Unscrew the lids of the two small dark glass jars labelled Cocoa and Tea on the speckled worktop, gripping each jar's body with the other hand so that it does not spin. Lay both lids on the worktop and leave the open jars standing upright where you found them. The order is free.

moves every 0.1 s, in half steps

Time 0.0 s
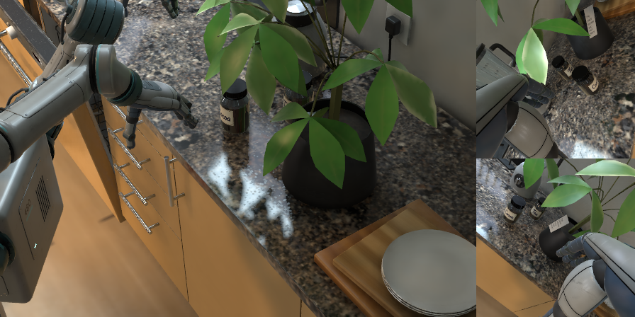C542 R453732533500600500582500558093t515490622i521603619m504605623r487605619l472601598e387685444 L442739643500600501401500512093t515510622i521397619m504395623r487394619l472398598e426693566

hold
L502502500498500500500
L507514505494498501500
L518534512485496503500e502500531
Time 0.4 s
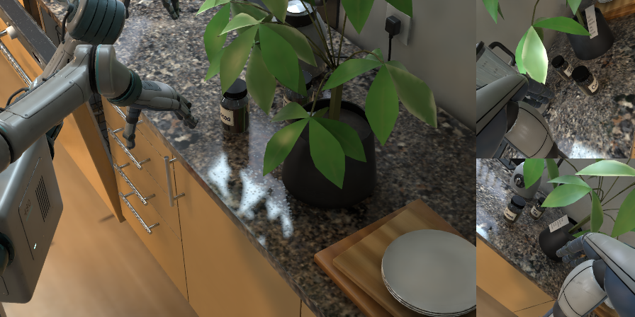C542 R453732532500600500582500558093t515490622i521603619m504605623r487605619l472601598e387685444 L443741643499600497401500511093t515510622i521397619m504395623r487394619l472398598e426694567

L531556518475494505500e498500551
L543574521466492506500e499506567
L553590519458492506500e498512583
L563598510452490505500e494518593
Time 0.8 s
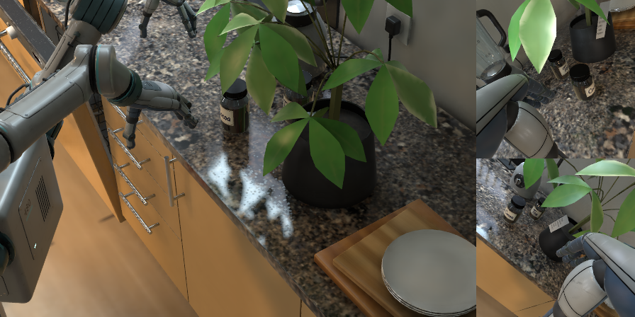C542 R453732533500600501582500558093t515490622i521603619m504605623r487605619l472601598e387685444 L452758646495595469400497506093t515510622i521397619m504395623r487394619l472398598e426695581

L573598500449488500500e491526596
L580590489447488498500e488532593
L583578480448488496500e484538591
L582564475448488494500e481542584
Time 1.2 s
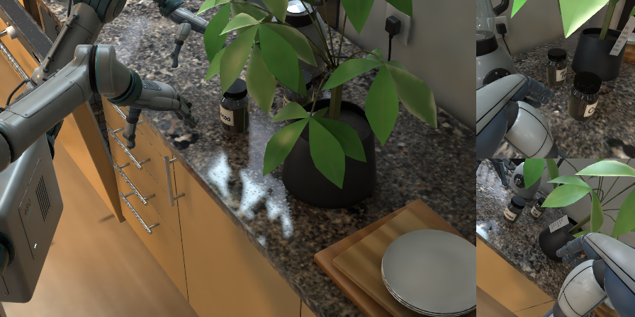C542 R453732533500600500582500558093t515490622i521603619m504605623r487605619l472601598e387685444 L469776642500575434400499499093t515510622i521397619m504395623r487394619l472398598e423702602

L576544474454488493500e480542571
L566526476461488492500e481538557
L552512482469490492500e485530544
L537504489477492493500e490522531
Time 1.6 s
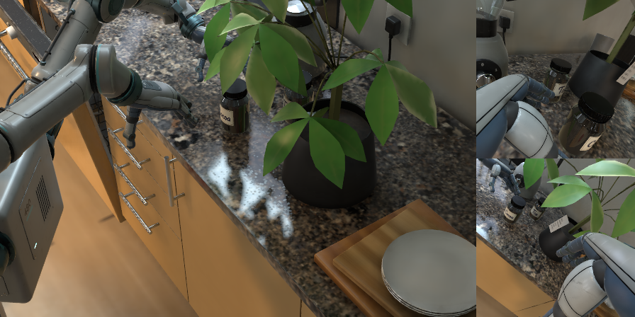C542 R453732533500600500582500558093t515490622i521603619m504605623r487605619l472601598e387685444 L483780637508554416400502492093t515510622i521397619m504395623r487394619l472398598e419710615

L519502496e493512515
L506502499496498499500
hold
hold
hold
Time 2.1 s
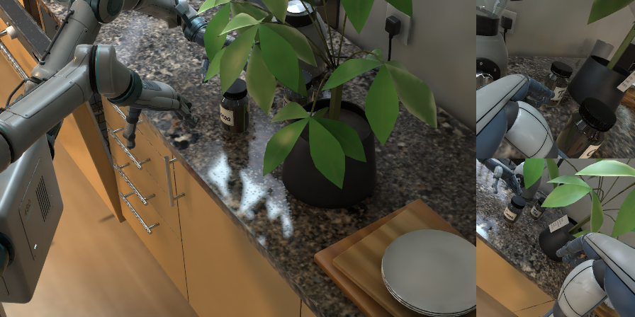C542 R453732533500600500582500558093t515490622i521603619m504605623r487605619l472601598e387686444 L484780637509551414400502491093t515510622i521397619m504395623r487394619l472398598e419712617

L500504490496498499500
L502508478492498498500e514498491
L505516464486498499500e523502486
L505522452482498500500
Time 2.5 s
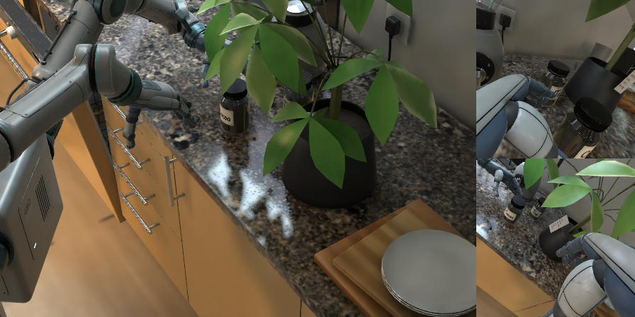C542 R453732533500600500582500558093t515490622i521603619m504605623r487605619l472601598e387685444 L485782632511546412401503489093t515510622i521397619m504395623r487394619l472398598e421712616

L506524448478496500500
L506522450480496500500
L505520452482496500500
L507516456486498499500
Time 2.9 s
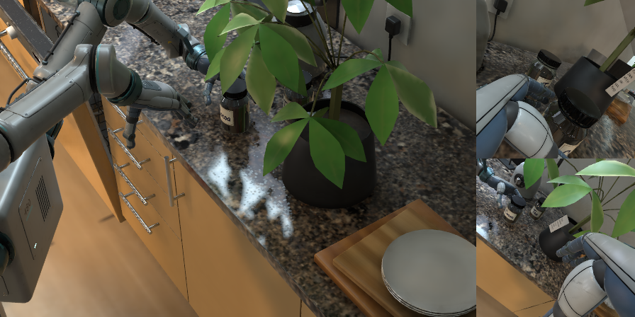C542 R453732533500600500582500558093t515490622i521603619m504605623r487605619l472601598e387685444 L486786621514532406401500486093t515510622i521397619m504395623r487394619l472398598e423713615

L505514462492498500500
L504510470496500501500
L504504478498500500500
L503502486
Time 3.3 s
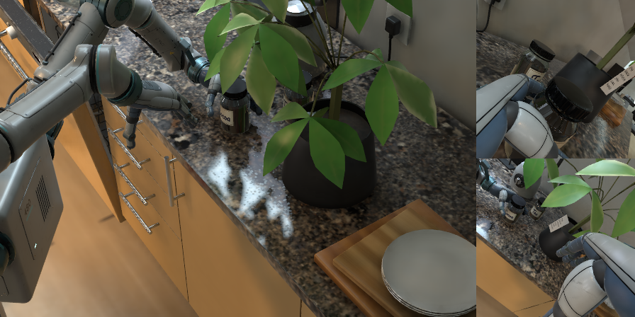C542 R453732533500600500582500558093t515490622i521603619m504605623r487605619l472601598e387685444 L487788614514528405401500485093t515510622i521396619m504395623r487394619l472398598e424713614

hold
hold
hold
Lt500495500m500505500r500505500l500503502
hold
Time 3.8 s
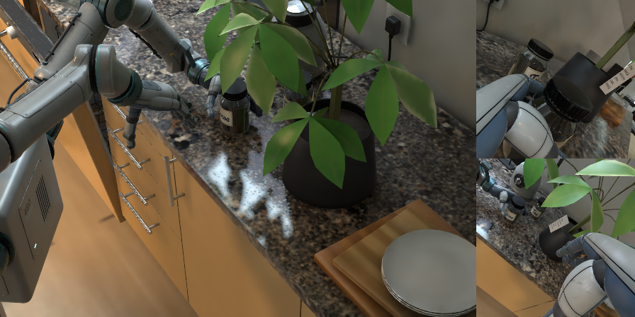C542 R453732533500600500582500558093t515490622i521603619m504605623r487605619l472601598e387685444 L488788614514528405401500485093t515507622i521396619m504397623r488397620l472400599e424713614

Lt500495500m500505500r500505500l500503502
Lt500495500m500505500r500504500l500503502
Lt500495500m500505500r500505500l500504502
Lt500495500m500505500
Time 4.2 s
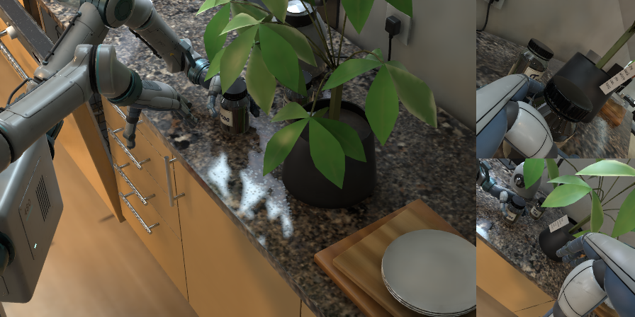C542 R453732533500600500582500558093t515490622i521603619m504605623r487605619l472601598e387685444 L488788614514528405401500485086t515501622i521396619m504404623r488403620l472404601e424713614

Lt500495500m500505500r500504500l500504502
Lt500495500m500505500r500504500l500504502
Lt500496500m500505500r500504500l500504502
Lt500497500m500505500r500504500l500504502
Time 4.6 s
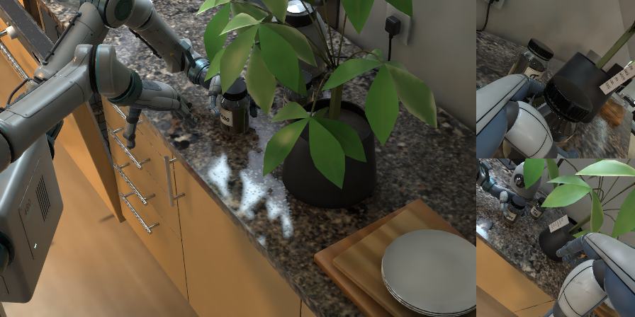C542 R453732533500600500582500558093t515490622i521603619m504605623r487605619l472601598e387685444 L488788614514528405401500485078t515496622i521396619m504409623r488408620l472409604e424713614

Lt500497500m500505500r500504500l500504501
Lm500505500r500504500l500504501
Lt500498500m500505500r500504500l500499500
Lt500503500m500505500r500504500l500496498
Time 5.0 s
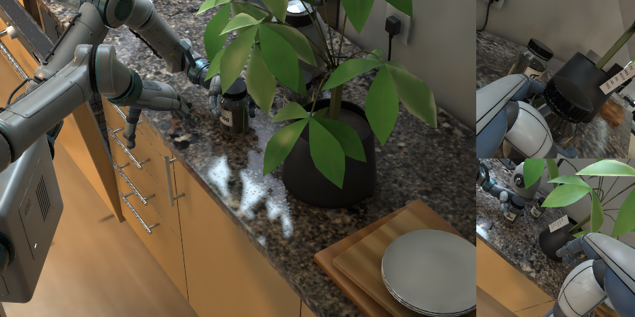C542 R453732533500600500582500558093t515490622i521603619m504605623r487605619l472601598e387685444 L488788614514528405401500485073t515494622i521396619m504415623r488412620l472411604e424713614

Lm500505500r500504500
Lt500498500i500502501m500501500r500499500l500499500
Lt501482499i500509503m500504499r500497500
Lt502465494i499517504m500508498
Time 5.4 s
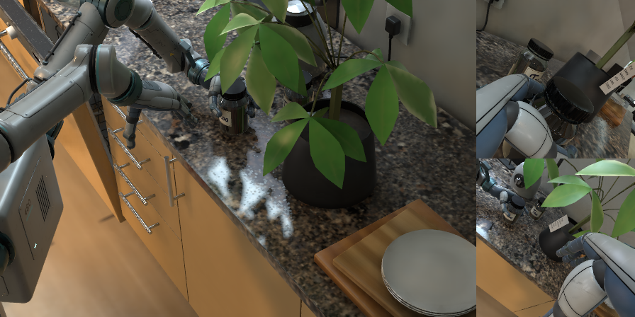C542 R453732533500600500582500558093t515490622i521603619m504605623r487605619l472601598e387685444 L488788614514528405401500485062t516487622i521401621m504418623r488412620l472408603e424713614

Lt503458489i499522504m500512498r500502500l500502501
Lm500512498r500506500
Lt503462487i500519502m500516497l500502501
Lt503461486m500515497r500506500l500502501
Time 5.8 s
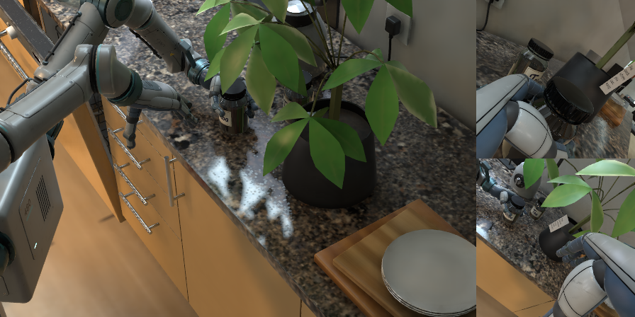C542 R453732533500600500582500558093t515490622i521603619m504605623r487605619l472601598e387685444 L488789614514527405401500485055t516484622i521408622m504421622r488415620l472410604e424713614

Lr500506500l500502501
Li500514501l500502501
Lr500503500l500502501
R506502499500500502500t500505500i500496501m500495500r500495500l500497502 L500496500
R517508497501500506500e532510492 L500492500
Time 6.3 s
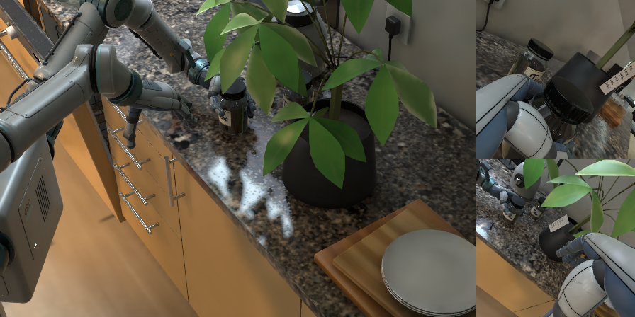C542 R453732533499600500582500558093t515491622i521603619m504604623r487604620l472601599e388685444 L487788614514527405401500485053t516484621i520411622m504421622r487416620l472413605e424713614

R534520494502504513500m500495500l500497502e560520487 L499484496500502500500t502461486i500511501r500505500l500502501
R551534490502508519500t500504500m500495500r500496500l500497502e573526494 L496476487500504500500
R554552492502514523500t500505500m500495500r500495500l500496502e564520508 L487476471500510500500
R545570501502522523500i500497501e546512525 L475478452500518500500
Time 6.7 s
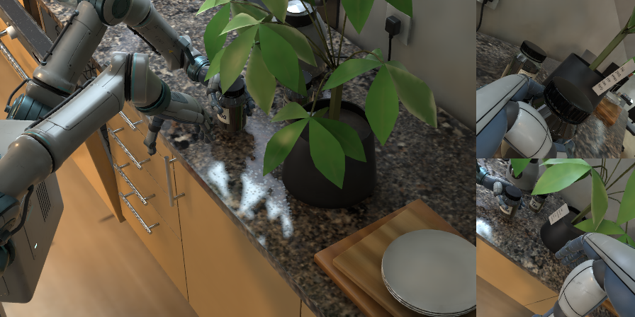C542 R462739531486599502584511553086t515497622i521599620m504597623r488598620l472596601e401690444 L486785610511527404401500489054t516484621i520411622m504421622r487416620l472413605e423710612

R522578512499528516500i500495502e523500537 L466484434500526500500t503461487r501503500
R496576522496530507500e501490545 L459492421502532500500
R475558524496532501500i500498501e484482542 L456496412500536498500e502482478
R461538521493532493500e470478541 L453496407500536498500i501511501m501514497r500505500e512484470
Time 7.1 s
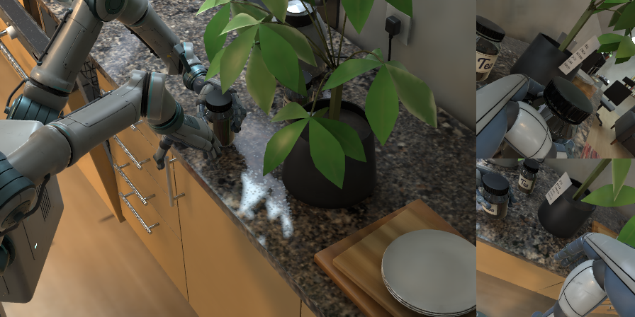C542 R463755535479598504593519533080t515500622i521595622m504595623r488595620l472595602e403689452 L477783594490527404401500511054t516484621i520411622m504421622r488416620l472413605e422705608

R456518516492530486500e456476536 L455498410500536500500
R453504513493528482500e448478535 L455498408500536500500
R453494511494526480500e447482530 L453498407502536500500
R460492506493524482500e457486524 L453496407502536500500
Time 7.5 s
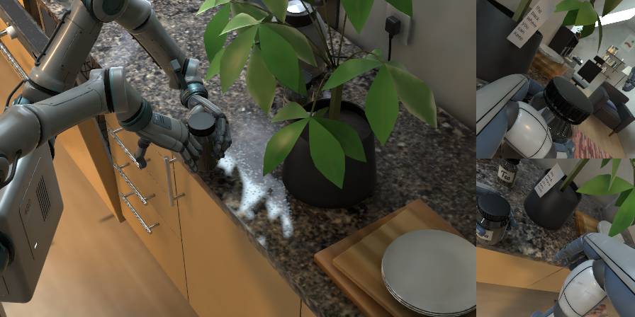C542 R454757538492600502599508511080t515500622i521595622m504595623r488595620l472595602e393684460 L467783575466527410407500536053t516484621i521411622m504421622r487416620l472413605e423701602

R469494504495518485500e472492517 L455498406500536498500
R479496504498512489500e488496508 L457498406500536498500
R487498502499508496500e497500504 L455498406500536500500
Re502500502 L455498406500534500500
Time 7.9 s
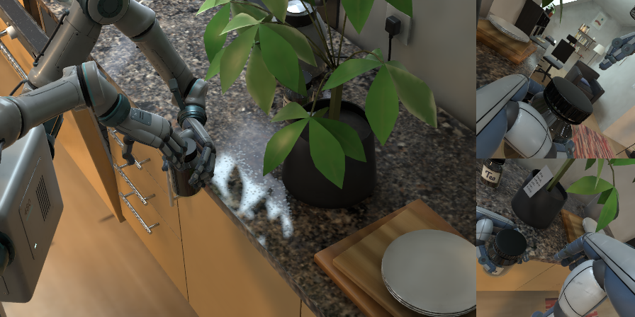C542 R449756539500600500600500500080t515500622i521595622m504595623r488595620l472595602e389683462 L456783555443527423420500559053t516484621i521411622m504421622r487416620l472413605e425699595

L457498410500532500500
L459498417502530498500
L466498432502524498500
L478498455500516500500
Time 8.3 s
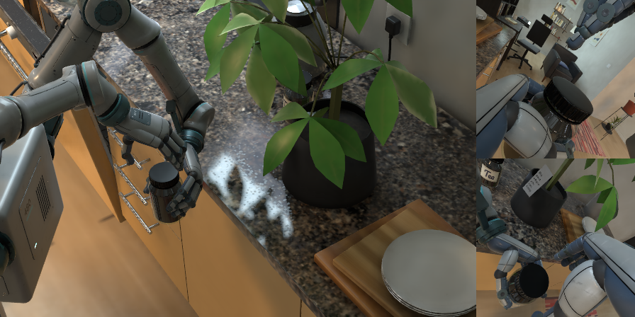C542 R449755539500600500600500500080t515500622i521595622m504595623r488595620l472595602e389683462 L447783538427528437434500575053t516484621i521411622m504421622r487416620l472413605e427697585

L489498475500510500500
hold
hold
hold
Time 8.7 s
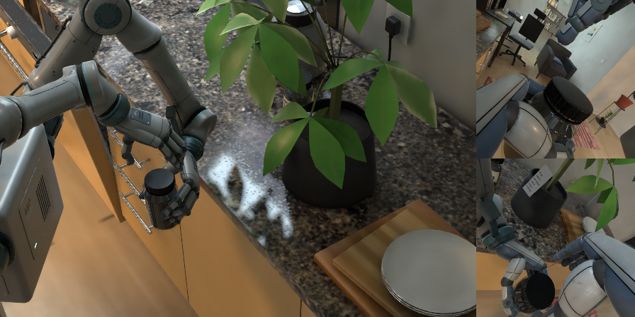C542 R449755539500600500600500500080t515500622i521595622m504595623r488595620l472595602e389683462 L445783535425527440438500578053t516484621i521411622m504421622r487416620l472413605e428697584

Lt502461487i501509501r500504500
R500506500
R500518500e512504500
R500534500e529508500
R500548500e543512498 L500500500
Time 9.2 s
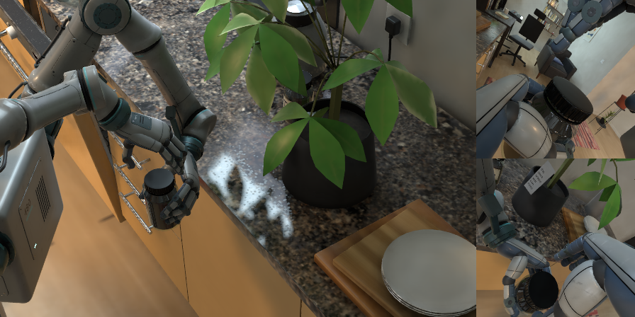C542 R449759539500600500600500500080t515500622i521595622m504595623r488595620l472595602e392684462 L445783535425527440438500578054t515484621i521411622m504421622r487416620l472413605e428697584

R500550500e545514499
R502540500e535512501
R500526500e520508502
Re508502502
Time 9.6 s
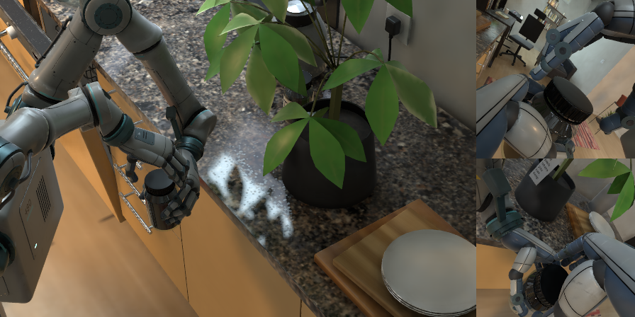C542 R449768539500600500600500500080t515500622i521595622m504595623r488595620l472595602e399686462 L445783535425527440438500578054t515484621i521411622m504421622r487416620l472413605e428697584

hold
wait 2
Rt500504500i500495501m500495500r500496500l501496502
hold
Rt500504500m500495500r500496500
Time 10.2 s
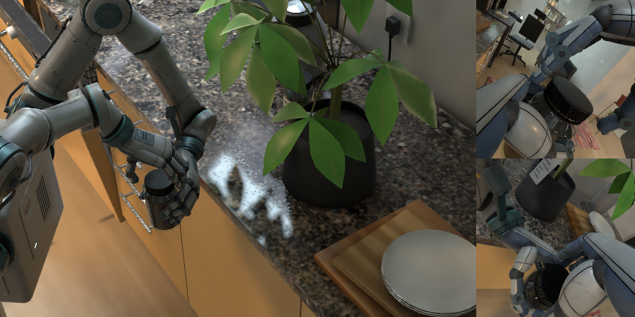C542 R449768539500600500600500500074t515503622i521591622m504592623r488593620l472592603e400686462 L445783535425527440438500578054t515484621i521411622m504421622r487416620l472413605e428697584

Rt500504500i500494501m500495500r500496500l500496501
Ri500493501m500495500r500496500l500496501
Rt500503500i500494500m500495500r500496500
Rt500503500i500498500m500495500r500496500l500501500
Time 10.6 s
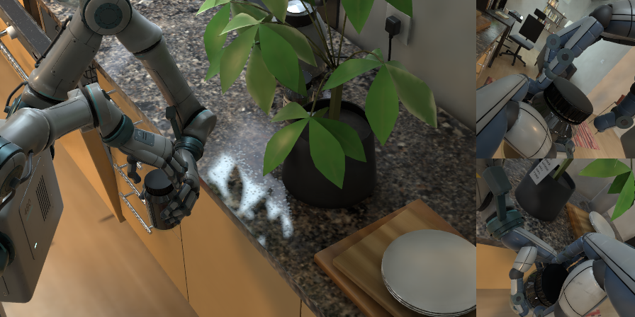C542 R449768539500600500600500500064t515506622i521584623m504586623r488588620l472587605e400686462 L445783535425527440438500578054t515484621i521411622m504421622r487416620l472413605e428697584

Rt500503500i500501500m500495500r500496500
Rt500503500i500504500m500499500r500496500l500501500 Li500508501m500513498
Rt500504500m500501500r500496500l500497501 L500498500
Rt500504500m500501500r500495500l500496501
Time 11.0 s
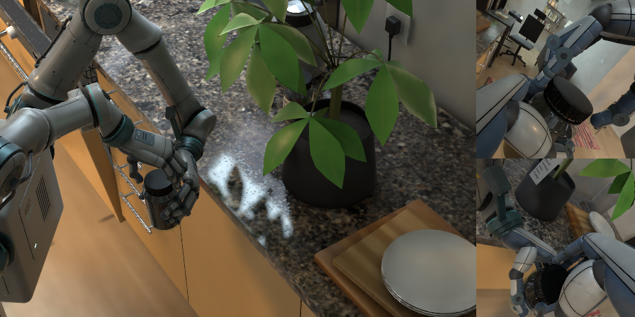C542 R449768539500600500600500500060t515511622i521588623m504585623r488583620l472587605e400686462 L445783535425527440438500578054t515484621i521410622m504421623r487416620l472413605e428697584

Rt500504500i500501500r500495500l500496501
Ri500501500r500495500l500497501
Rt500502500r500501500l500499500
Rr500501500
Rt500502500l500498501
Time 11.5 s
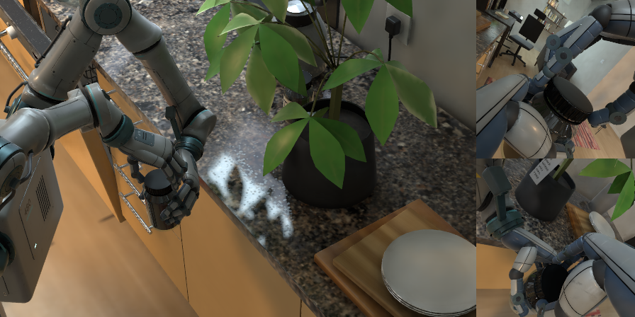C542 R449768539500600500600500500058t515514622i521588623m504586623r487582620l472584606e400686462 L445783535425527440438500578054t515484621i521410622m504421623r487416620l472413605e428697584

R498500500500494500500t500505499i500496500m500497499r500499500l500499500e510506490
R498500500500484500500t502522495i499487501m500492499r500497500e530516473
R500500500500472500500t503537487i499478500m500487498r500494499e541524455
R500498500500460500500t503539485i499478499m501485498r501493499
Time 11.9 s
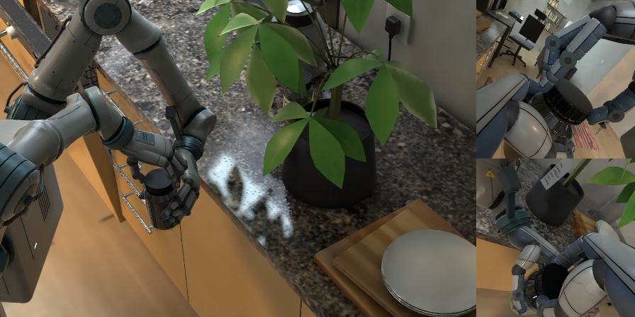C542 R449768539500600500599500516049t519519621i521582624m503585623r487580619l472583606e405689457 L445783535425527440437500578054t515484621i521410622m504421623r487416620l472413605e428697584

R500498500500444500500t501538485m501484497r501493499e548538430
R498496500500430500500t498537485r501497500l500499500 Lt502462488i500510501
R498498500502418500500t495536485i500480498m503484497r500501500
R498498500502408500500t494536485
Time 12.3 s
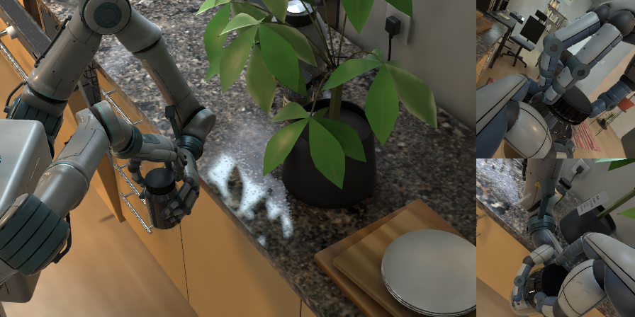C542 R449768539500600499577501564048t520520622i521581624m502584623r487580619l472582606e416700441 L445783535425527439437500578053t515484621i520411622m504421623r487416620l472413605e428697584

R500496498502404500500t494536485r501499500
R500496498502404500500t498538485i499483499r501493499e563612449
R502496500502404500500
R502496500502404500500e555598501
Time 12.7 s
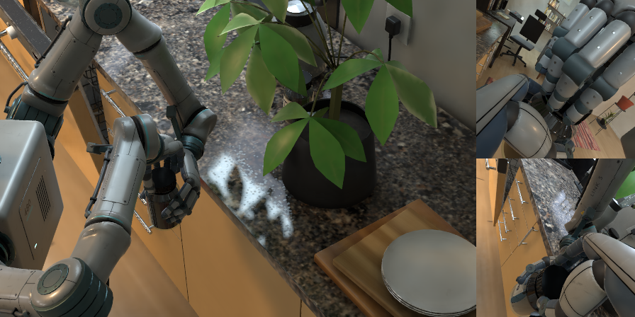C542 R448768538500600499516501599049t516518622i522579624m503584623r488580619l472582606e429721430 L446783535425527440437500578053t515484621i520411622m504421623r487416620l471413605e428697584

R502496502502404500500t500539484m502485497r500495500
R502496502502406500500e549570542
R501494504504410501500r500497500
R499496504504418503500
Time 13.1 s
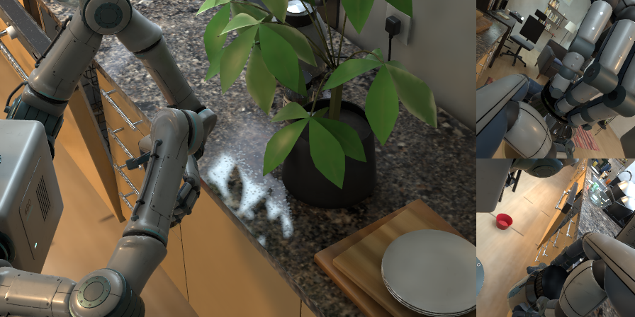C542 R449768537501600500450501587049t516518622i522579624m504584623r487580619l472582606e438736437 L446783535425527440437500578053t514484621i520411622m504421623r487416620l471413605e428697584

R497496506502432502500
R497496506500450502500e517512546
R497492506500470502500
R495488503500486500500
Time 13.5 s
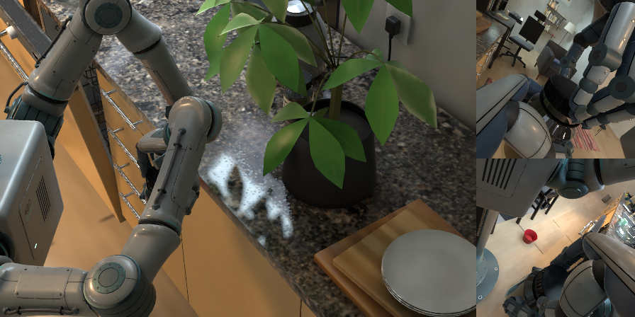C542 R449767537500600500426500567049t516518622i522579624m504584623r487580619l472582606e442739446 L445783535425527439437501578052t513484621i520412623m504421623r487416620l471412605e428697584

R495486503500496500500 Lt505462489i501507501r500505499l500503501
Rr501495500
hold
Lt506462488m500511498r500502500
hold
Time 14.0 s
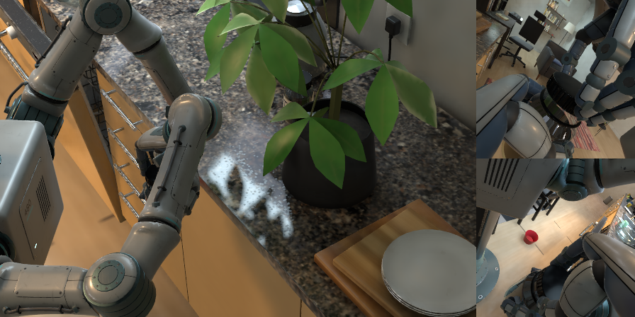C542 R449766537500600500425500566049t515518622i522579624m504584623r488580620l472582606e442738446 L445783535425527439437501578053t514485621i521411623m504422623r487416619l471413605e428697584

R495492505
R495484505
R495476505 L500500500t506461488r500504500
R498468502r500492499 L503498507502498498500
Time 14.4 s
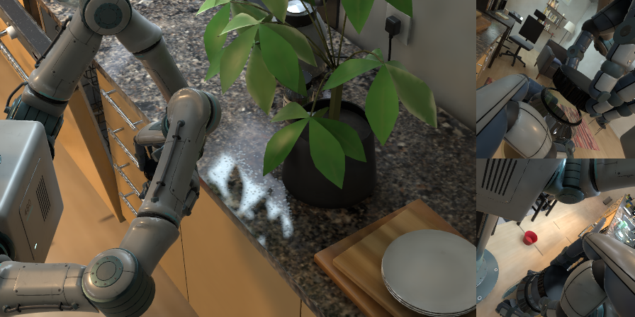C542 R449763538500600500425500566049t513519621i522580624m504585623r488582620l472582606e442737447 L445783535425527440437500578054t516484621i521410622m504422623r487416619l471413605e428697584

R502470498500502500500 L511498525502492498500t504462488i500510501r500502500
R505482497500504500500 L522498545502484500500
R511502494500510500500t504538485r501492499 L532500567500476500500
R522522490500520502500 L541500583500470500500
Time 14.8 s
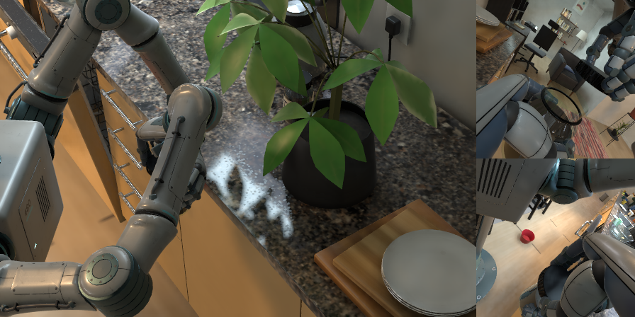C542 R451761537500600500429500571049t513518621i522580624m504585623r487581620l472582606e441734446 L451783546434528430427500568053t516484621i520411622m504422623r487416619l471414605e426697588

R534536484500528502500 L545500592500466500500e486510548
R541544477500532500500e495526464 L547500595500466500500
R545546478500534498500e493530462 L545498592500466500500
R547546479500536500500 L543498592500466500500
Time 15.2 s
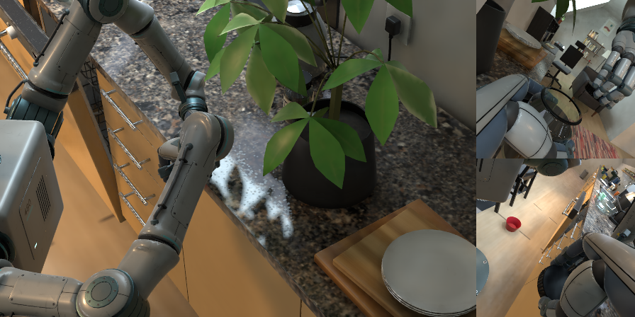C542 R460770533500600500449500586049t514518621i522580624m504585623r488581620l472582606e440739439 L462783566455528415412500547053t516484621i520411622m504422623r487416619l471413605e424700598

R547546479500536500500 L543500592500466500500t502463489m500512497l501503501
R549546479500536500500 L545500592500464500500
R551544481500536500500 L545498592500464500500
R552542484500536498500t505538485e494520480 L545498592500464500500
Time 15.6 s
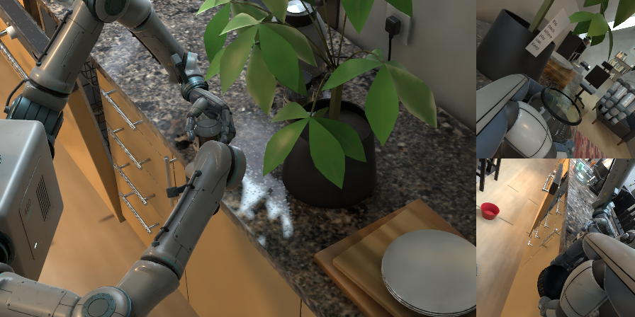C542 R471780528499600500474500597049t514518621i522580624m504585623r488581620l472582606e438743433 L472783586479528406403500522053t516484621i520411622m503422623r487416619l471414605e423703604

R556538484500536498500 L545500592500464500500
R558536485500536500500 L547500591500464500500
R560534487500536500500 L544500586500466500500e505520517
R561532490500536498500 L540500579500468500500e503520515
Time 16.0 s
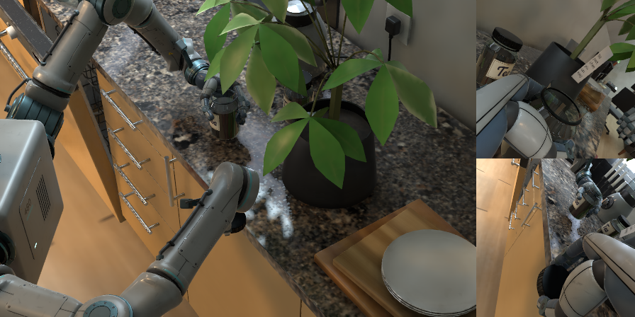C542 R484788526499600500501500600049t516519621i522580624m504585623r488581619l472582606e438746432 L483783605503527404400500497053t516484621i520411622m503422623r487416619l471414605e424707608

R563530490500536498500 L534504566502474500500
R565524492500536498500 L524510543502482500500
R568518495500536498500 L514514523
R569514501500536498500e511498525 L506518509500496500500
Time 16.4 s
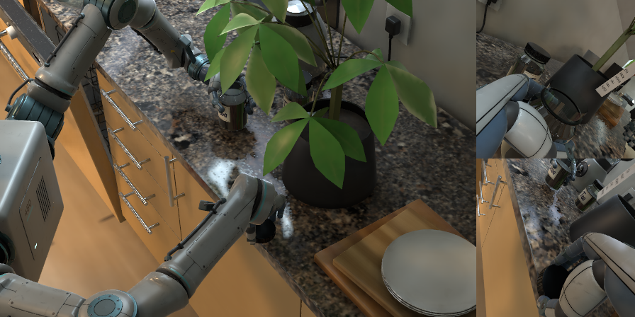C542 R499793524500600500528500596049t516519621i522580624m504585623r488581619l472582606e439746434 L488786614513528405401500486053t516484621i520411622m503422623r487416619l471414605e426711610

R568510505500536500500e514502531 L502514502
R564506508500534500500 L500510498
R553506508500528498500 L500506498
R539510508500520498500
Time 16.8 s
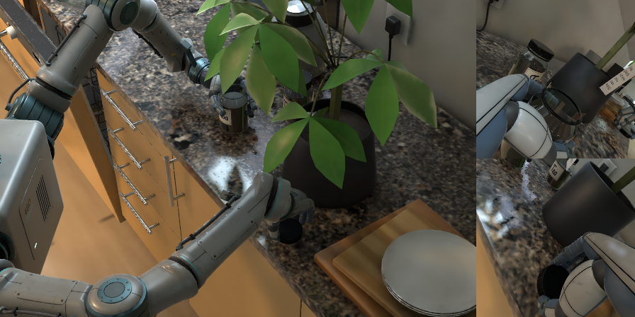C542 R512795526500600500550500587049t516519621i522580624m504585623r488581619l472582606e442745441 L488788614514527405401500486053t516484622i520411622m503422623r487416619l471414605e427713612

R521518506500510498500
R509522504500504498500
R502520500
R500514500
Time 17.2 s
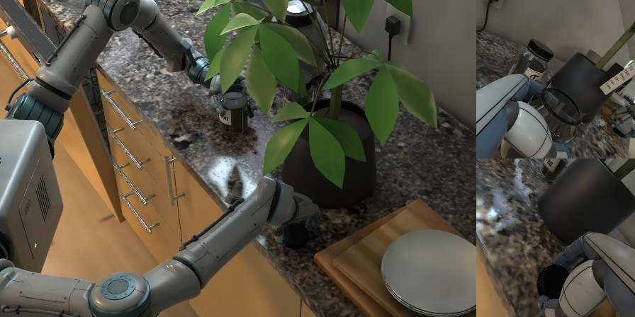C542 R514800526500600500552500585049t516519621i522580624m504585623r488581619l472582606e443746443 L488788614514528405401500486053t516484622i520411622m503422623r487416619l471414605e427713612

hold
R500502502
hold
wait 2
R500502500 Lt501463489l501502501
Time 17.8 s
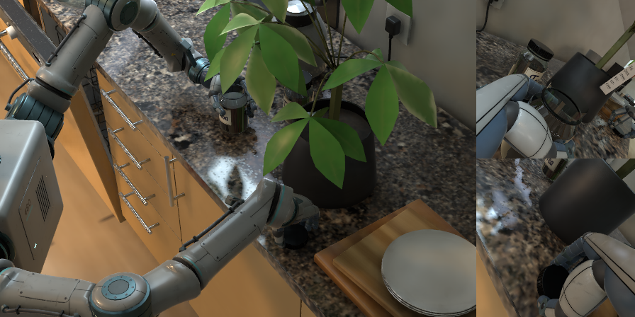C542 R514800526500600500552500585049t516519621i522580624m504585623r488581619l472582606e443747443 L488788614514528405401500486053t516484622i520411622m503422623r487416619l471414605e427713612

R500506500
Rt502538485i498484498
R500502500
hold
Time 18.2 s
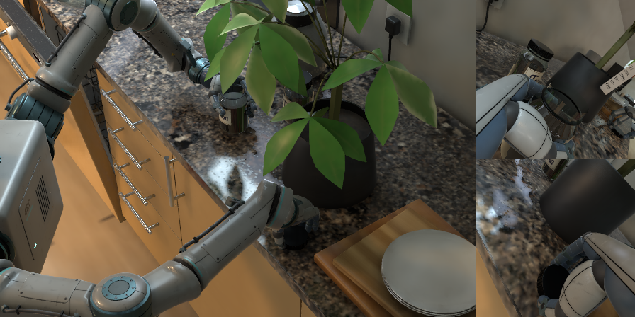C542 R514801526500600500552500585049t516519621i521580624m504585623r488581619l472582606e443747443 L488788614514528405401500486053t516484622i520411622m503422623r487416619l472414605e427713612

hold
R500504500
R500508500
hold
hold
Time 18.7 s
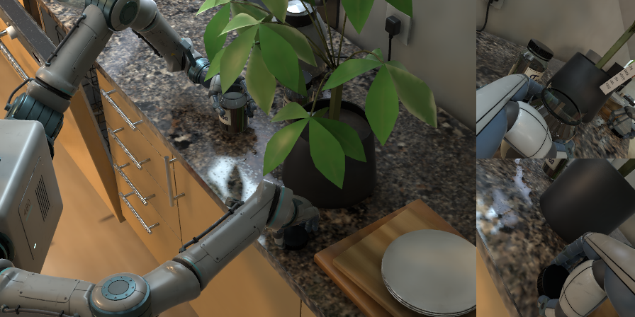C542 R514801526501600500552500585049t516519621i521580623m504585623r488581619l472582606e443747443 L488788614514528405401500486053t516484621i520411622m503422623r487416619l472413605e427713612

hold
Rt500520495i499492500m501492499r500496500 Lt500480496i500505501m501506499r500501500l500501500
Rt499500500i501500500m500501500r500501500 Lt499500500i500501500m500499500r500499500l500499500
Rt500498500i500502500m500502500r500502500l500502499 Lt500502500i500499500m500498500r500498500l500498499
Rt500496500i500504500m500504500r500504500l500504499 L500502500t500503500i500498500m500496500r500495500l500496499
Rt500487500i499511499m500509500r500509500l500510497 Lt500509500i500492498m500486500r500490500l500493497
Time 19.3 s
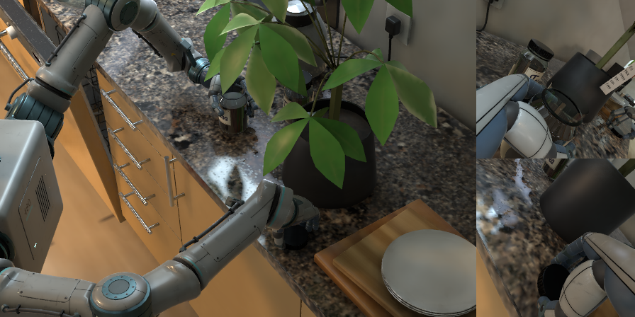C542 R514801526500600500552500585053t516517621i522583623m504588623r487584620l472584605e443747444 L488788614514528405401500486060t516488622i521407622m504420623r487414619l472411604e427713612

Rt500479500i499518496m500515499r500514500l500512496 Lt500523500i500486496m500476500r500480500l500487494
Rt500475500i499512498m500510500r500510500l500508497 Lt500525499i501486496
Rt499479499i500503499m500501500 Lt500515499i501492497m500487499
Rt499486498i500497501m500495500 Lt500504499i501500500
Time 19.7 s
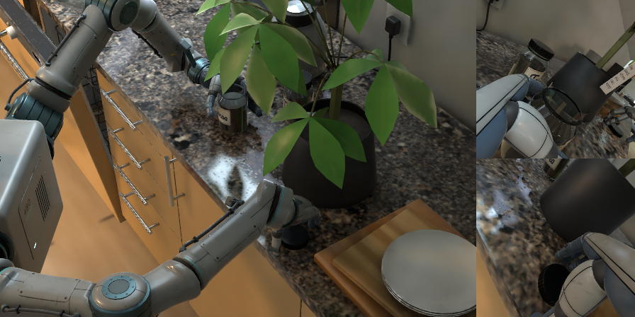C542 R514802526500600500552500585089t515495621i521598621m504600623r487596620l472594602e443747444 L488789614514528405401500486093t515512622i521393617m504396623r487395620l471399599e427713612

Rt499494499 Li500503502
Rt500504502i500501500m500498501l500501500
Rt501530503i500492502m500493501 Lt500499501i500502501
Rt502547498i499483502m500488500
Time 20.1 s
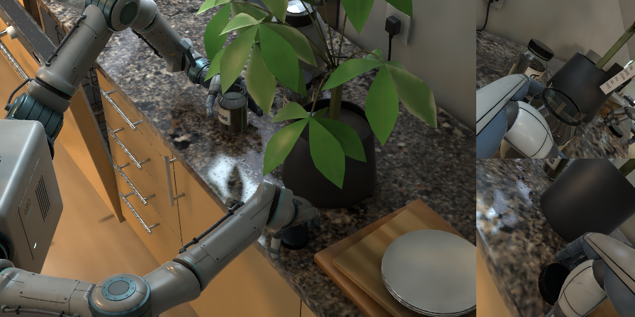C542 R513802526501600500552500585089t515492621i521595622m504596623r487596620l472595602e443747443 L488788614514528405401500486093t515511621i521396619m504395622r487394619l471398598e427713612

Rt503553494i499480502m500486500
R502504502t500494499i500507499m500503500 L502500502500498500500
R502494502t500475500i501512498m501506500 L502496509500496502500
R496482501502504500500t499471499i501513498m501506500 L499488516500494502500
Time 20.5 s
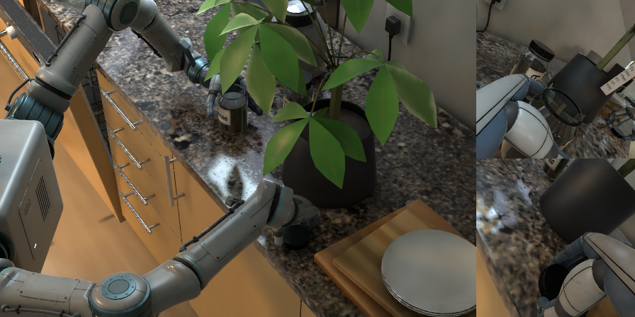C542 R514801526500600500552500585067t515510623i521591622m504593623r487596620l472595602e443747443 L488788615515528405401499484093t515510622i521396619m504395622r487394619l471398598e427713611

R488468500502506498500t500484498i500505499e493486484 L495482524497492504500
R476462499503512494500t500498500i500501500m500501500 L492476531497488506500
R463470501505520493500t500504500i500498500 L493470535497486506500
R455476503507526495500t500505501 L493468535499484504500
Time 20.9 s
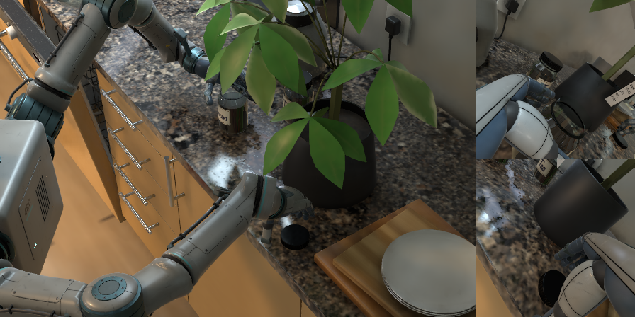C542 R509794527504600502560496580084t515497622i521595621m504596623r487596620l472595602e440741438 L487783621522527406403496476093t515510622i522396619m504395622r487394619l471398598e426710610

R448480504506530499500t500503500 L493466535499482504500
R446480504504534503500e476446485 L494462531500480502500
R444480503503536505500 L495460526500478498500
R446478504501536506500 L499460514501476496500
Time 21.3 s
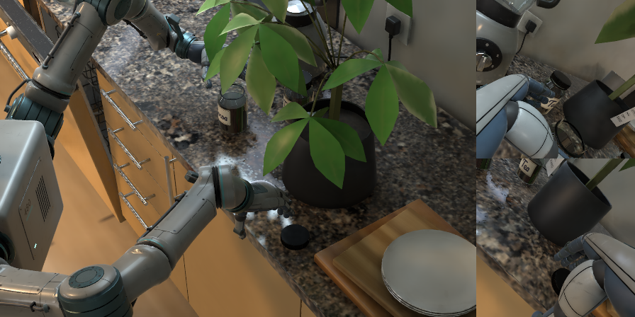C542 R497790527504600505578494562080t515500622i521594621m504596623r487596620l472595602e435729434 L486775628536527411408495462093t515510622i522396619m504395622r487394619l471398598e424705605

R446474506498536508500 L506462501502472492500
R446472508499536506500e480444520 L516466491502468490500
R446470508499538506500e479446524 L525476485502468490500
R447468510499538506500 L536486483500470492500
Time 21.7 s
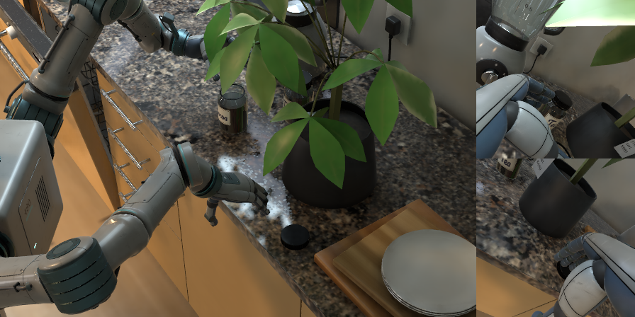C542 R485783528501600504592497539080t515500622i521594621m504596623r487596620l472595602e430716438 L490768627556526422419501442093t515510622i522396619m504395622r487394619l471398598e425699594

R449466512497536504500 L543494486500470492500
R450464515497536504500 L546498493499474494500
R450460515497536504500 L544500496499480496500
R452456517498536502500e462448550 L535500499498486498500
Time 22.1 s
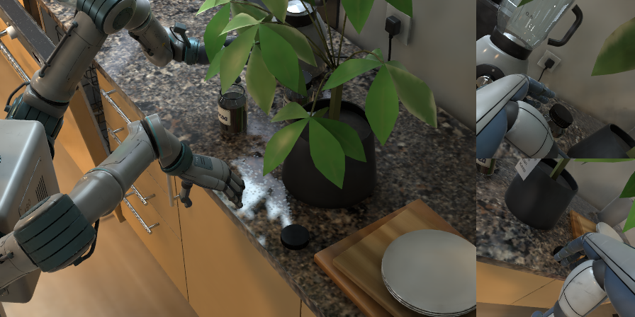C542 R474775531500600503599499512080t515500622i521594621m504596623r487596620l472595602e422703447 L500767626571523434431505428093t515510622i522396619m504395622r487394619l471398598e429698586

R451454519498538502500e461452552 L525500499498490498500
R455452520498538502500 L515500499
R457448520498536502500 L506500501
R459448521498534502500
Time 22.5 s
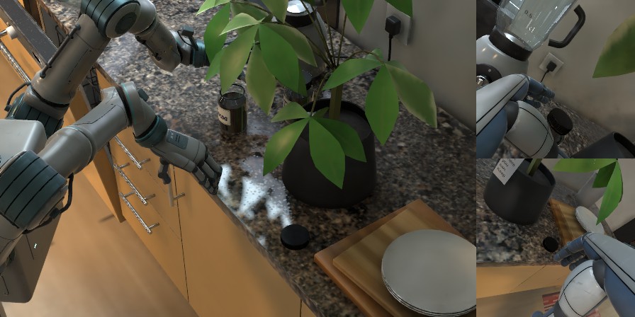C542 R465765535501600501599500484080t515500622i521594621m504596623r487596620l472595602e412693458 L504767626574522437434505425093t515510622i522396619m504395622r487394619l471398598e430699584

R464452519498532502500
R473462515498526502500e470484539 L500500500
R482474511500518502500e489496522
R491484506500510502500e498500512
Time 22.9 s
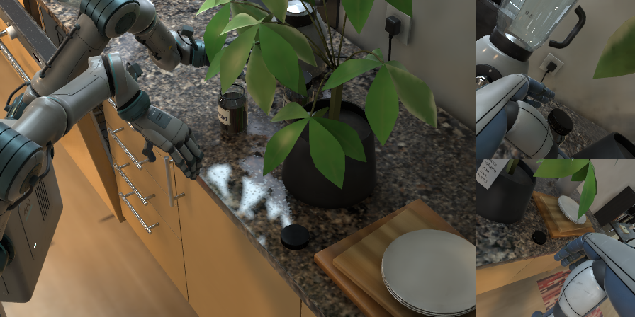C542 R458756538500600500594500465080t515500622i521594621m504596623r487596620l472595602e405688466 L504767626574521437434505425093t515510622i522396619m504395622r487394619l471398598e430699584

Re499500504
hold
hold
L510500502500498498500
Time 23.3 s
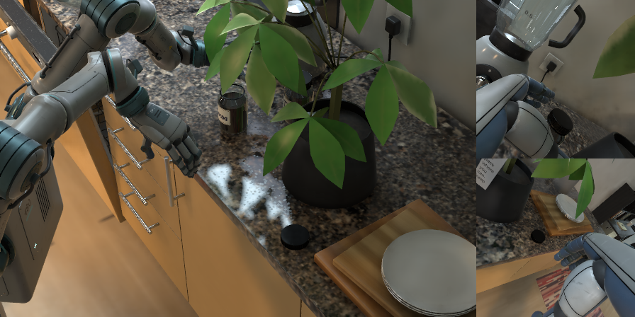C542 R458756538500600500593500463080t515500622i521594621m504596623r487596620l472595602e405688467 L504767626574522437434505425093t515510622i522396619m504395622r487394619l471398598e430699584

L522502502500496498500
L536506505500496498500
L547510507500498498500
L551516508500502498500
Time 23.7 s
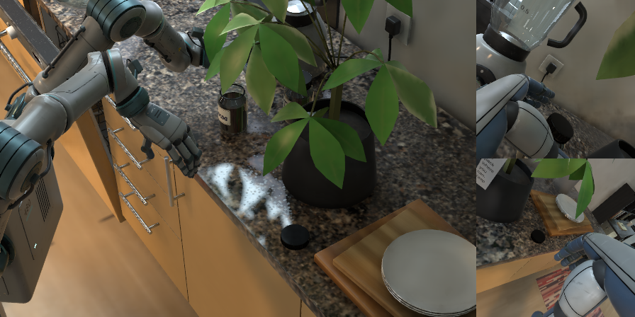C542 R458756538500600500593500463080t515500622i521594621m504596623r487596620l472595602e405688467 L511768627576520438436506423093t515510622i522396619m504395622r487394619l471398598e433702585

L550524506500508498500
L544532503498516500500
L539540499496520501500
L531546496495524503500
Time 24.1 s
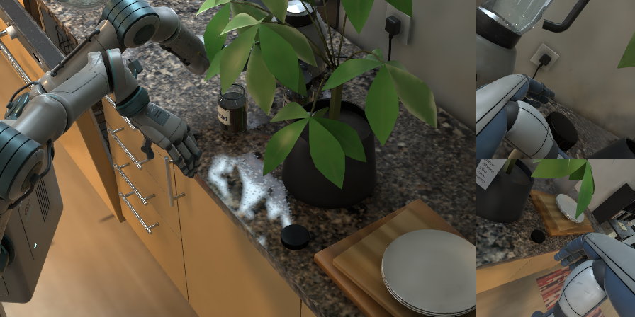C542 R458756538500600500593500463080t515500622i521594621m504596623r487596620l472595602e405688467 L521775627569519430428505431093t515510622i522396619m504395622r487394619l471398598e439711592

L526548491497528504500
L521548488495530503500
L515546485495526503500
L512536482497518504500
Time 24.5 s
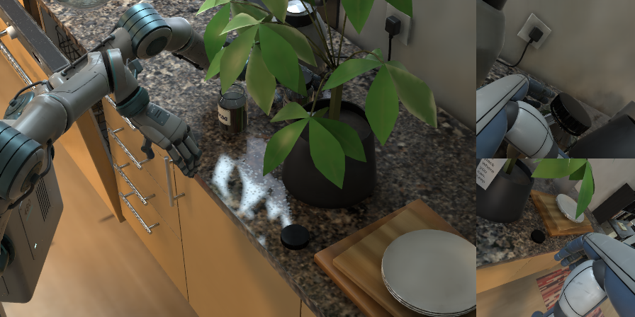C542 R458756538500600500593500463080t515500622i521594621m504596623r487596620l472595602e405688467 L525785624551518416415501448093t515510622i522396619m504395622r487394619l471398598e443723599

L511522478500512502500
L510512480
L507504487500502500500
L503502494
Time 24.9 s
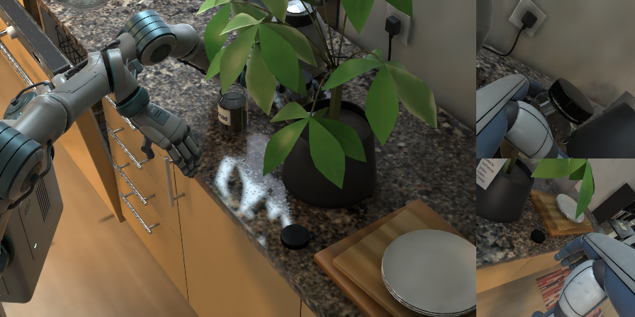C542 R458756538500600500593500463080t515500622i521594621m504596623r487596620l472595602e405688467 L527788620546517413412500453093t515510622i522396619m504395622r487394619l471398598e445727599

hold
L500500500
hold
Lt500495500i500504502m500506501r500505500l500503502
hold
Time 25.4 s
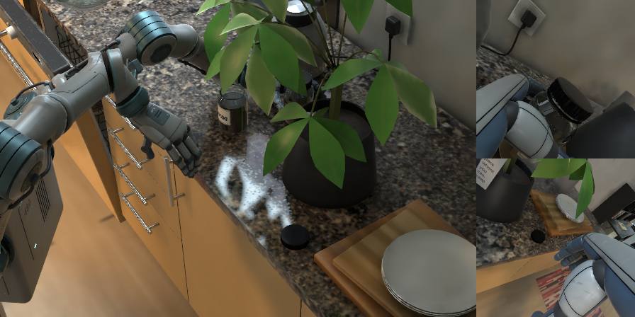C542 R458756538500600500593500463080t515500622i521594621m504596623r487596620l472595602e405688467 L527788620546518413412500453093t515508622i521398620m504397623r487397620l471400599e445727599

Li500504501m500506500l500503502
Lt500497500i499500500m500504500r500504500l501504502
Lt500496500i500499500m500504500r500505500
Li500497499m500505500l500504502
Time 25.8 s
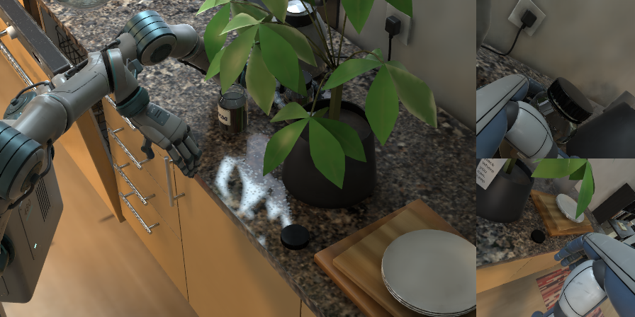C542 R458756538500600500593500463080t515500622i521594621m504596623r487596620l472595602e405688467 L527788620546518413412500453087t515503622i521399620m504403623r487403620l472404601e445727599

Lt500496500r500504500l500504502
Lt500496500m500504500r500504500l500504502
Lm500505500r500504500l500504502
Lt500496500m500505500r500504500l500504502
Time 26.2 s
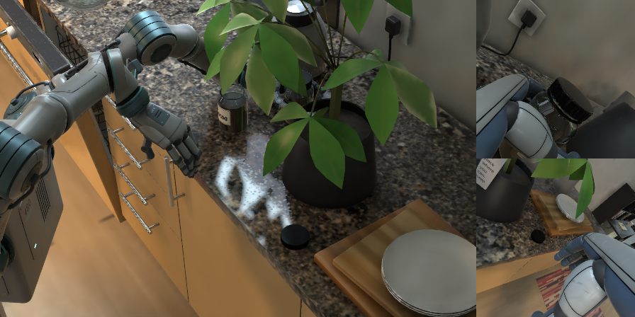C542 R458756538500600500593500463080t515500622i521594621m504596623r487596620l472595602e405688467 L527789620546518413412500453081t515499622i521398620m504409623r487407620l472409603e445727599

Lm500505500r500504500l501500500
Lt500497500m500505500r500504500l500499500
Lt500497500m500505500r500504500
Lt500497500m500505500r500504500
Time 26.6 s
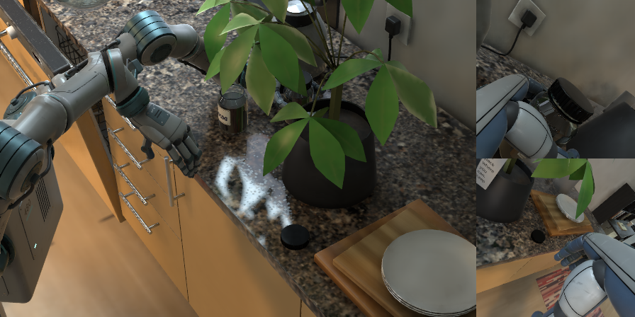C542 R458756538500600500593500463080t515500622i521594621m504596623r487596620l472595602e405688467 L527789620546518413412500453074t515495622i521398619m504415623r487412620l472408603e445727599

Lt500497500m500505500r500504500
Lt500502500m500501500r500499500
Lt500491500i500506502m500503500r500499500l500501500
Lt501475497i499514503m500506499
Lt503460491i499522504m500512498r500504500
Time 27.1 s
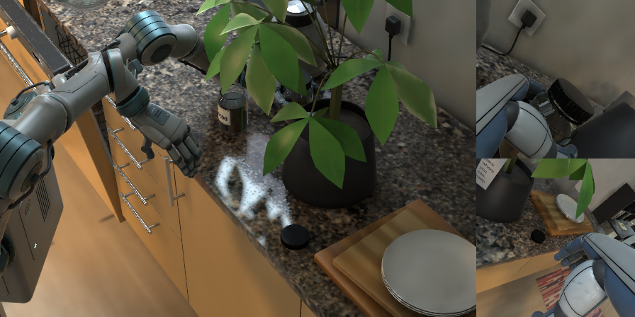C542 R458756538500600500593500463080t515500622i521594621m504596623r487596620l472595602e405688467 L527789620546518413412500453061t516487622i521403621m504417623r487412620l472409603e445727599

Lt503463489i499520502m501512497r500505500l500498499
Lt503461486i500522502m501519496r500506500l500496499
Lt503460485r500505500
Lr500506500l500497499
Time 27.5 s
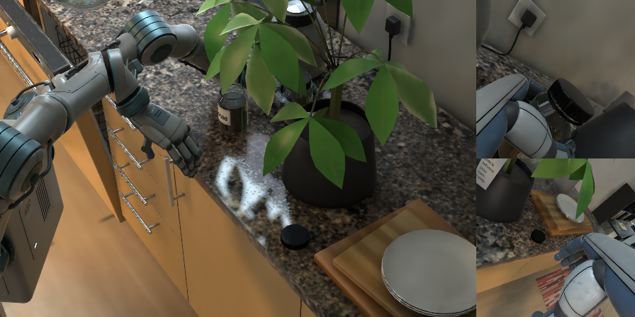C542 R458756538500600500593500463080t515500622i521594621m504596623r487596620l472595602e405688467 L527789620546517413412500453056t516486622i521409622m504421623r487416620l472406602e445727599

Lt503458484m500515497l500501500
hold
Li500517501l500501500
L500494500l500497499
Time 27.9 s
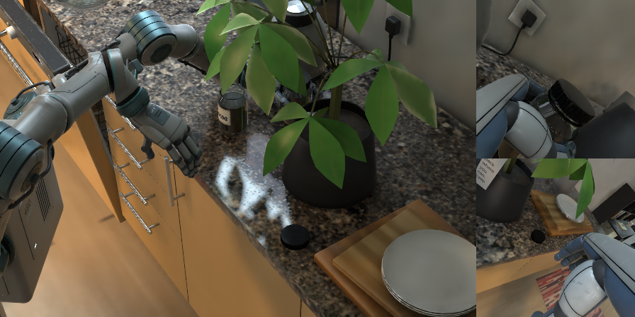C542 R458756538500600500593500463080t515500622i521594621m504596623r487596620l472595602e405688467 L527789620546517413412500453056t516487622i521410623m504422623r487418620l472407602e445727599

L498488500
L495478505500496500500
L488472510500494500500
L473478521500490500500l500502501
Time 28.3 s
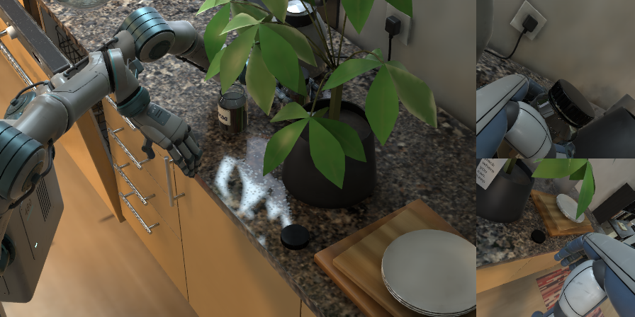C542 R458756538500600500593500463080t515500622i521594621m504596623r487596620l472595602e405688467 L526785621548517414413500451056t514487622i521410623m504422623r487418620l472404601e444723599

L461486531500484500500
L452492539500480500500
L447498543500480500500t506457485i499517501m500513497l500502501
L447500541500482500500
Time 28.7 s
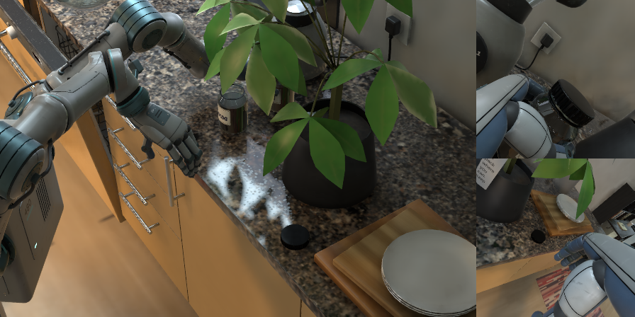C542 R458756538500600500593500463080t515500622i521594621m504596623r487596620l472595602e405688467 L516784630560517422421500439056t514487622i521410623m504422623r487418620l472406602e440718600

L448498539500484500500
L446496534500486500500t506456484i500516501l500502501
L443496532500488500500
L441494529500490500500
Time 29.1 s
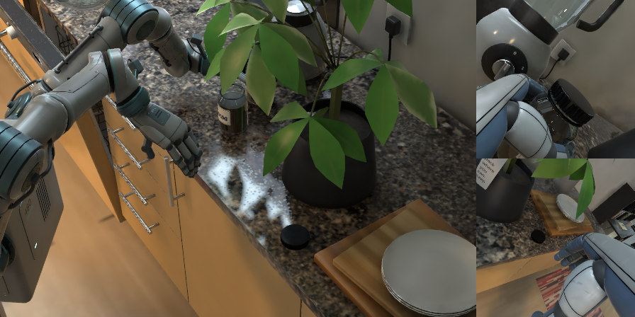C542 R458756538500600500593500463080t515500622i521594621m504596623r487596620l472595602e405688467 L505783638569517429428500430055t515486622i520410623m503422623r487418620l472408603e436714602

L440492527t505457484m501514497l500502501
L437492522
L431488517500504500500
L424486505500512500500t504458485l500502501
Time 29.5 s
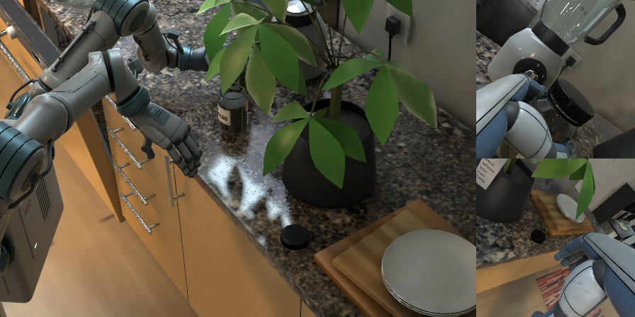C542 R458756538500600500593500463080t515500622i521594621m504596623r487596620l472595602e405688467 L491781643570517431430500429055t516486622i520410623m503421623r487418620l472410604e431711605

L418486494500520500500
L417486478502528500500
L422488462502534500500l500502501e450482527
L431494448500536500500e450482525
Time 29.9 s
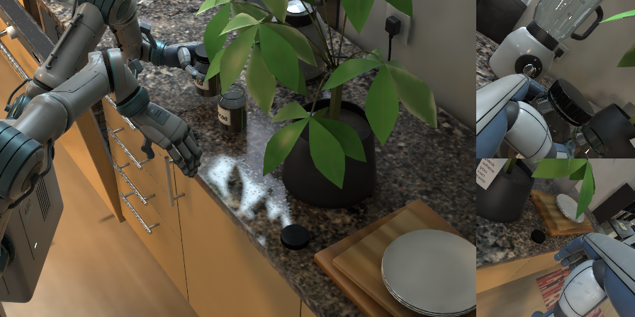C542 R458756538500600500593500463080t515500622i521594621m504596623r487596620l472595602e405688467 L473779638556518419418500443055t515486622i520410623m504422623r487418620l472412605e422708610

L440498441500536500500e469488512
L453502438500534500500e489494502
L464504434500532500500
L469506429500530500500
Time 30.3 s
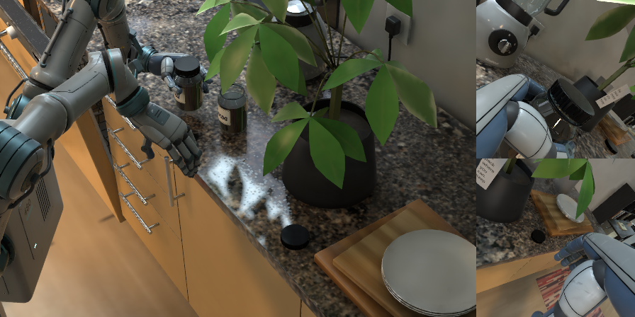C542 R458756538500600500593500463080t515500622i521594621m504596623r487596620l472595602e405688467 L462779624536517408407500464055t516486622i520410623m504422623r487418620l472412605e417705612

L472508425502530500500e500492490
L477510418502532500500e513496484
L481512411502534500500e514494482
L484512405500536500500
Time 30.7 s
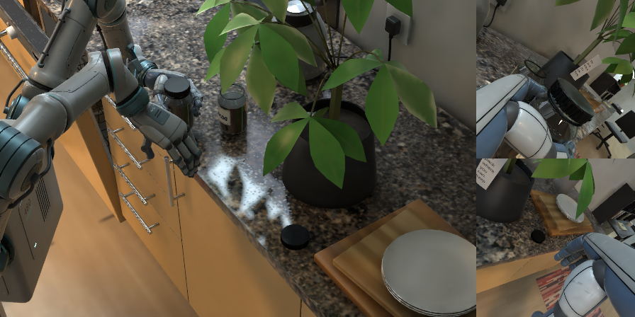C542 R458756538500600500593500463080t515500622i521594621m504596623r487596620l472595602e405688467 L456781607515517403401500485055t516486622i520410623m504422623r487418620l472412605e418704609

L485512399500538500500
L488510394502538500500
L493508393502538500500
L499504392502538500500
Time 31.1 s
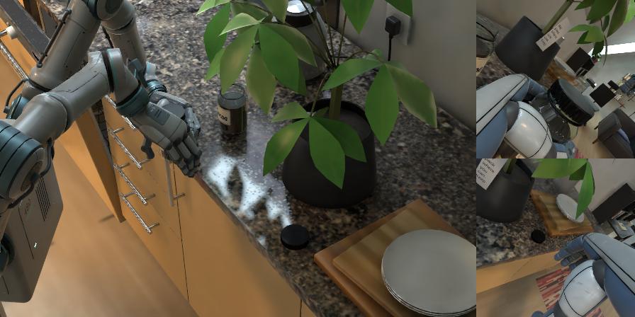C542 R458756538500600500593500463080t515500622i521594621m504596623r487596620l472595602e405688467 L452784584488517402401500513055t516486622i520410623m504422623r487418620l472412605e422702604

L501502390502538498500
L504500389502538498500
L505496389500538500500i501515501m501513497l500502501
L508492387502538500500
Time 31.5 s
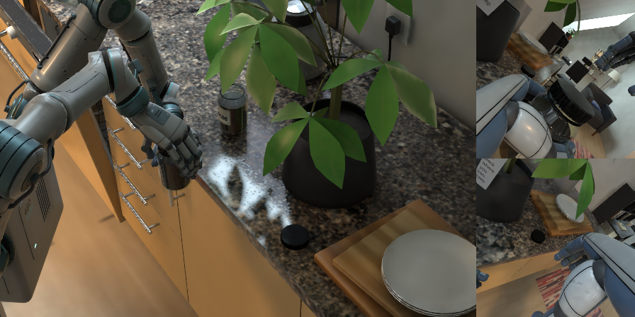C542 R458756538500600500593500463080t515500622i521594621m504596623r487596620l472595602e405688467 L452784561461517410408500540055t516486622i520410623m504422623r487418620l472412605e428700593

L509490390502536500500
L508490396502534500500
L508490406500530498500
L508492430500522498500t503459486r501504500
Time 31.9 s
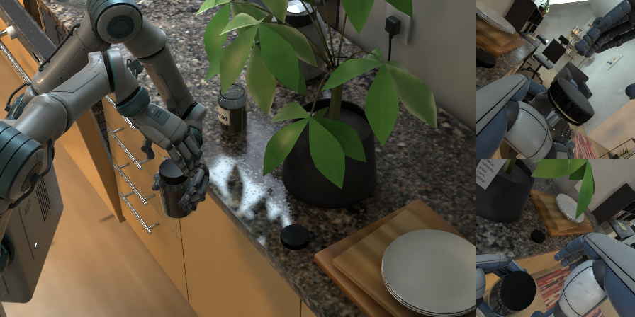C542 R458756538500600500593500463080t515500622i521594621m504596623r487596620l472595602e405688467 L453782540439517423421500562054t516485622i521411623m504422623r487418620l472412605e433700579

L505494456500514500500
L502496478
hold
hold
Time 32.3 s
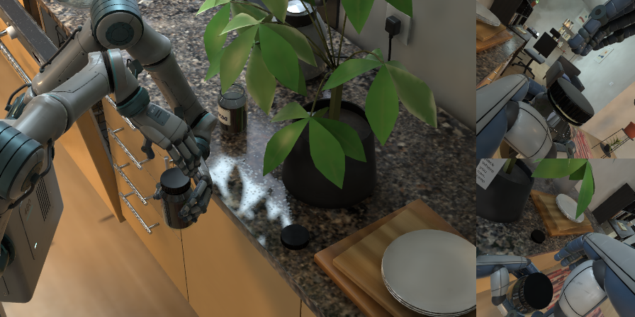C542 R458756538500600500593500463080t515500622i521594621m504596623r487596620l472595602e405688467 L454782534434517427425500567054t516485622i521411623m504422623r488418620l472412605e434700575

hold
R500512500
R500526502
R499542504e512508511
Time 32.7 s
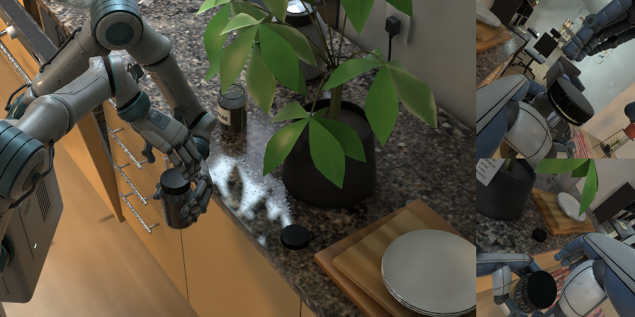C542 R458759538500600500593500463080t515500622i521594621m504596623r487596620l472595602e406689468 L454782534434517426425500567054t516485622i521411623m504422623r488418620l472412605e434700575

R501550504e516510511
R500546502e514508511
R500532502e509506508
R500518500
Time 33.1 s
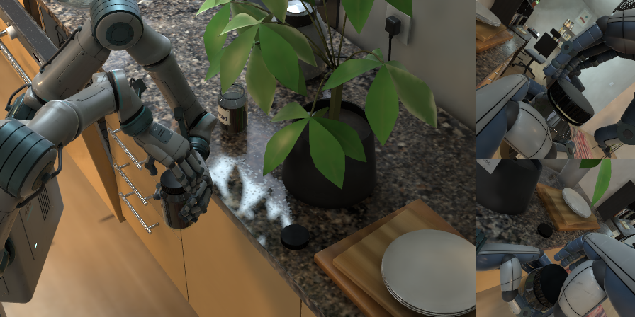C542 R458768539500600500593500463080t515500622i521594621m504596623r487596620l472595602e409690470 L454782534434517426425500567054t516485622i521411623m504422623r488418620l472412605e434700575

hold
R498500500
hold
Rt500505500i500485502m500496500r500496500l500496502
hold
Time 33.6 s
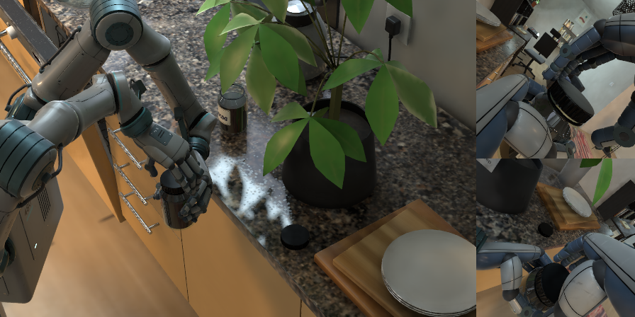C542 R458768539500600500593500463073t515502622i521587623m504594623r487594620l472593603e409691470 L454782534434517426425500567054t516485622i521411623m504422623r488418620l472412605e433700575

Rm500496500r500496500 Lt502459486i501513501m500513497l501502501
Rt500504500i500499500m500496500r500496500l500496502
Ri500501500m500496500r500496500l500496501
Rt500503500m500496500r500496500l500496501
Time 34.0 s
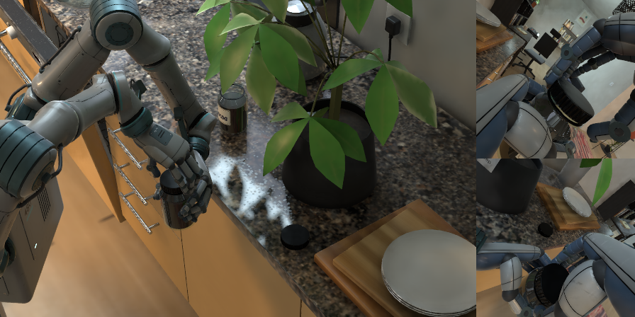C542 R458768539500600500593500463064t515507622i521584623m504589623r487589620l472588605e409691470 L454782534435517426425500566054t515486622i521411623m504422623r488418620l472412605e433700575

Rt500503500m500495500r500496500l500497501
Rt500503500m500495500r500496500l500501500
Rt500503500i499500500m500495500r500496500l500501500
Rt500503500m500500499r500496500l501497501
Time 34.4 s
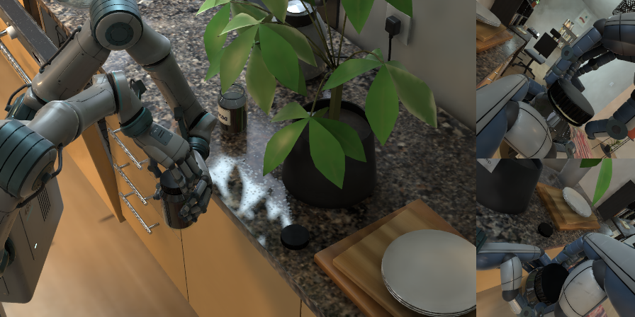C542 R458768539500600500593500463059t515510622i521584623m504585623r487584620l472588605e409690470 L454782534434517426425500567054t515486622i521411623m504422623r488418620l472412605e434700575

Rt500503500i500501500r500495500
Rt500503500r500495500l500496501
Rr500495500l500496501
Rt501514498i500492500m500495500r500499500l500498501
Rt502531492i499482499m500490499
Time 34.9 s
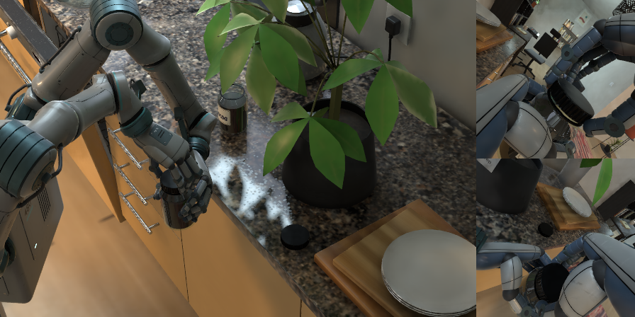C542 R458768539500600500593500463056t515514622i521584623m504586622r487579620l472582606e409691470 L454782534434517426425500567054t516485622i521411623m504422623r488418620l472412605e434700575

Rt504542485i499475497m500486498
Rm500486498
R500498500500490500500t504541485i499474497m500484498r500499500l500498500
R500498500500480500500r500498500
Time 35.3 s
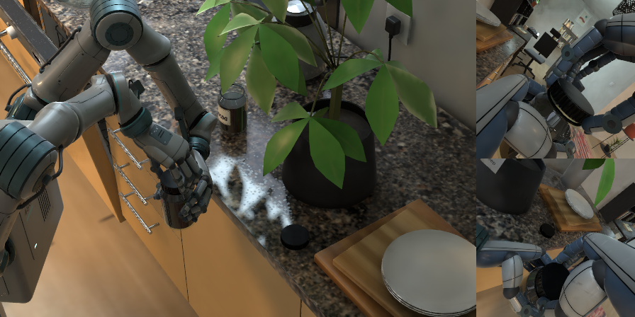C542 R458768539500600500595500468052t516517622i520583623m504585623r487579620l472581607e409691469 L454782534434517426425500567054t516485622i521411623m504422623r488417620l472412605e434700575

R500498500500466498500t504540484
R500498500500452498500t502540484m501484497e532520439
R498498500500436500500
R498498500502422500500t495539484i502472496m502486497
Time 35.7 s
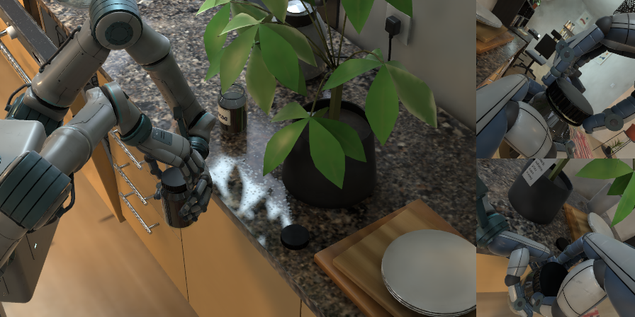C542 R458768539500600499600501507049t525519621i518583623m503583623r487578620l472580606e415695457 L454782534435517425424501566052t516485622i522412623m504423623r488418620l472412605e433700576

R498496500502410500500t491539484i503471496e555572397
R498496498500406498500t490537485i501476497m502486497r501491499
R499498496500404498500t488535486i500480497m503483497e550602410
R502498492500404500500t488530487i499485498r502488498 Li500516502r500504499l499502501
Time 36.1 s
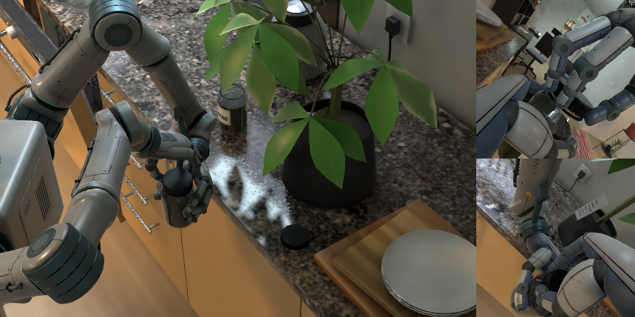C542 R456768540500600500572500569030t525529619i522568622m504580622r486578620l472580606e426711438 L454782533435517426425499566052t520482622i521407622m503422623r488419620l472413605e433700575

R506498491500404500500t486526488i499492498m501486497r503487497e541606449 L497500506500502498500t497463487
R508498491500406500500t495524488i499490497m500492498r501497499e540602473 Li501520502r500502500l500502501
R510498492500406500500t496530485i499482494m499484497r501494499l500489501e538592495 Lt494464488i502520503r500499500
R512498492500408500500t495526487l500488501e535576517
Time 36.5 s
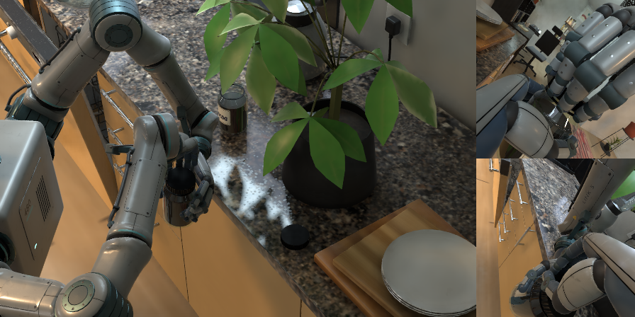C542 R456768539501600500510500600000t528553610i521560621m504572622r488573619l472575607e435732432 L455782534434517427426497567054t521482622i520403621m503422623r488418620l472414605e433700574

R512498492500414500500t493516492m500484497r500495500l500489501e533562531 Lt492464487r500503500l501501500
R509498494500426502500t492509496i499483495m501484496r500496500l500492500e529544540
R509498494500444502500t492509496i499481494m501485496r500496500l500494500
R507498493498462500500t492509496i500480494m501486496r500496500l500495500 Lt492464487i502520503r500502500l501498499
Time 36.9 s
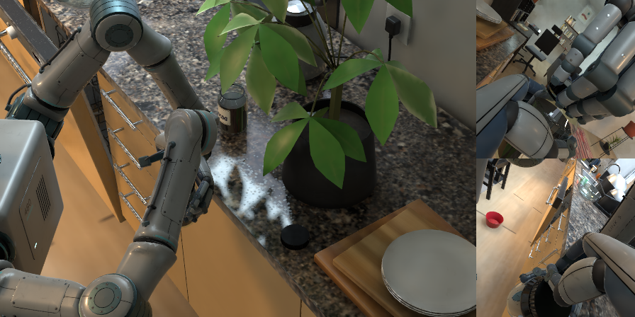C542 R456768539500600501461499592000t528558610i519561622m504564622r488568619l472564607e441742439 L455782534433517427426497567055t520482622i520402621m503422623r487419620l472414605e434700574

R507492493498480500500t492509495i501479493m501487496r500496500l501496500 Lt500463485i500527502m502514496r500504500l500498500
R507486493t493510494i501477492m501487496r500496499l501496500
R507488493t492511493m500487496r500496499 Li500526502r500503500l500498499
Rt492512492i498476491m500486495l500497500 Lt496463486i501521502m501513497r500498500l500501500
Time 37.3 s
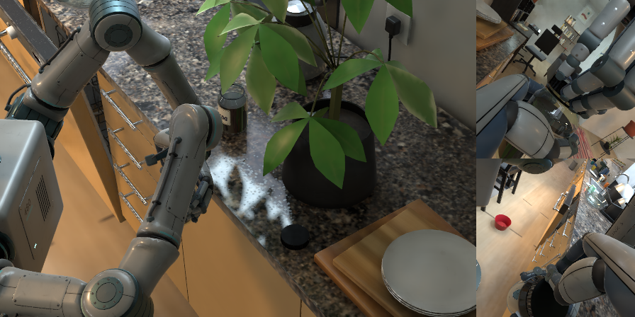C542 R456766539500600501455499589000t527558611i518560622m504563623r488563618l473559608e441742441 L454782534433517427426497567050t524481621i519408622m503423622r487421620l472412605e433699574

Rt493513491m501486494
Ri502476491m501485494r500499500l500498500
Rl500498500 Lt494463485i502525502r500502500l500498499
R502494500t494514491i501475491r500499500 Lr500504499l500497499
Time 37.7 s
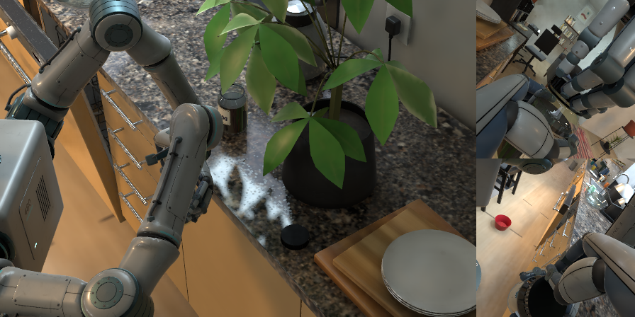C542 R456766539500600501455499589000t529557611i521560622m504562623r488562618l473557607e441741441 L454782534433517427426498567052t522481622i520405621m503423622r487420620l472412604e434699574

R499488506t493514490i499475490m500484493r500499500
R498478512t493516490i498474490r500499500l500498500 Lt495463486i501522502r500498500l500496499
R496468511t492517489m501485494r500499500
R494466511m501492497r500499500l500498500 Lt501462486i500516501r501501500
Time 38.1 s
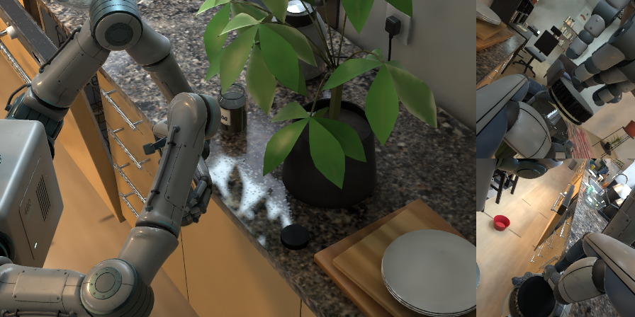C542 R456761541500600500456500590000t529557612i521558622m505547617r488561618l472555607e441738443 L454782534434518427426499567052t513483621i522409622m503423622r487418619l472408603e433699575

R495470507t493518488i499476490r500499500l500498500 Lt506461486m501512497r501507499l500501500
R495482503t485487510i500496499m499506506r500500502e501498506
Rm499506506r500500502e502506502 Lt507461486i499513501r500504500
Ri501497499m499504504r500499501 Lt506461486r499499500l500497499
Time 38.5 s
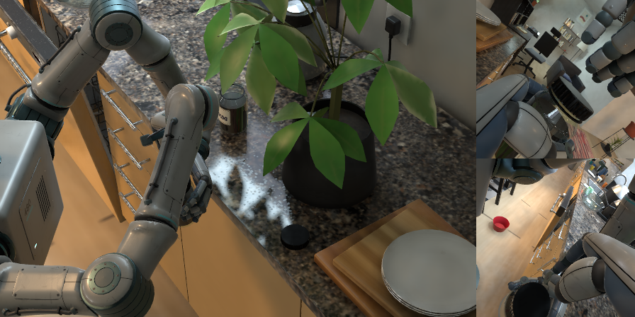C542 R455758542500600500456500590000t524549620i520558622m504551623r488561619l472553607e442737445 L454782534434517427425500567051t516483621i521411622m503424622r488420619l472409603e433700575

R500500500t488492504r500496500
R500500500500502500500t494490500i500502500m500508500r500499500l500508501
R498498500500520500500t499480500i500515502m501517501r500512500l500519501 L498498500t506461485m501511498r500504500l500501500
R494498497500542500500t500469500i500527502m501528501r500521500l500530499 L496498499498500500500
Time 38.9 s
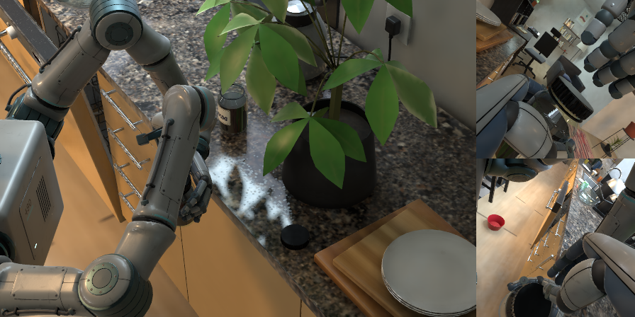C542 R455758542500600500466500594017t515532622i521565623m504563623r488565620l472566608e441736444 L454782534434517427425500567051t517483621i521410622m503424622r487420619l472407603e433700575

R493496495500564500500t500463500i500534500m500536500r500530501l498532495 L492498498t506460485i499515501r501502500
R491494494500578500500l500520495e465454452 L488498500496500499500t505461486r500497500l500497499
R489494496500586500500r500517499l501509497e457440459 L486498499496500501500
R489496496500590500500l501506498e448422474 L486500499496500501500i500514501r500499500l500497499
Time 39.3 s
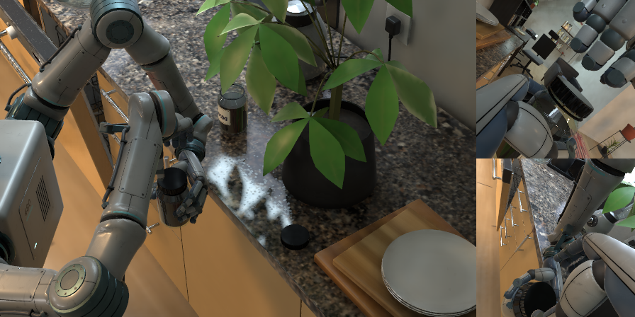C542 R453757540500600499524501597078t515501622i521594622m504594623r488592620l472591603e434726434 L451782534434514426425501566051t519483621i520410622m503424622r487418619l472405602e434700577

R491498496500592500500r500505499l501503499e442410493 L486500499494500501500t504460485r501506500l500501500
R491500496500592500500l500503499e438404514 L484500501494500501500
R491500496500592500500e432400536 L484498501494502501500r500502500l500501500
R491502496500592498500e428402555 L486498499496502501500t504461486r500496500l500497499
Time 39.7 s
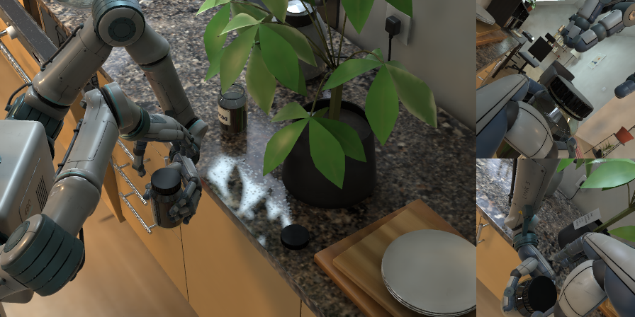C542 R452757539499600500581500559079t515500622i521594622m504595623r488596619l472594602e420706437 L448782534434510426426504567051t519483621i520411622m503424622r488421619l472406602e434701580

R491502496500590498500e429412572 L488498500496500501500l500496498
R491504496500584500500e431428580 L488500500496500501500t504460485r500499500
R493504496500570500500e449450574 L492500500r500506500l500501500
R496502499498554500500e477476557 L496498501498500500500
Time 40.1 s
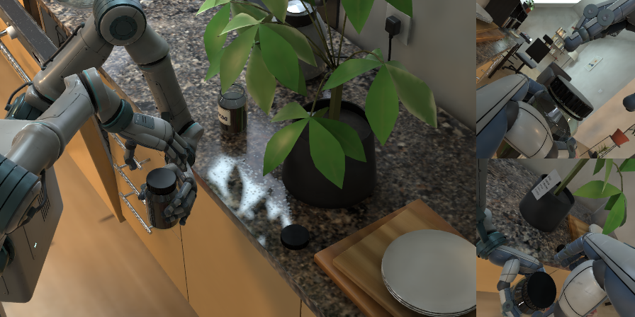C542 R450757538500600500600500506079t515500622i521594622m504595623r488596619l472594602e406690452 L446781534434507425426505567051t520483621i520410622m503424622r488420619l472403601e434702582

R498500500498530500500 L498498500t504461485r500503500l500501500
R498500500500510500500 Lt504461486r500496500l500497499
hold
hold
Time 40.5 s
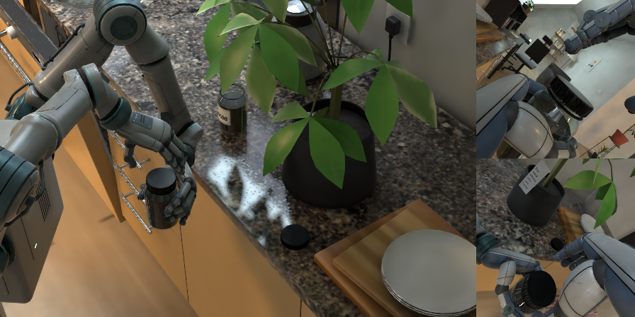C542 R450757538500600500600500497079t515500622i521594622m504595623r488596619l472594602e405689456 L445781533434507425426506566051t520483621i520410622m503424622r488418619l472401600e434702582

R500510500 Lt504460485r500506499
R502522500 Ll500502501
R502536500e515506507
R500546498e519508508 Lt503462486r500496501
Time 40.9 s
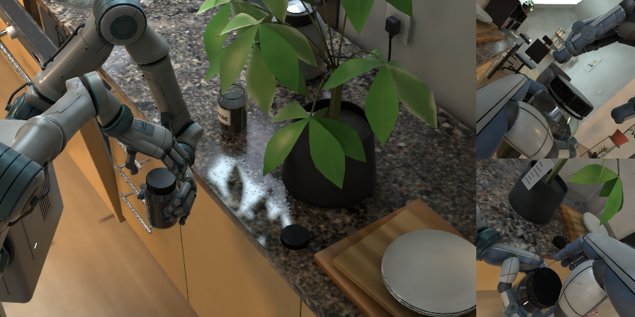C542 R450763538500600500600500497079t515500622i521594622m504595623r488596619l472594602e407689457 L445781534434507425426506567051t521483621i520410622m503424622r487421619l472403601e434702582

R502540498
R500530498
R500514500500500500500 Lt503460485r500505499
hold
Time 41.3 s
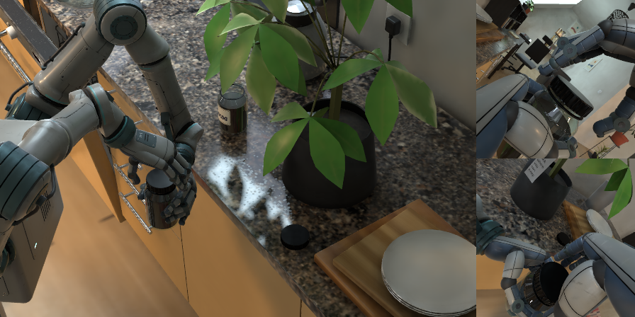C542 R451768538500600500600500497079t515500622i521594622m504595623r488596619l472594602e408690458 L446781534434507425426506567051t520483621i520410622m503424622r487420619l472403601e434702582

Lt503461486r500506499
Lt503462486i500513501m500510498r500496500
Rt500505500i500495501m500495500r500495500l500496502
Lt503461485
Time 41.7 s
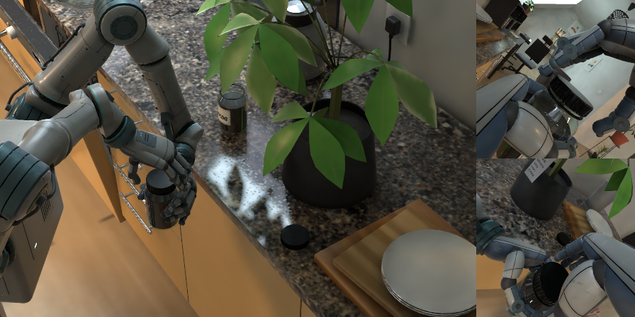C542 R451768538500600500600500497075t515502622i521592622m504592623r488593619l472593603e408690458 L446781534434507425426506567051t520483621i520410622m503424622r487418619l472403601e434702582

Rt500505500i500495501r500495500 Lr500506500
Rt500503500i500495501m500495500r500495500l500496501
Rt500503500i500495500m500495500r500495500l500496501
Ri500496500m500495500r500495500 Lr500496500
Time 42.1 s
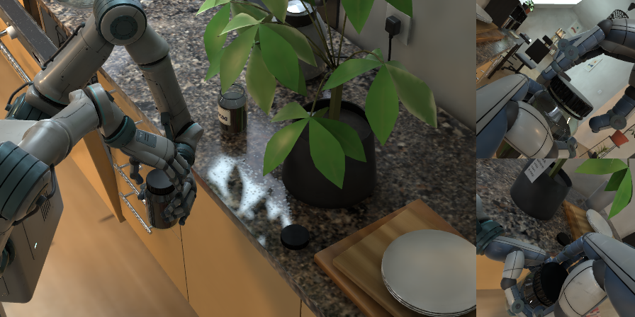C542 R451768538500600500600500497065t515507622i521586623m504586623r488587619l472587605e408690458 L446781534434507425426506567050t520483621i520410622m503424622r487421619l472403601e434702582

Rt500503500i500502500m500495500r500495500l500501500
Rt500503500m500495500r500495500
Rt500503500m500495500r500495500l500501500 Lr501506500
Rt500504500m500500499r500495500l500497501
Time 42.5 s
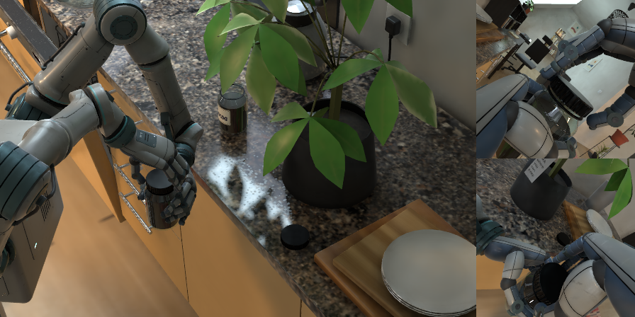C542 R451768538500600500600500497060t515510622i521589623m504583623r488581619l472589604e408690458 L445782534434507425426506567050t520483621i520410622m503424622r488420619l472403601e434702582

Rt500504500r500495500l500496501
Rt500504500r500495500l500496501 Lt504462486r500496500
Rr500495500l500497501
Rt500502500m500500501r500495500l500499500
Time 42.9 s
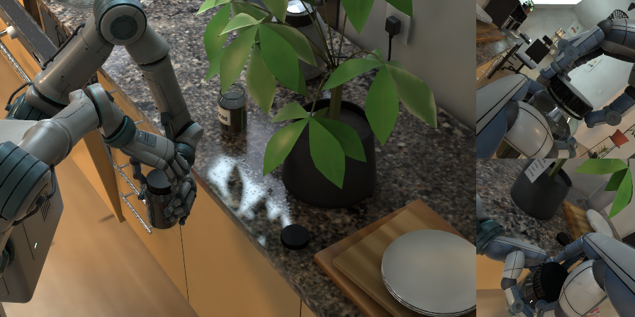C542 R451768538500600500600500497058t515513622i521589623m504584622r488576619l472584606e408690458 L446781534434507425426506566050t520483621i520410622m503424622r488418619l472403601e434702582

Rt500505499i500496500m500498500r500505500l500499500 Lt503461486r500506499
Rt501523495i500487501m500493500
Rt503538487i500478500m501488498
Rt504541484i499477499m501486497 Lr500496500
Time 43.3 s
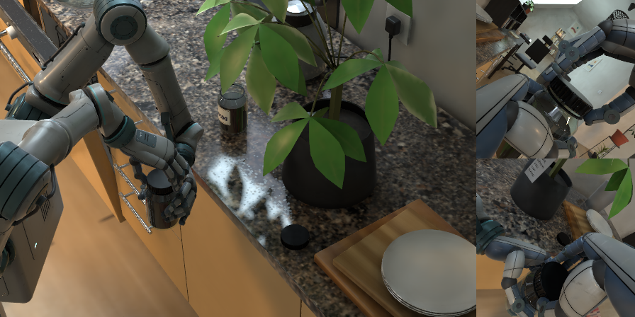C542 R450768538500600500600500497052t515517622i522585623m504584623r488581619l472583606e408690458 L446781534434507425426506567050t520482621i519410622m503424622r488421619l472403601e434702582

Rt504540484i499475498m501484497r500494499l500498501
hold
Rr500494500 Lt503462486r500506500
Rt504540484m501483496r500500501
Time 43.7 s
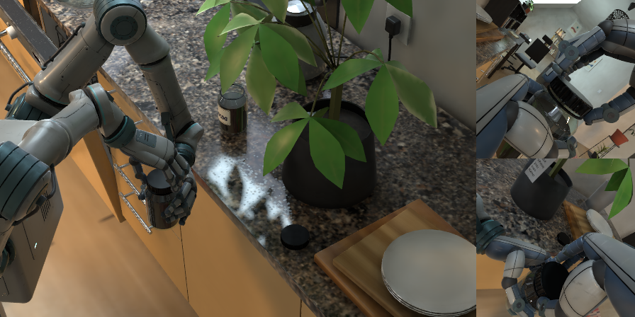C542 R450768538500600500600500497051t516518622i522584623m504584623r487577619l472581607e408690458 L446781534434507426426506567050t520482621i520410622m503423622r488420619l472403601e434702582

Rm501483497r500503501
Lr500497500
R500500500500494500500
R500500500500488500500m501484497r500497499
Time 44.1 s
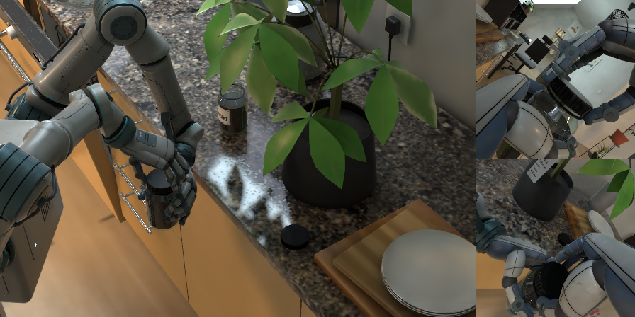C542 R450768538500600500600500500051t516518622i522584623m504583623r487580620l472581607e409691457 L446781534434507425426506567050t520482621i520410622m502423623r488418619l472403601e434702582

R500500500500478500500r500495499 Lr500505500
R500498500500470498500
R500498500500458498500r500502500e531532447
R500498500500446500500 Lt502463487r500497500
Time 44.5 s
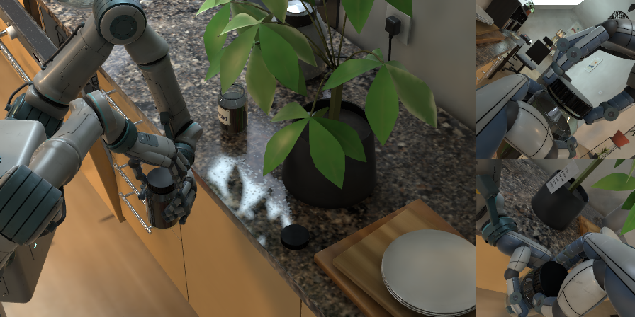C542 R450768538500600499597500526049t523519622i521583623m502583623r487578619l472581607e413695450 L446781534435507425425506566050t520482621i519410622m503423622r487421619l472403601e434702583

R500498500502434500500t495539484
R500498500502424500500t492538484i499479498m503484496r501497500e550578420
R498496500500414500500t489537484r501495500 Lr500505500
R500496500500408498500e551604437
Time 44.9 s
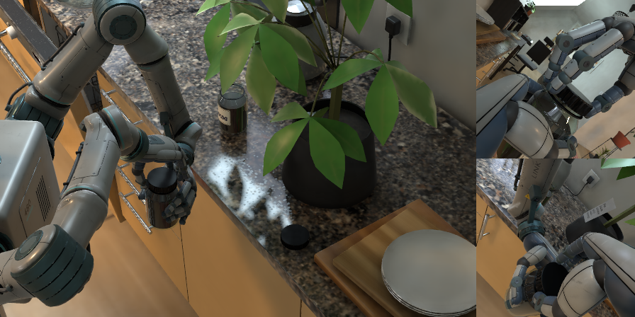C542 R450768538500600499567501574049t521519622i521581623m502583623r488578620l472581607e423709435 L446781534435507424425506565050t521482621i519410622m503423623r487420619l472403601e434702583

R502496500502404498500t490538484m504483496r500501500
R504496499502404500500t495539484i499482498r500497499e547604477 Li501513501m501511498r500497500
R504496499502406500500i499483499r500494499
R504496501500406500500e542578523
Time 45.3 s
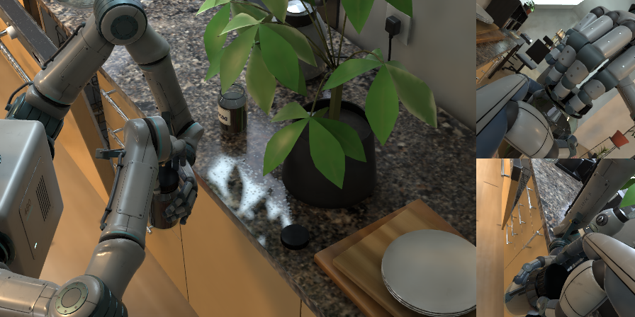C542 R450768537501600500503500600049t516518622i522580623m504584623r488580619l472581607e433731430 L446781534434506425425506566050t521481621i519411622m503422623r487418619l472403601e434702583

R502496502500410500500 Lt500463487m501512498r500506499
R502496502500416502500
R500496502500422502500e532530557
R500496502500432500500 Li501512502m500513497r500502500
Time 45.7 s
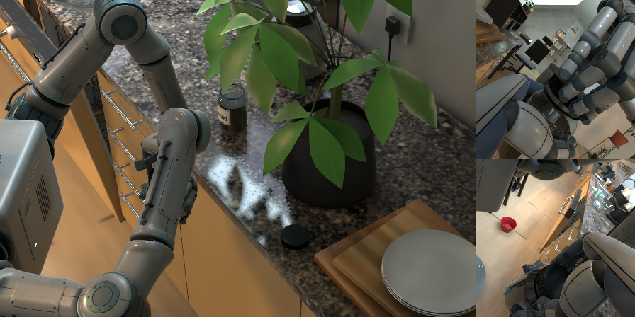C542 R450768537500600500446500584049t515518622i522580624m504584623r488580619l472581607e440741439 L446781534434506425425506566050t520482621i520411622m504422623r487419619l472403601e434702583

R499496504500446500500
R499496504500462500500
R500494502498480500500 Lt503462487i501515502m500511498
R500490502
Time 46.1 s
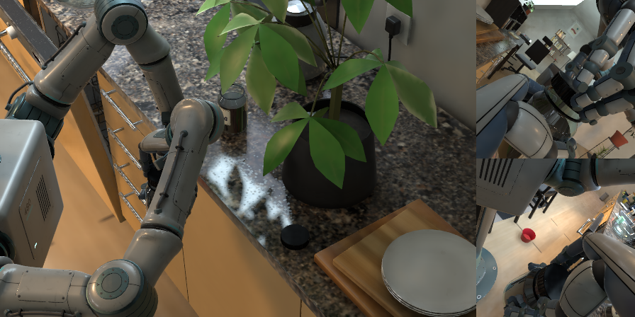C542 R451768537500600500428500569049t515518622i522580624m504584623r488580619l472581607e443742446 L446781534434506425425506566054t519483622i520405622m504423623r487419619l472403601e435702583

hold
R497494504500500500500 Lm500510498r500501500
hold
Rt500539484
R500496502
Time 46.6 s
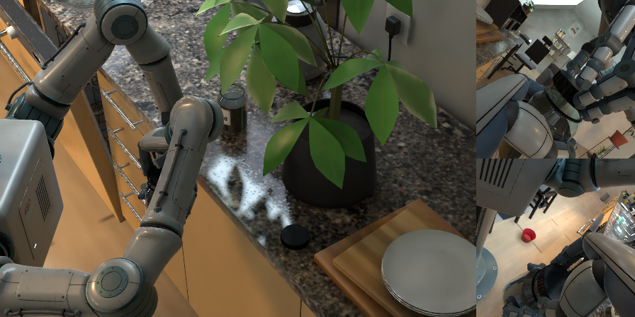C542 R450767537500600500428500569049t515518622i522580624m504584623r488580619l472581607e443741446 L446781534434506425425506566054t519483622i520405622m504424623r487419619l472403601e435702583

R500490502
R498482502
R496472501e500490508 L498500500
R494466499t503539485 L501500504505498497500t505462487m500509498r501502500
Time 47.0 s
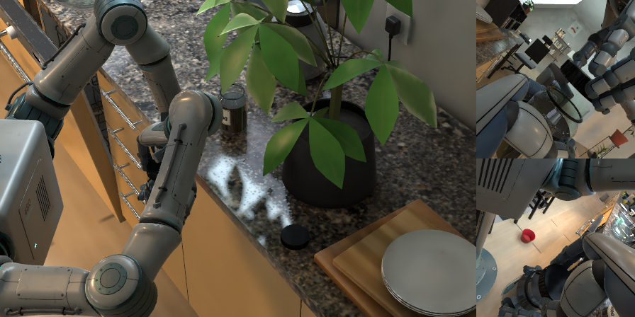C542 R450763537500600500428500569049t513518621i522580624m504585623r487581619l472581607e443740447 L446782534434507425425506566054t518483622i521405622m503424623r487419619l472403601e435702583

R496472499 L507498518507496493500
R498480500 L514498531508494491500
L525496552510488492500t505462487r500499500
R500498502 L532490567509480494500
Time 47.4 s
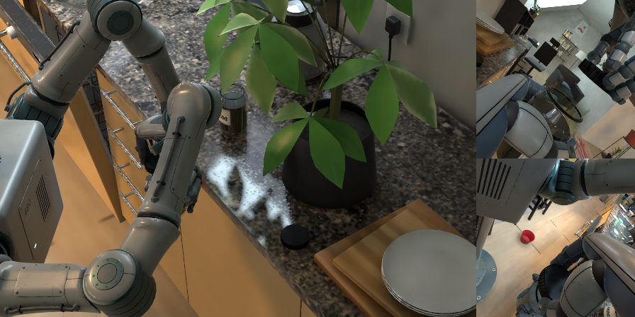C542 R450759537500600500428500569049t513518622i522580624m504585623r487581619l472581607e442737447 L450781542440516421421506561054t519483622i521405622m503424623r488420619l472403601e432700584

R503504505500506500500t505539485i497483498 L534482576505472497500
R507510507500514500500 L533474580500466498500t505461487r500503500
R512518513500524500500 L526464585500464498500
R517522518500532500500 L518458587500466500500
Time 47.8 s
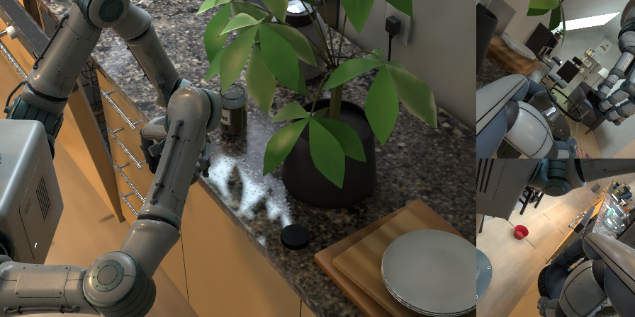C542 R452762540500600500438500578049t515518622i521580623m504584623r487580619l472581607e442738446 L457775560462518409408506540054t519483622i521405622m503424623r488420619l472403601e425697590

R519526520500536500500 L507458591500468500500t505462487r500498500
R518526522500536500500e500510492 L498466593500468500500
R520526522500536500500e500512492 L491480598500468500500
R520528522500538500500 L489494600498472500500t505461486r500503500e491508527
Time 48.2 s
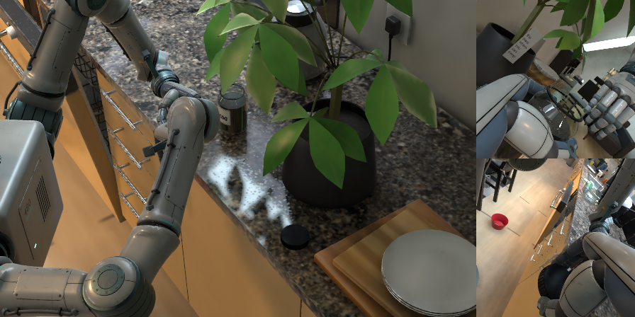C542 R456768544500600500461500592049t515518622i521580623m504584623r487580619l472581607e442739445 L457770580485518403402506516054t520483622i521405622m503424623r488419619l472403601e416694595

R520528522500538500500 L487506595500474500500r500505500e502516531
R520526520502536498500 L490514592500476502500e498520540
R519526520502536498500 L493518588500478502500t505462487r500497500
R518526522500538500500 L498520583500478500500
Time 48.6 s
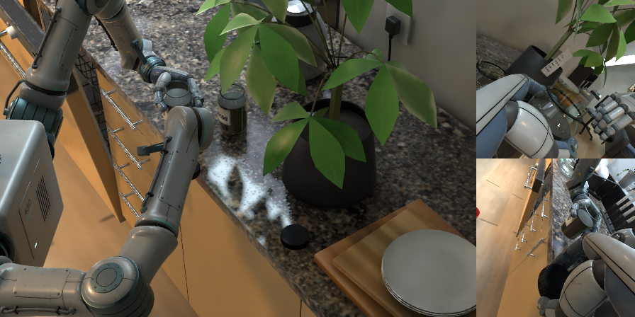C542 R461774549500600500489500599049t515518622i521580623m504584623r487580619l472581607e442738444 L456772600503517401400506498054t520484622i521405622m503424623r488420619l472403601e416698603

R520526522500538500500 L503518578500480500500
R520528522500536498500 L508518573500482500500t504461486r500504500
R520528520500536498500e498484510 L511518569502480500500r500506499
R520526520502536500500e499484514 L513516568502480500500
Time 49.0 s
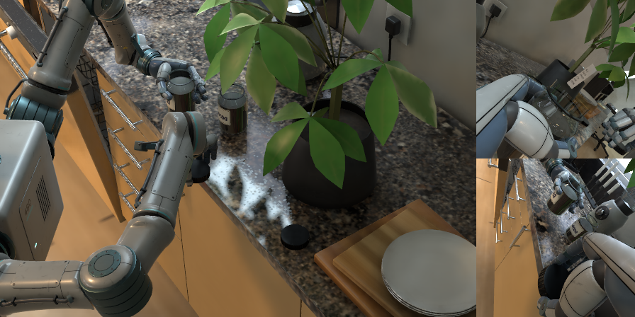C542 R465780554500600500517500599049t515518622i521580623m504584623r487580619l472581607e441734446 L458777616517517403402506484054t520484622i521405622m503424623r488421619l472403601e416704611

R519526520502536500500e498480518 L519514567500480500500i500516502r500497500
R518526522500538498500e497474524 L526516566500480500500
R520528522500538498500 L534516568500476500500
R520528522500536500500 L540516567502472500500r500503500
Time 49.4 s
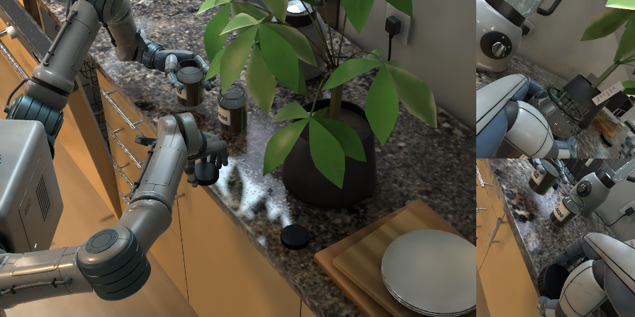C542 R470786559500600500543500590049t515518622i521580623m504584623r487580619l472581607e441729452 L465780632532517407405506468054t520483622i520405622m503424623r488418619l472403601e419711616

R520528522500536500500 L545516562502472500500r500506500
R522526523500538500500e495476544 L548514554500474500500e526528503
R524524523500538498500e497482546 L539510538500478500500t504461487r500497500e516518499
R524524523500538498500 L526504521502484500500
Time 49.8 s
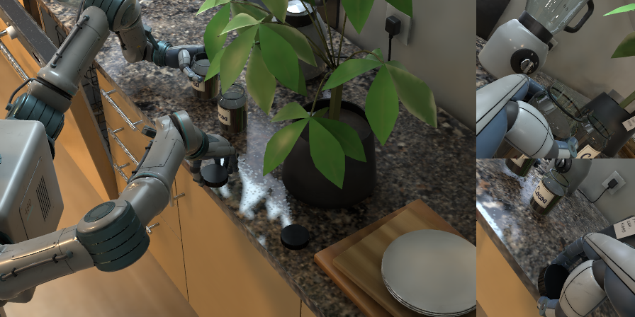C542 R475792564500600500567500574049t515518622i521580623m504584623r487580619l472581607e440724461 L474783642548517414412506453054t520483622i520405622m503424623r487420619l472403601e424717617

R530520524500536500500 L515500507
R537516528500536500500 Lr500503500
R541514530500534498500 Lt504462487r500506500
R541512528500528498500
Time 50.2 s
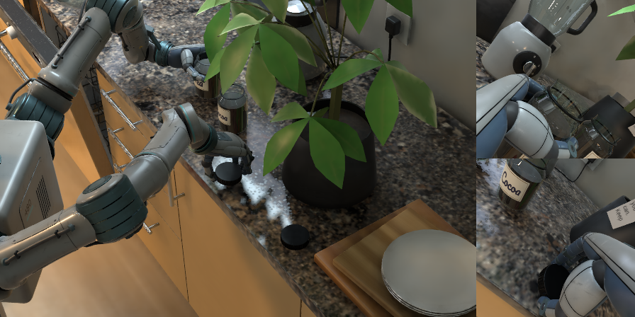C542 R483795570500600500584500555049t515518622i521580623m504584623r487580619l472581607e438723475 L476784643549517415413506451054t521483622i520405622m503424623r487421620l472403601e425717616

R533512521500520500500e502518541 Lr500497500
R524518513500512500500
R511522506500506498500
R502522500 Lt503462487r500503500
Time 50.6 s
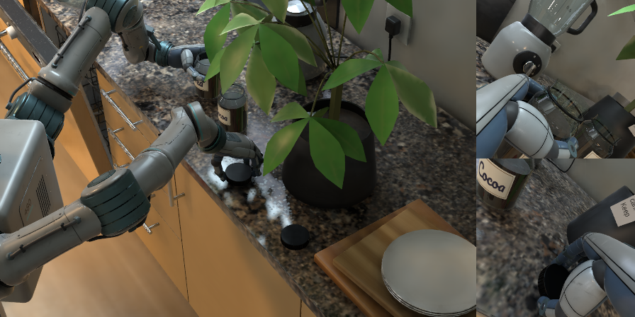C542 R488799573500600500588500547049t515518622i521580623m504584623r487580619l472581607e439726481 L476784643549517415413506451053t521483622i520405622m503424623r487418619l472403601e425717617

R498518500 Lr500506499
R500512500t504539485m501482496r501492499
Lr500497500
hold
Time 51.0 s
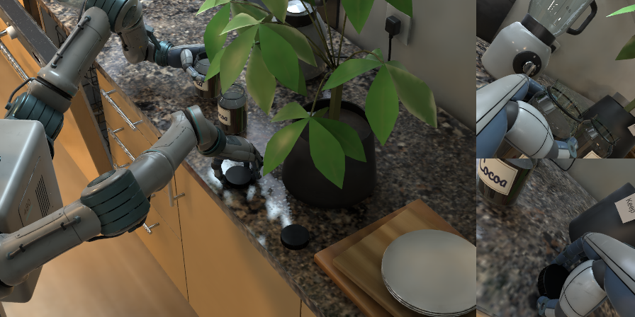C542 R488801573500600500588500548049t516518622i521580623m503584623r487580619l472581607e439727482 L475783643549517415413506451053t520483622i520405622m503424623r487420619l472403601e425717617

hold
Rt502530491i499487499m501486497r501495500 L511500504500496500500r500503500
R498502500t501511498i499496500m500495499r500498500 L523502507500490500500r500506500
R498496500t500499500i500501500m500501500r500501500l500501500 L544502507500484502500
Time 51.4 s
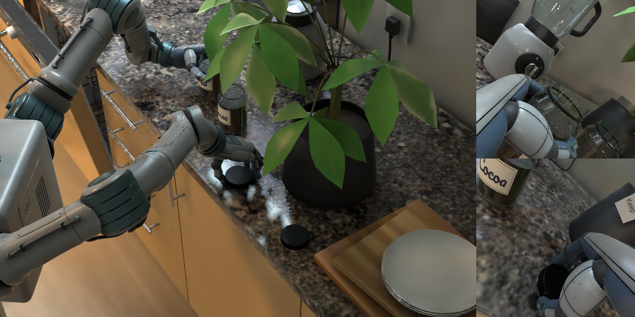C542 R488801573500600499588500548051t516517622i521581623m503585623r487580619l472581607e439727482 L479784644554517417416506447053t520483622i520405622m503424623r487421619l472403601e427718616

R496486499t500497500i500503500m500503500r500503500l500503499 L558502503500480502500r500497500
R493470495503500496500t500496500i500505500m501505500r500506500l500505499 L566500495500480500500
R486462487504500493500t499483500i500516498m501514500r500513500l500511496e492472478 L570500487500482500500
R479466473502498492500t499485500i500513498m501510500r500510500l500508497e490468466 L565498480500486500500r500503500
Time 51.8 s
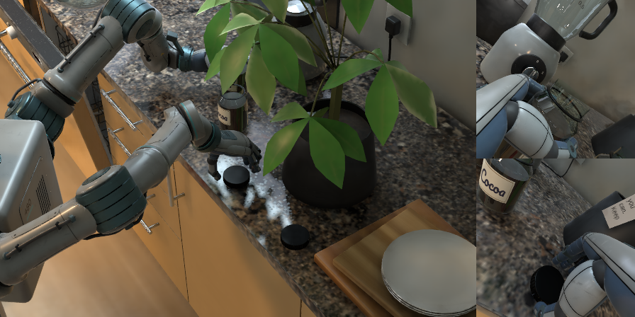C542 R486795571504600501588496548072t516506622i521591622m504594623r487589620l472589604e438723479 L494785643564517425423505436053t520483622i520405622m503424623r487418619l472403601e434719609

R473472460502496492500t499491500i500506499m500503500l500506498e488464455 L562498473r500506500
R474474448501492496500i500498501m500496500e491466441 L559496471
R473476438500488502500t500502500m500496500e493476429 L557496468500500500500i500516502r500497500
R477478432496486507500e493486421 L556496466500504500500
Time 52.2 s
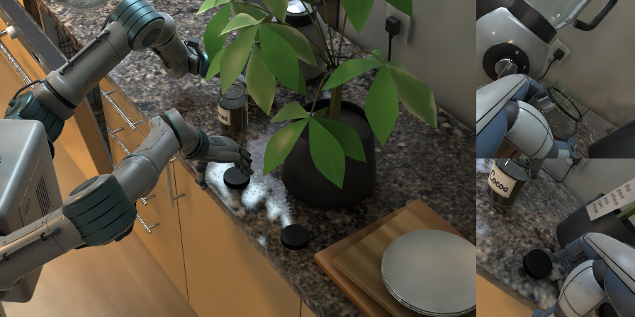C542 R480790559505600502584495554076t515502622i521592622m504593623r487593619l472592603e435716467 L507785637564516425424505436053t520483622i520407622m503424623r487420620l472403601e439719603

R481480433496486509500e492496425 L556498464500508500500
R486482446496490507500e494500440 L561496461500512500500t504461486r500504500
R491490464497494506500 L561498459500516500500i500514501r501506499
R496496481499496504500 L559498459502520500500
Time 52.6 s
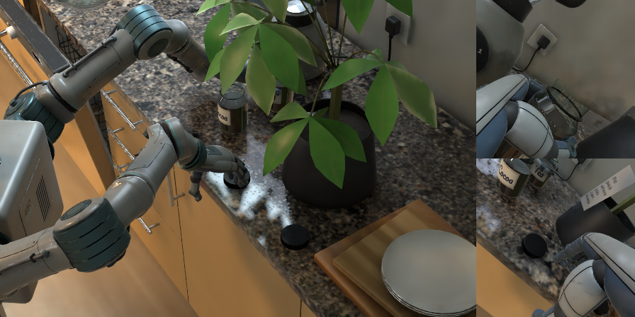C542 R477787549501600500581499559075t515502622i521592622m504593623r487593619l472592603e434715454 L520785628556515418417505444051t520482622i520410622m502424623r488421619l472403601e443723600

L554500462502520500500t503462487m501509498r500497500
L543502468500516498500
L531506478500512498500m501511497r500499500
L516510489502508500500r500506500
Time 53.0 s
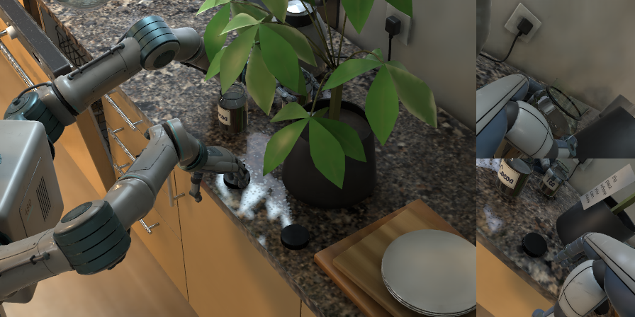C542 R477787549500600500580500559075t515502622i521592622m504593623r487593619l472592603e434715453 L528787621545515412411506455050t520482622i520411622m503423623r488419619l472403601e446729599

L505512495
R498498500 L500510498500500500500r500502500
L498506500i500512501m501511498r500497500
hold
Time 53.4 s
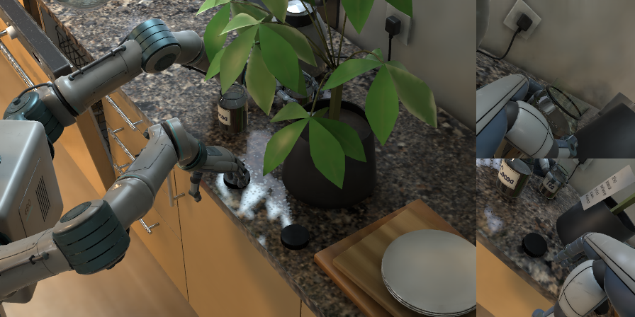C542 R477786549500600500580500559075t515502622i521592622m504593623r487593619l472592603e434715453 L528789621545515412411506455050t521482622i520411622m503423623r488419619l472403601e447732599

Lr500501500
Lr500506499
hold
L502504500t501472492i500509501m500509498r500503500
Lt500490499i500503501m500503500r500500501
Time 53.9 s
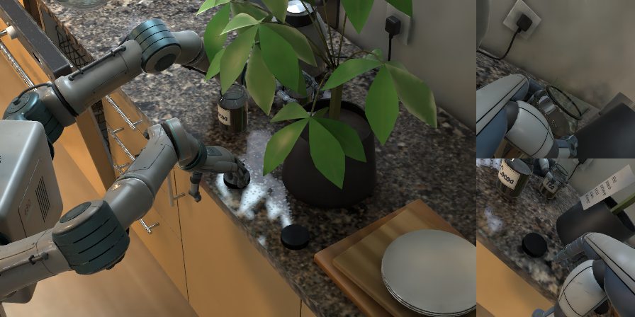C542 R477786549500600500580500559075t515502622i521592622m504593623r487593619l472592603e434715453 L528789621545515412411507455050t521482622i520411622m503423623r487420619l472403601e447732599

L500504500t500501500i500499500m500499500r500497500l500499500
Lt500503500i500498500m500496500r500495500l500498499
Lt500503500i499497500m500494500r500494500l500498499
Lt497517500i500488497m500479499r500485500l500497499
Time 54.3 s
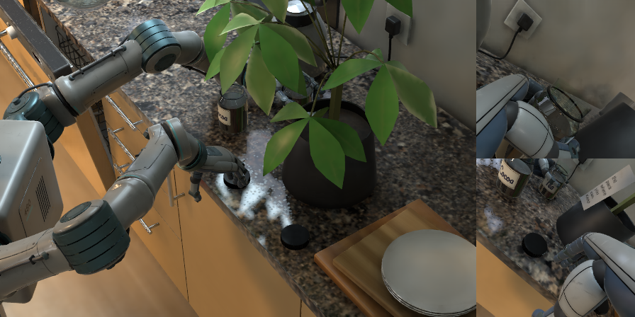C542 R477786549500600500580500559075t515502622i521592622m504593623r487593619l472592603e434715453 L528789621545515412411506455061t521488622i520405621m503418623r487414620l472401600e447732600

Lt495527499i500485495m501476500r500481501
Lt495523499i501487496l500498499
Lt497511499i501497499
Lt498501500i501503501r500496499
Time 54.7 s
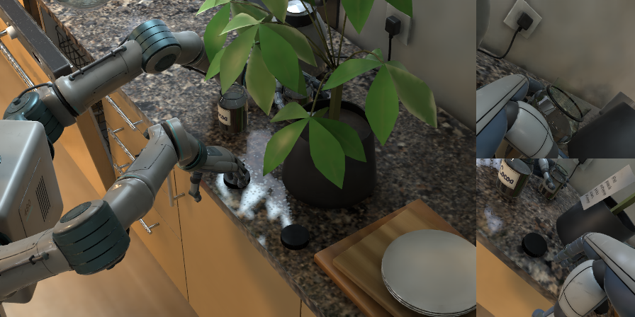C542 R477786549500600500580500559075t515502622i521592622m504593623r487593619l472592603e434715453 L528789621545515412411506455093t516511622i521393617m504396623r487397620l472399599e447732599

hold
L495496505500498500500
L490494510498496502500
L482488517498492502500
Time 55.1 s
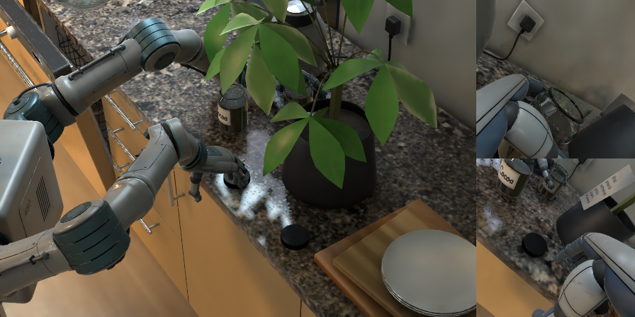C542 R477786549500600500580500559075t515502622i521592622m504593623r487593619l472592603e434715453 L527788623547515413412505453093t515510622i521396619m504396623r487395620l472399599e447731600

L475482524498486502500
R500500500 L473472525498482500500
L475464524496480497500
L478456518497480495500l500499500
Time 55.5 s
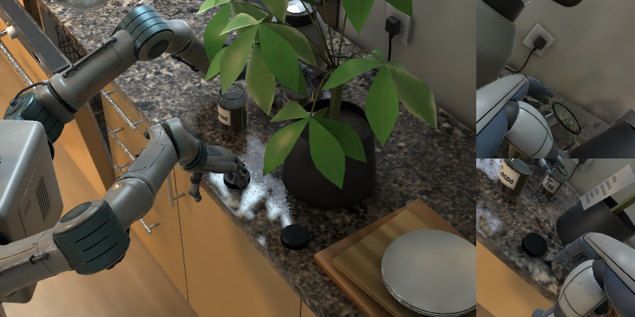C542 R477786549500600500580500559075t515502622i521592622m504593623r487593619l472592603e434715453 L522782628559513420419505441093t515510622i521396619m504395623r487394620l472399599e444723598

L481450513498480491500
L480450506498480489500
L475452503500480488500
L467456504500482488500
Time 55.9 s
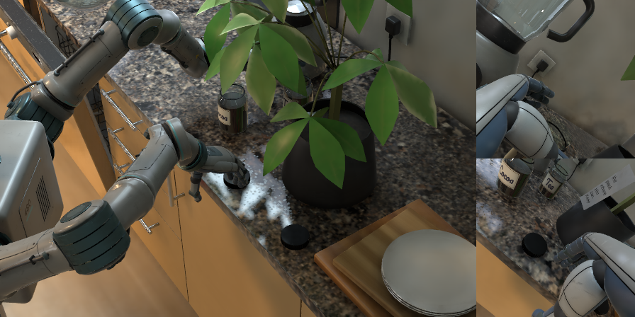C542 R477786549500600500580500559075t515502622i521592622m504593623r487593619l472592603e434715453 L517770630571508430430511429093t515510622i521396619m504395623r487394620l472398598e439713594

L458466506500486488500
L451478509502492490500
L447488512502494492500
L445494512503498496500
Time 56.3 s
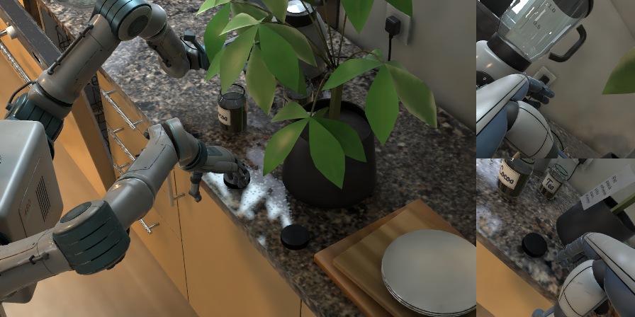C542 R477786549500600500580500559075t515502622i521592622m504593623r487593619l472592603e434715453 L506766632577504436436516425093t515510622i521396619m504395623r487394620l472398598e434707594

L445500512502502500500
L444502514502506502500
L444502514501506504500
L442502515500508508500
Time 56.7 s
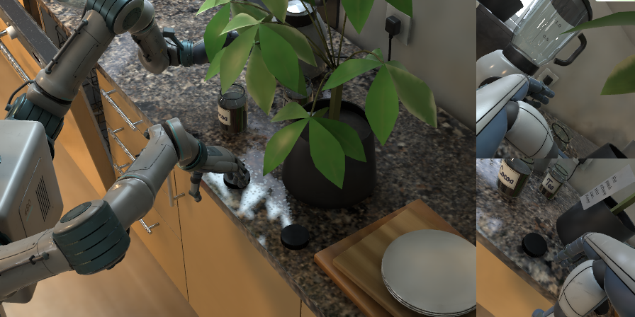C542 R477786549500600500580500559075t515502622i521592622m504593623r487593619l472592603e434715453 L494766635575507434434515427093t515510622i521396619m504395623r487394620l472398598e431705596

L440502517500510512500
L433500519501512515500
L427500520501514516500
L420502523500514518500
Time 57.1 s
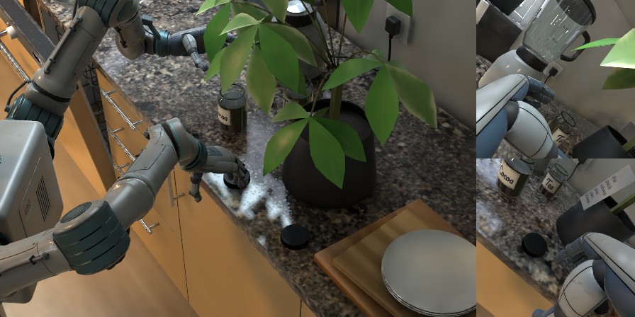C542 R477786549500600500580500559075t515502622i521592622m504593623r487593619l472592603e434715453 L479766639567515427426507433093t515510622i521396619m504395623r487394620l472398598e426703599

L422504525500514518500
L441502521499510514500
L463502513500506508500
L483502505
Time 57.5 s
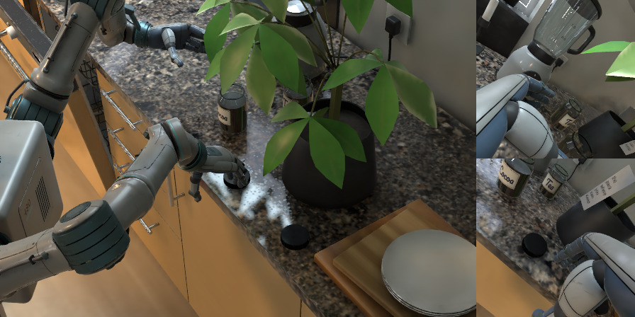C542 R477786549500600500580500559075t515502622i521592622m504593623r487593619l472592603e434715453 L467767642561521424422500437093t515510622i521396619m504395623r487394620l472398598e422702603

L494500501500502502500
hold
hold
hold
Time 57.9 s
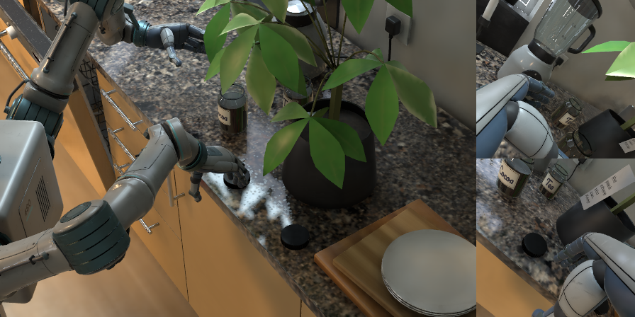C542 R477786549500600500580500559075t515502622i521592622m504593623r487593619l472592603e434715453 L466767642561521423422500438093t515510622i521396619m504395623r487394620l472398598e421702604

hold
hold
hold
hold
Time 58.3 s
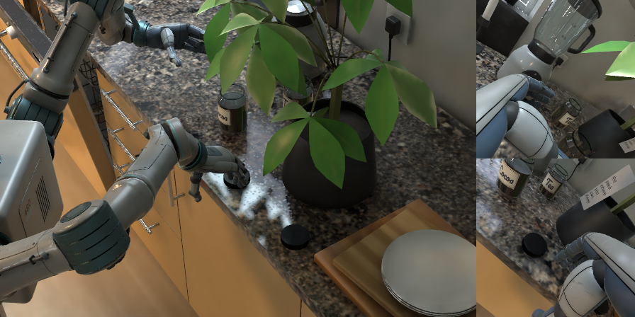C542 R477786549500600500580500559075t515502622i521592622m504593623r487593619l472592603e434715453 L467767642561521423422500438093t515510622i521396619m504395623r487394620l472398598e421702604

hold
hold
hold
hold
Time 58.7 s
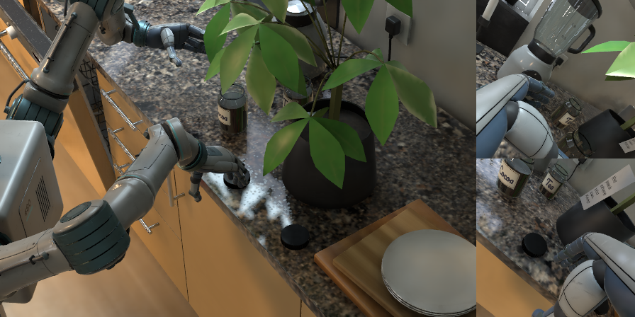C542 R477786549500600500580500559075t515502622i521592622m504593623r487593619l472592603e434715453 L467767642561521423422500438093t515510622i521396619m504395623r487394620l472398598e421702604

done
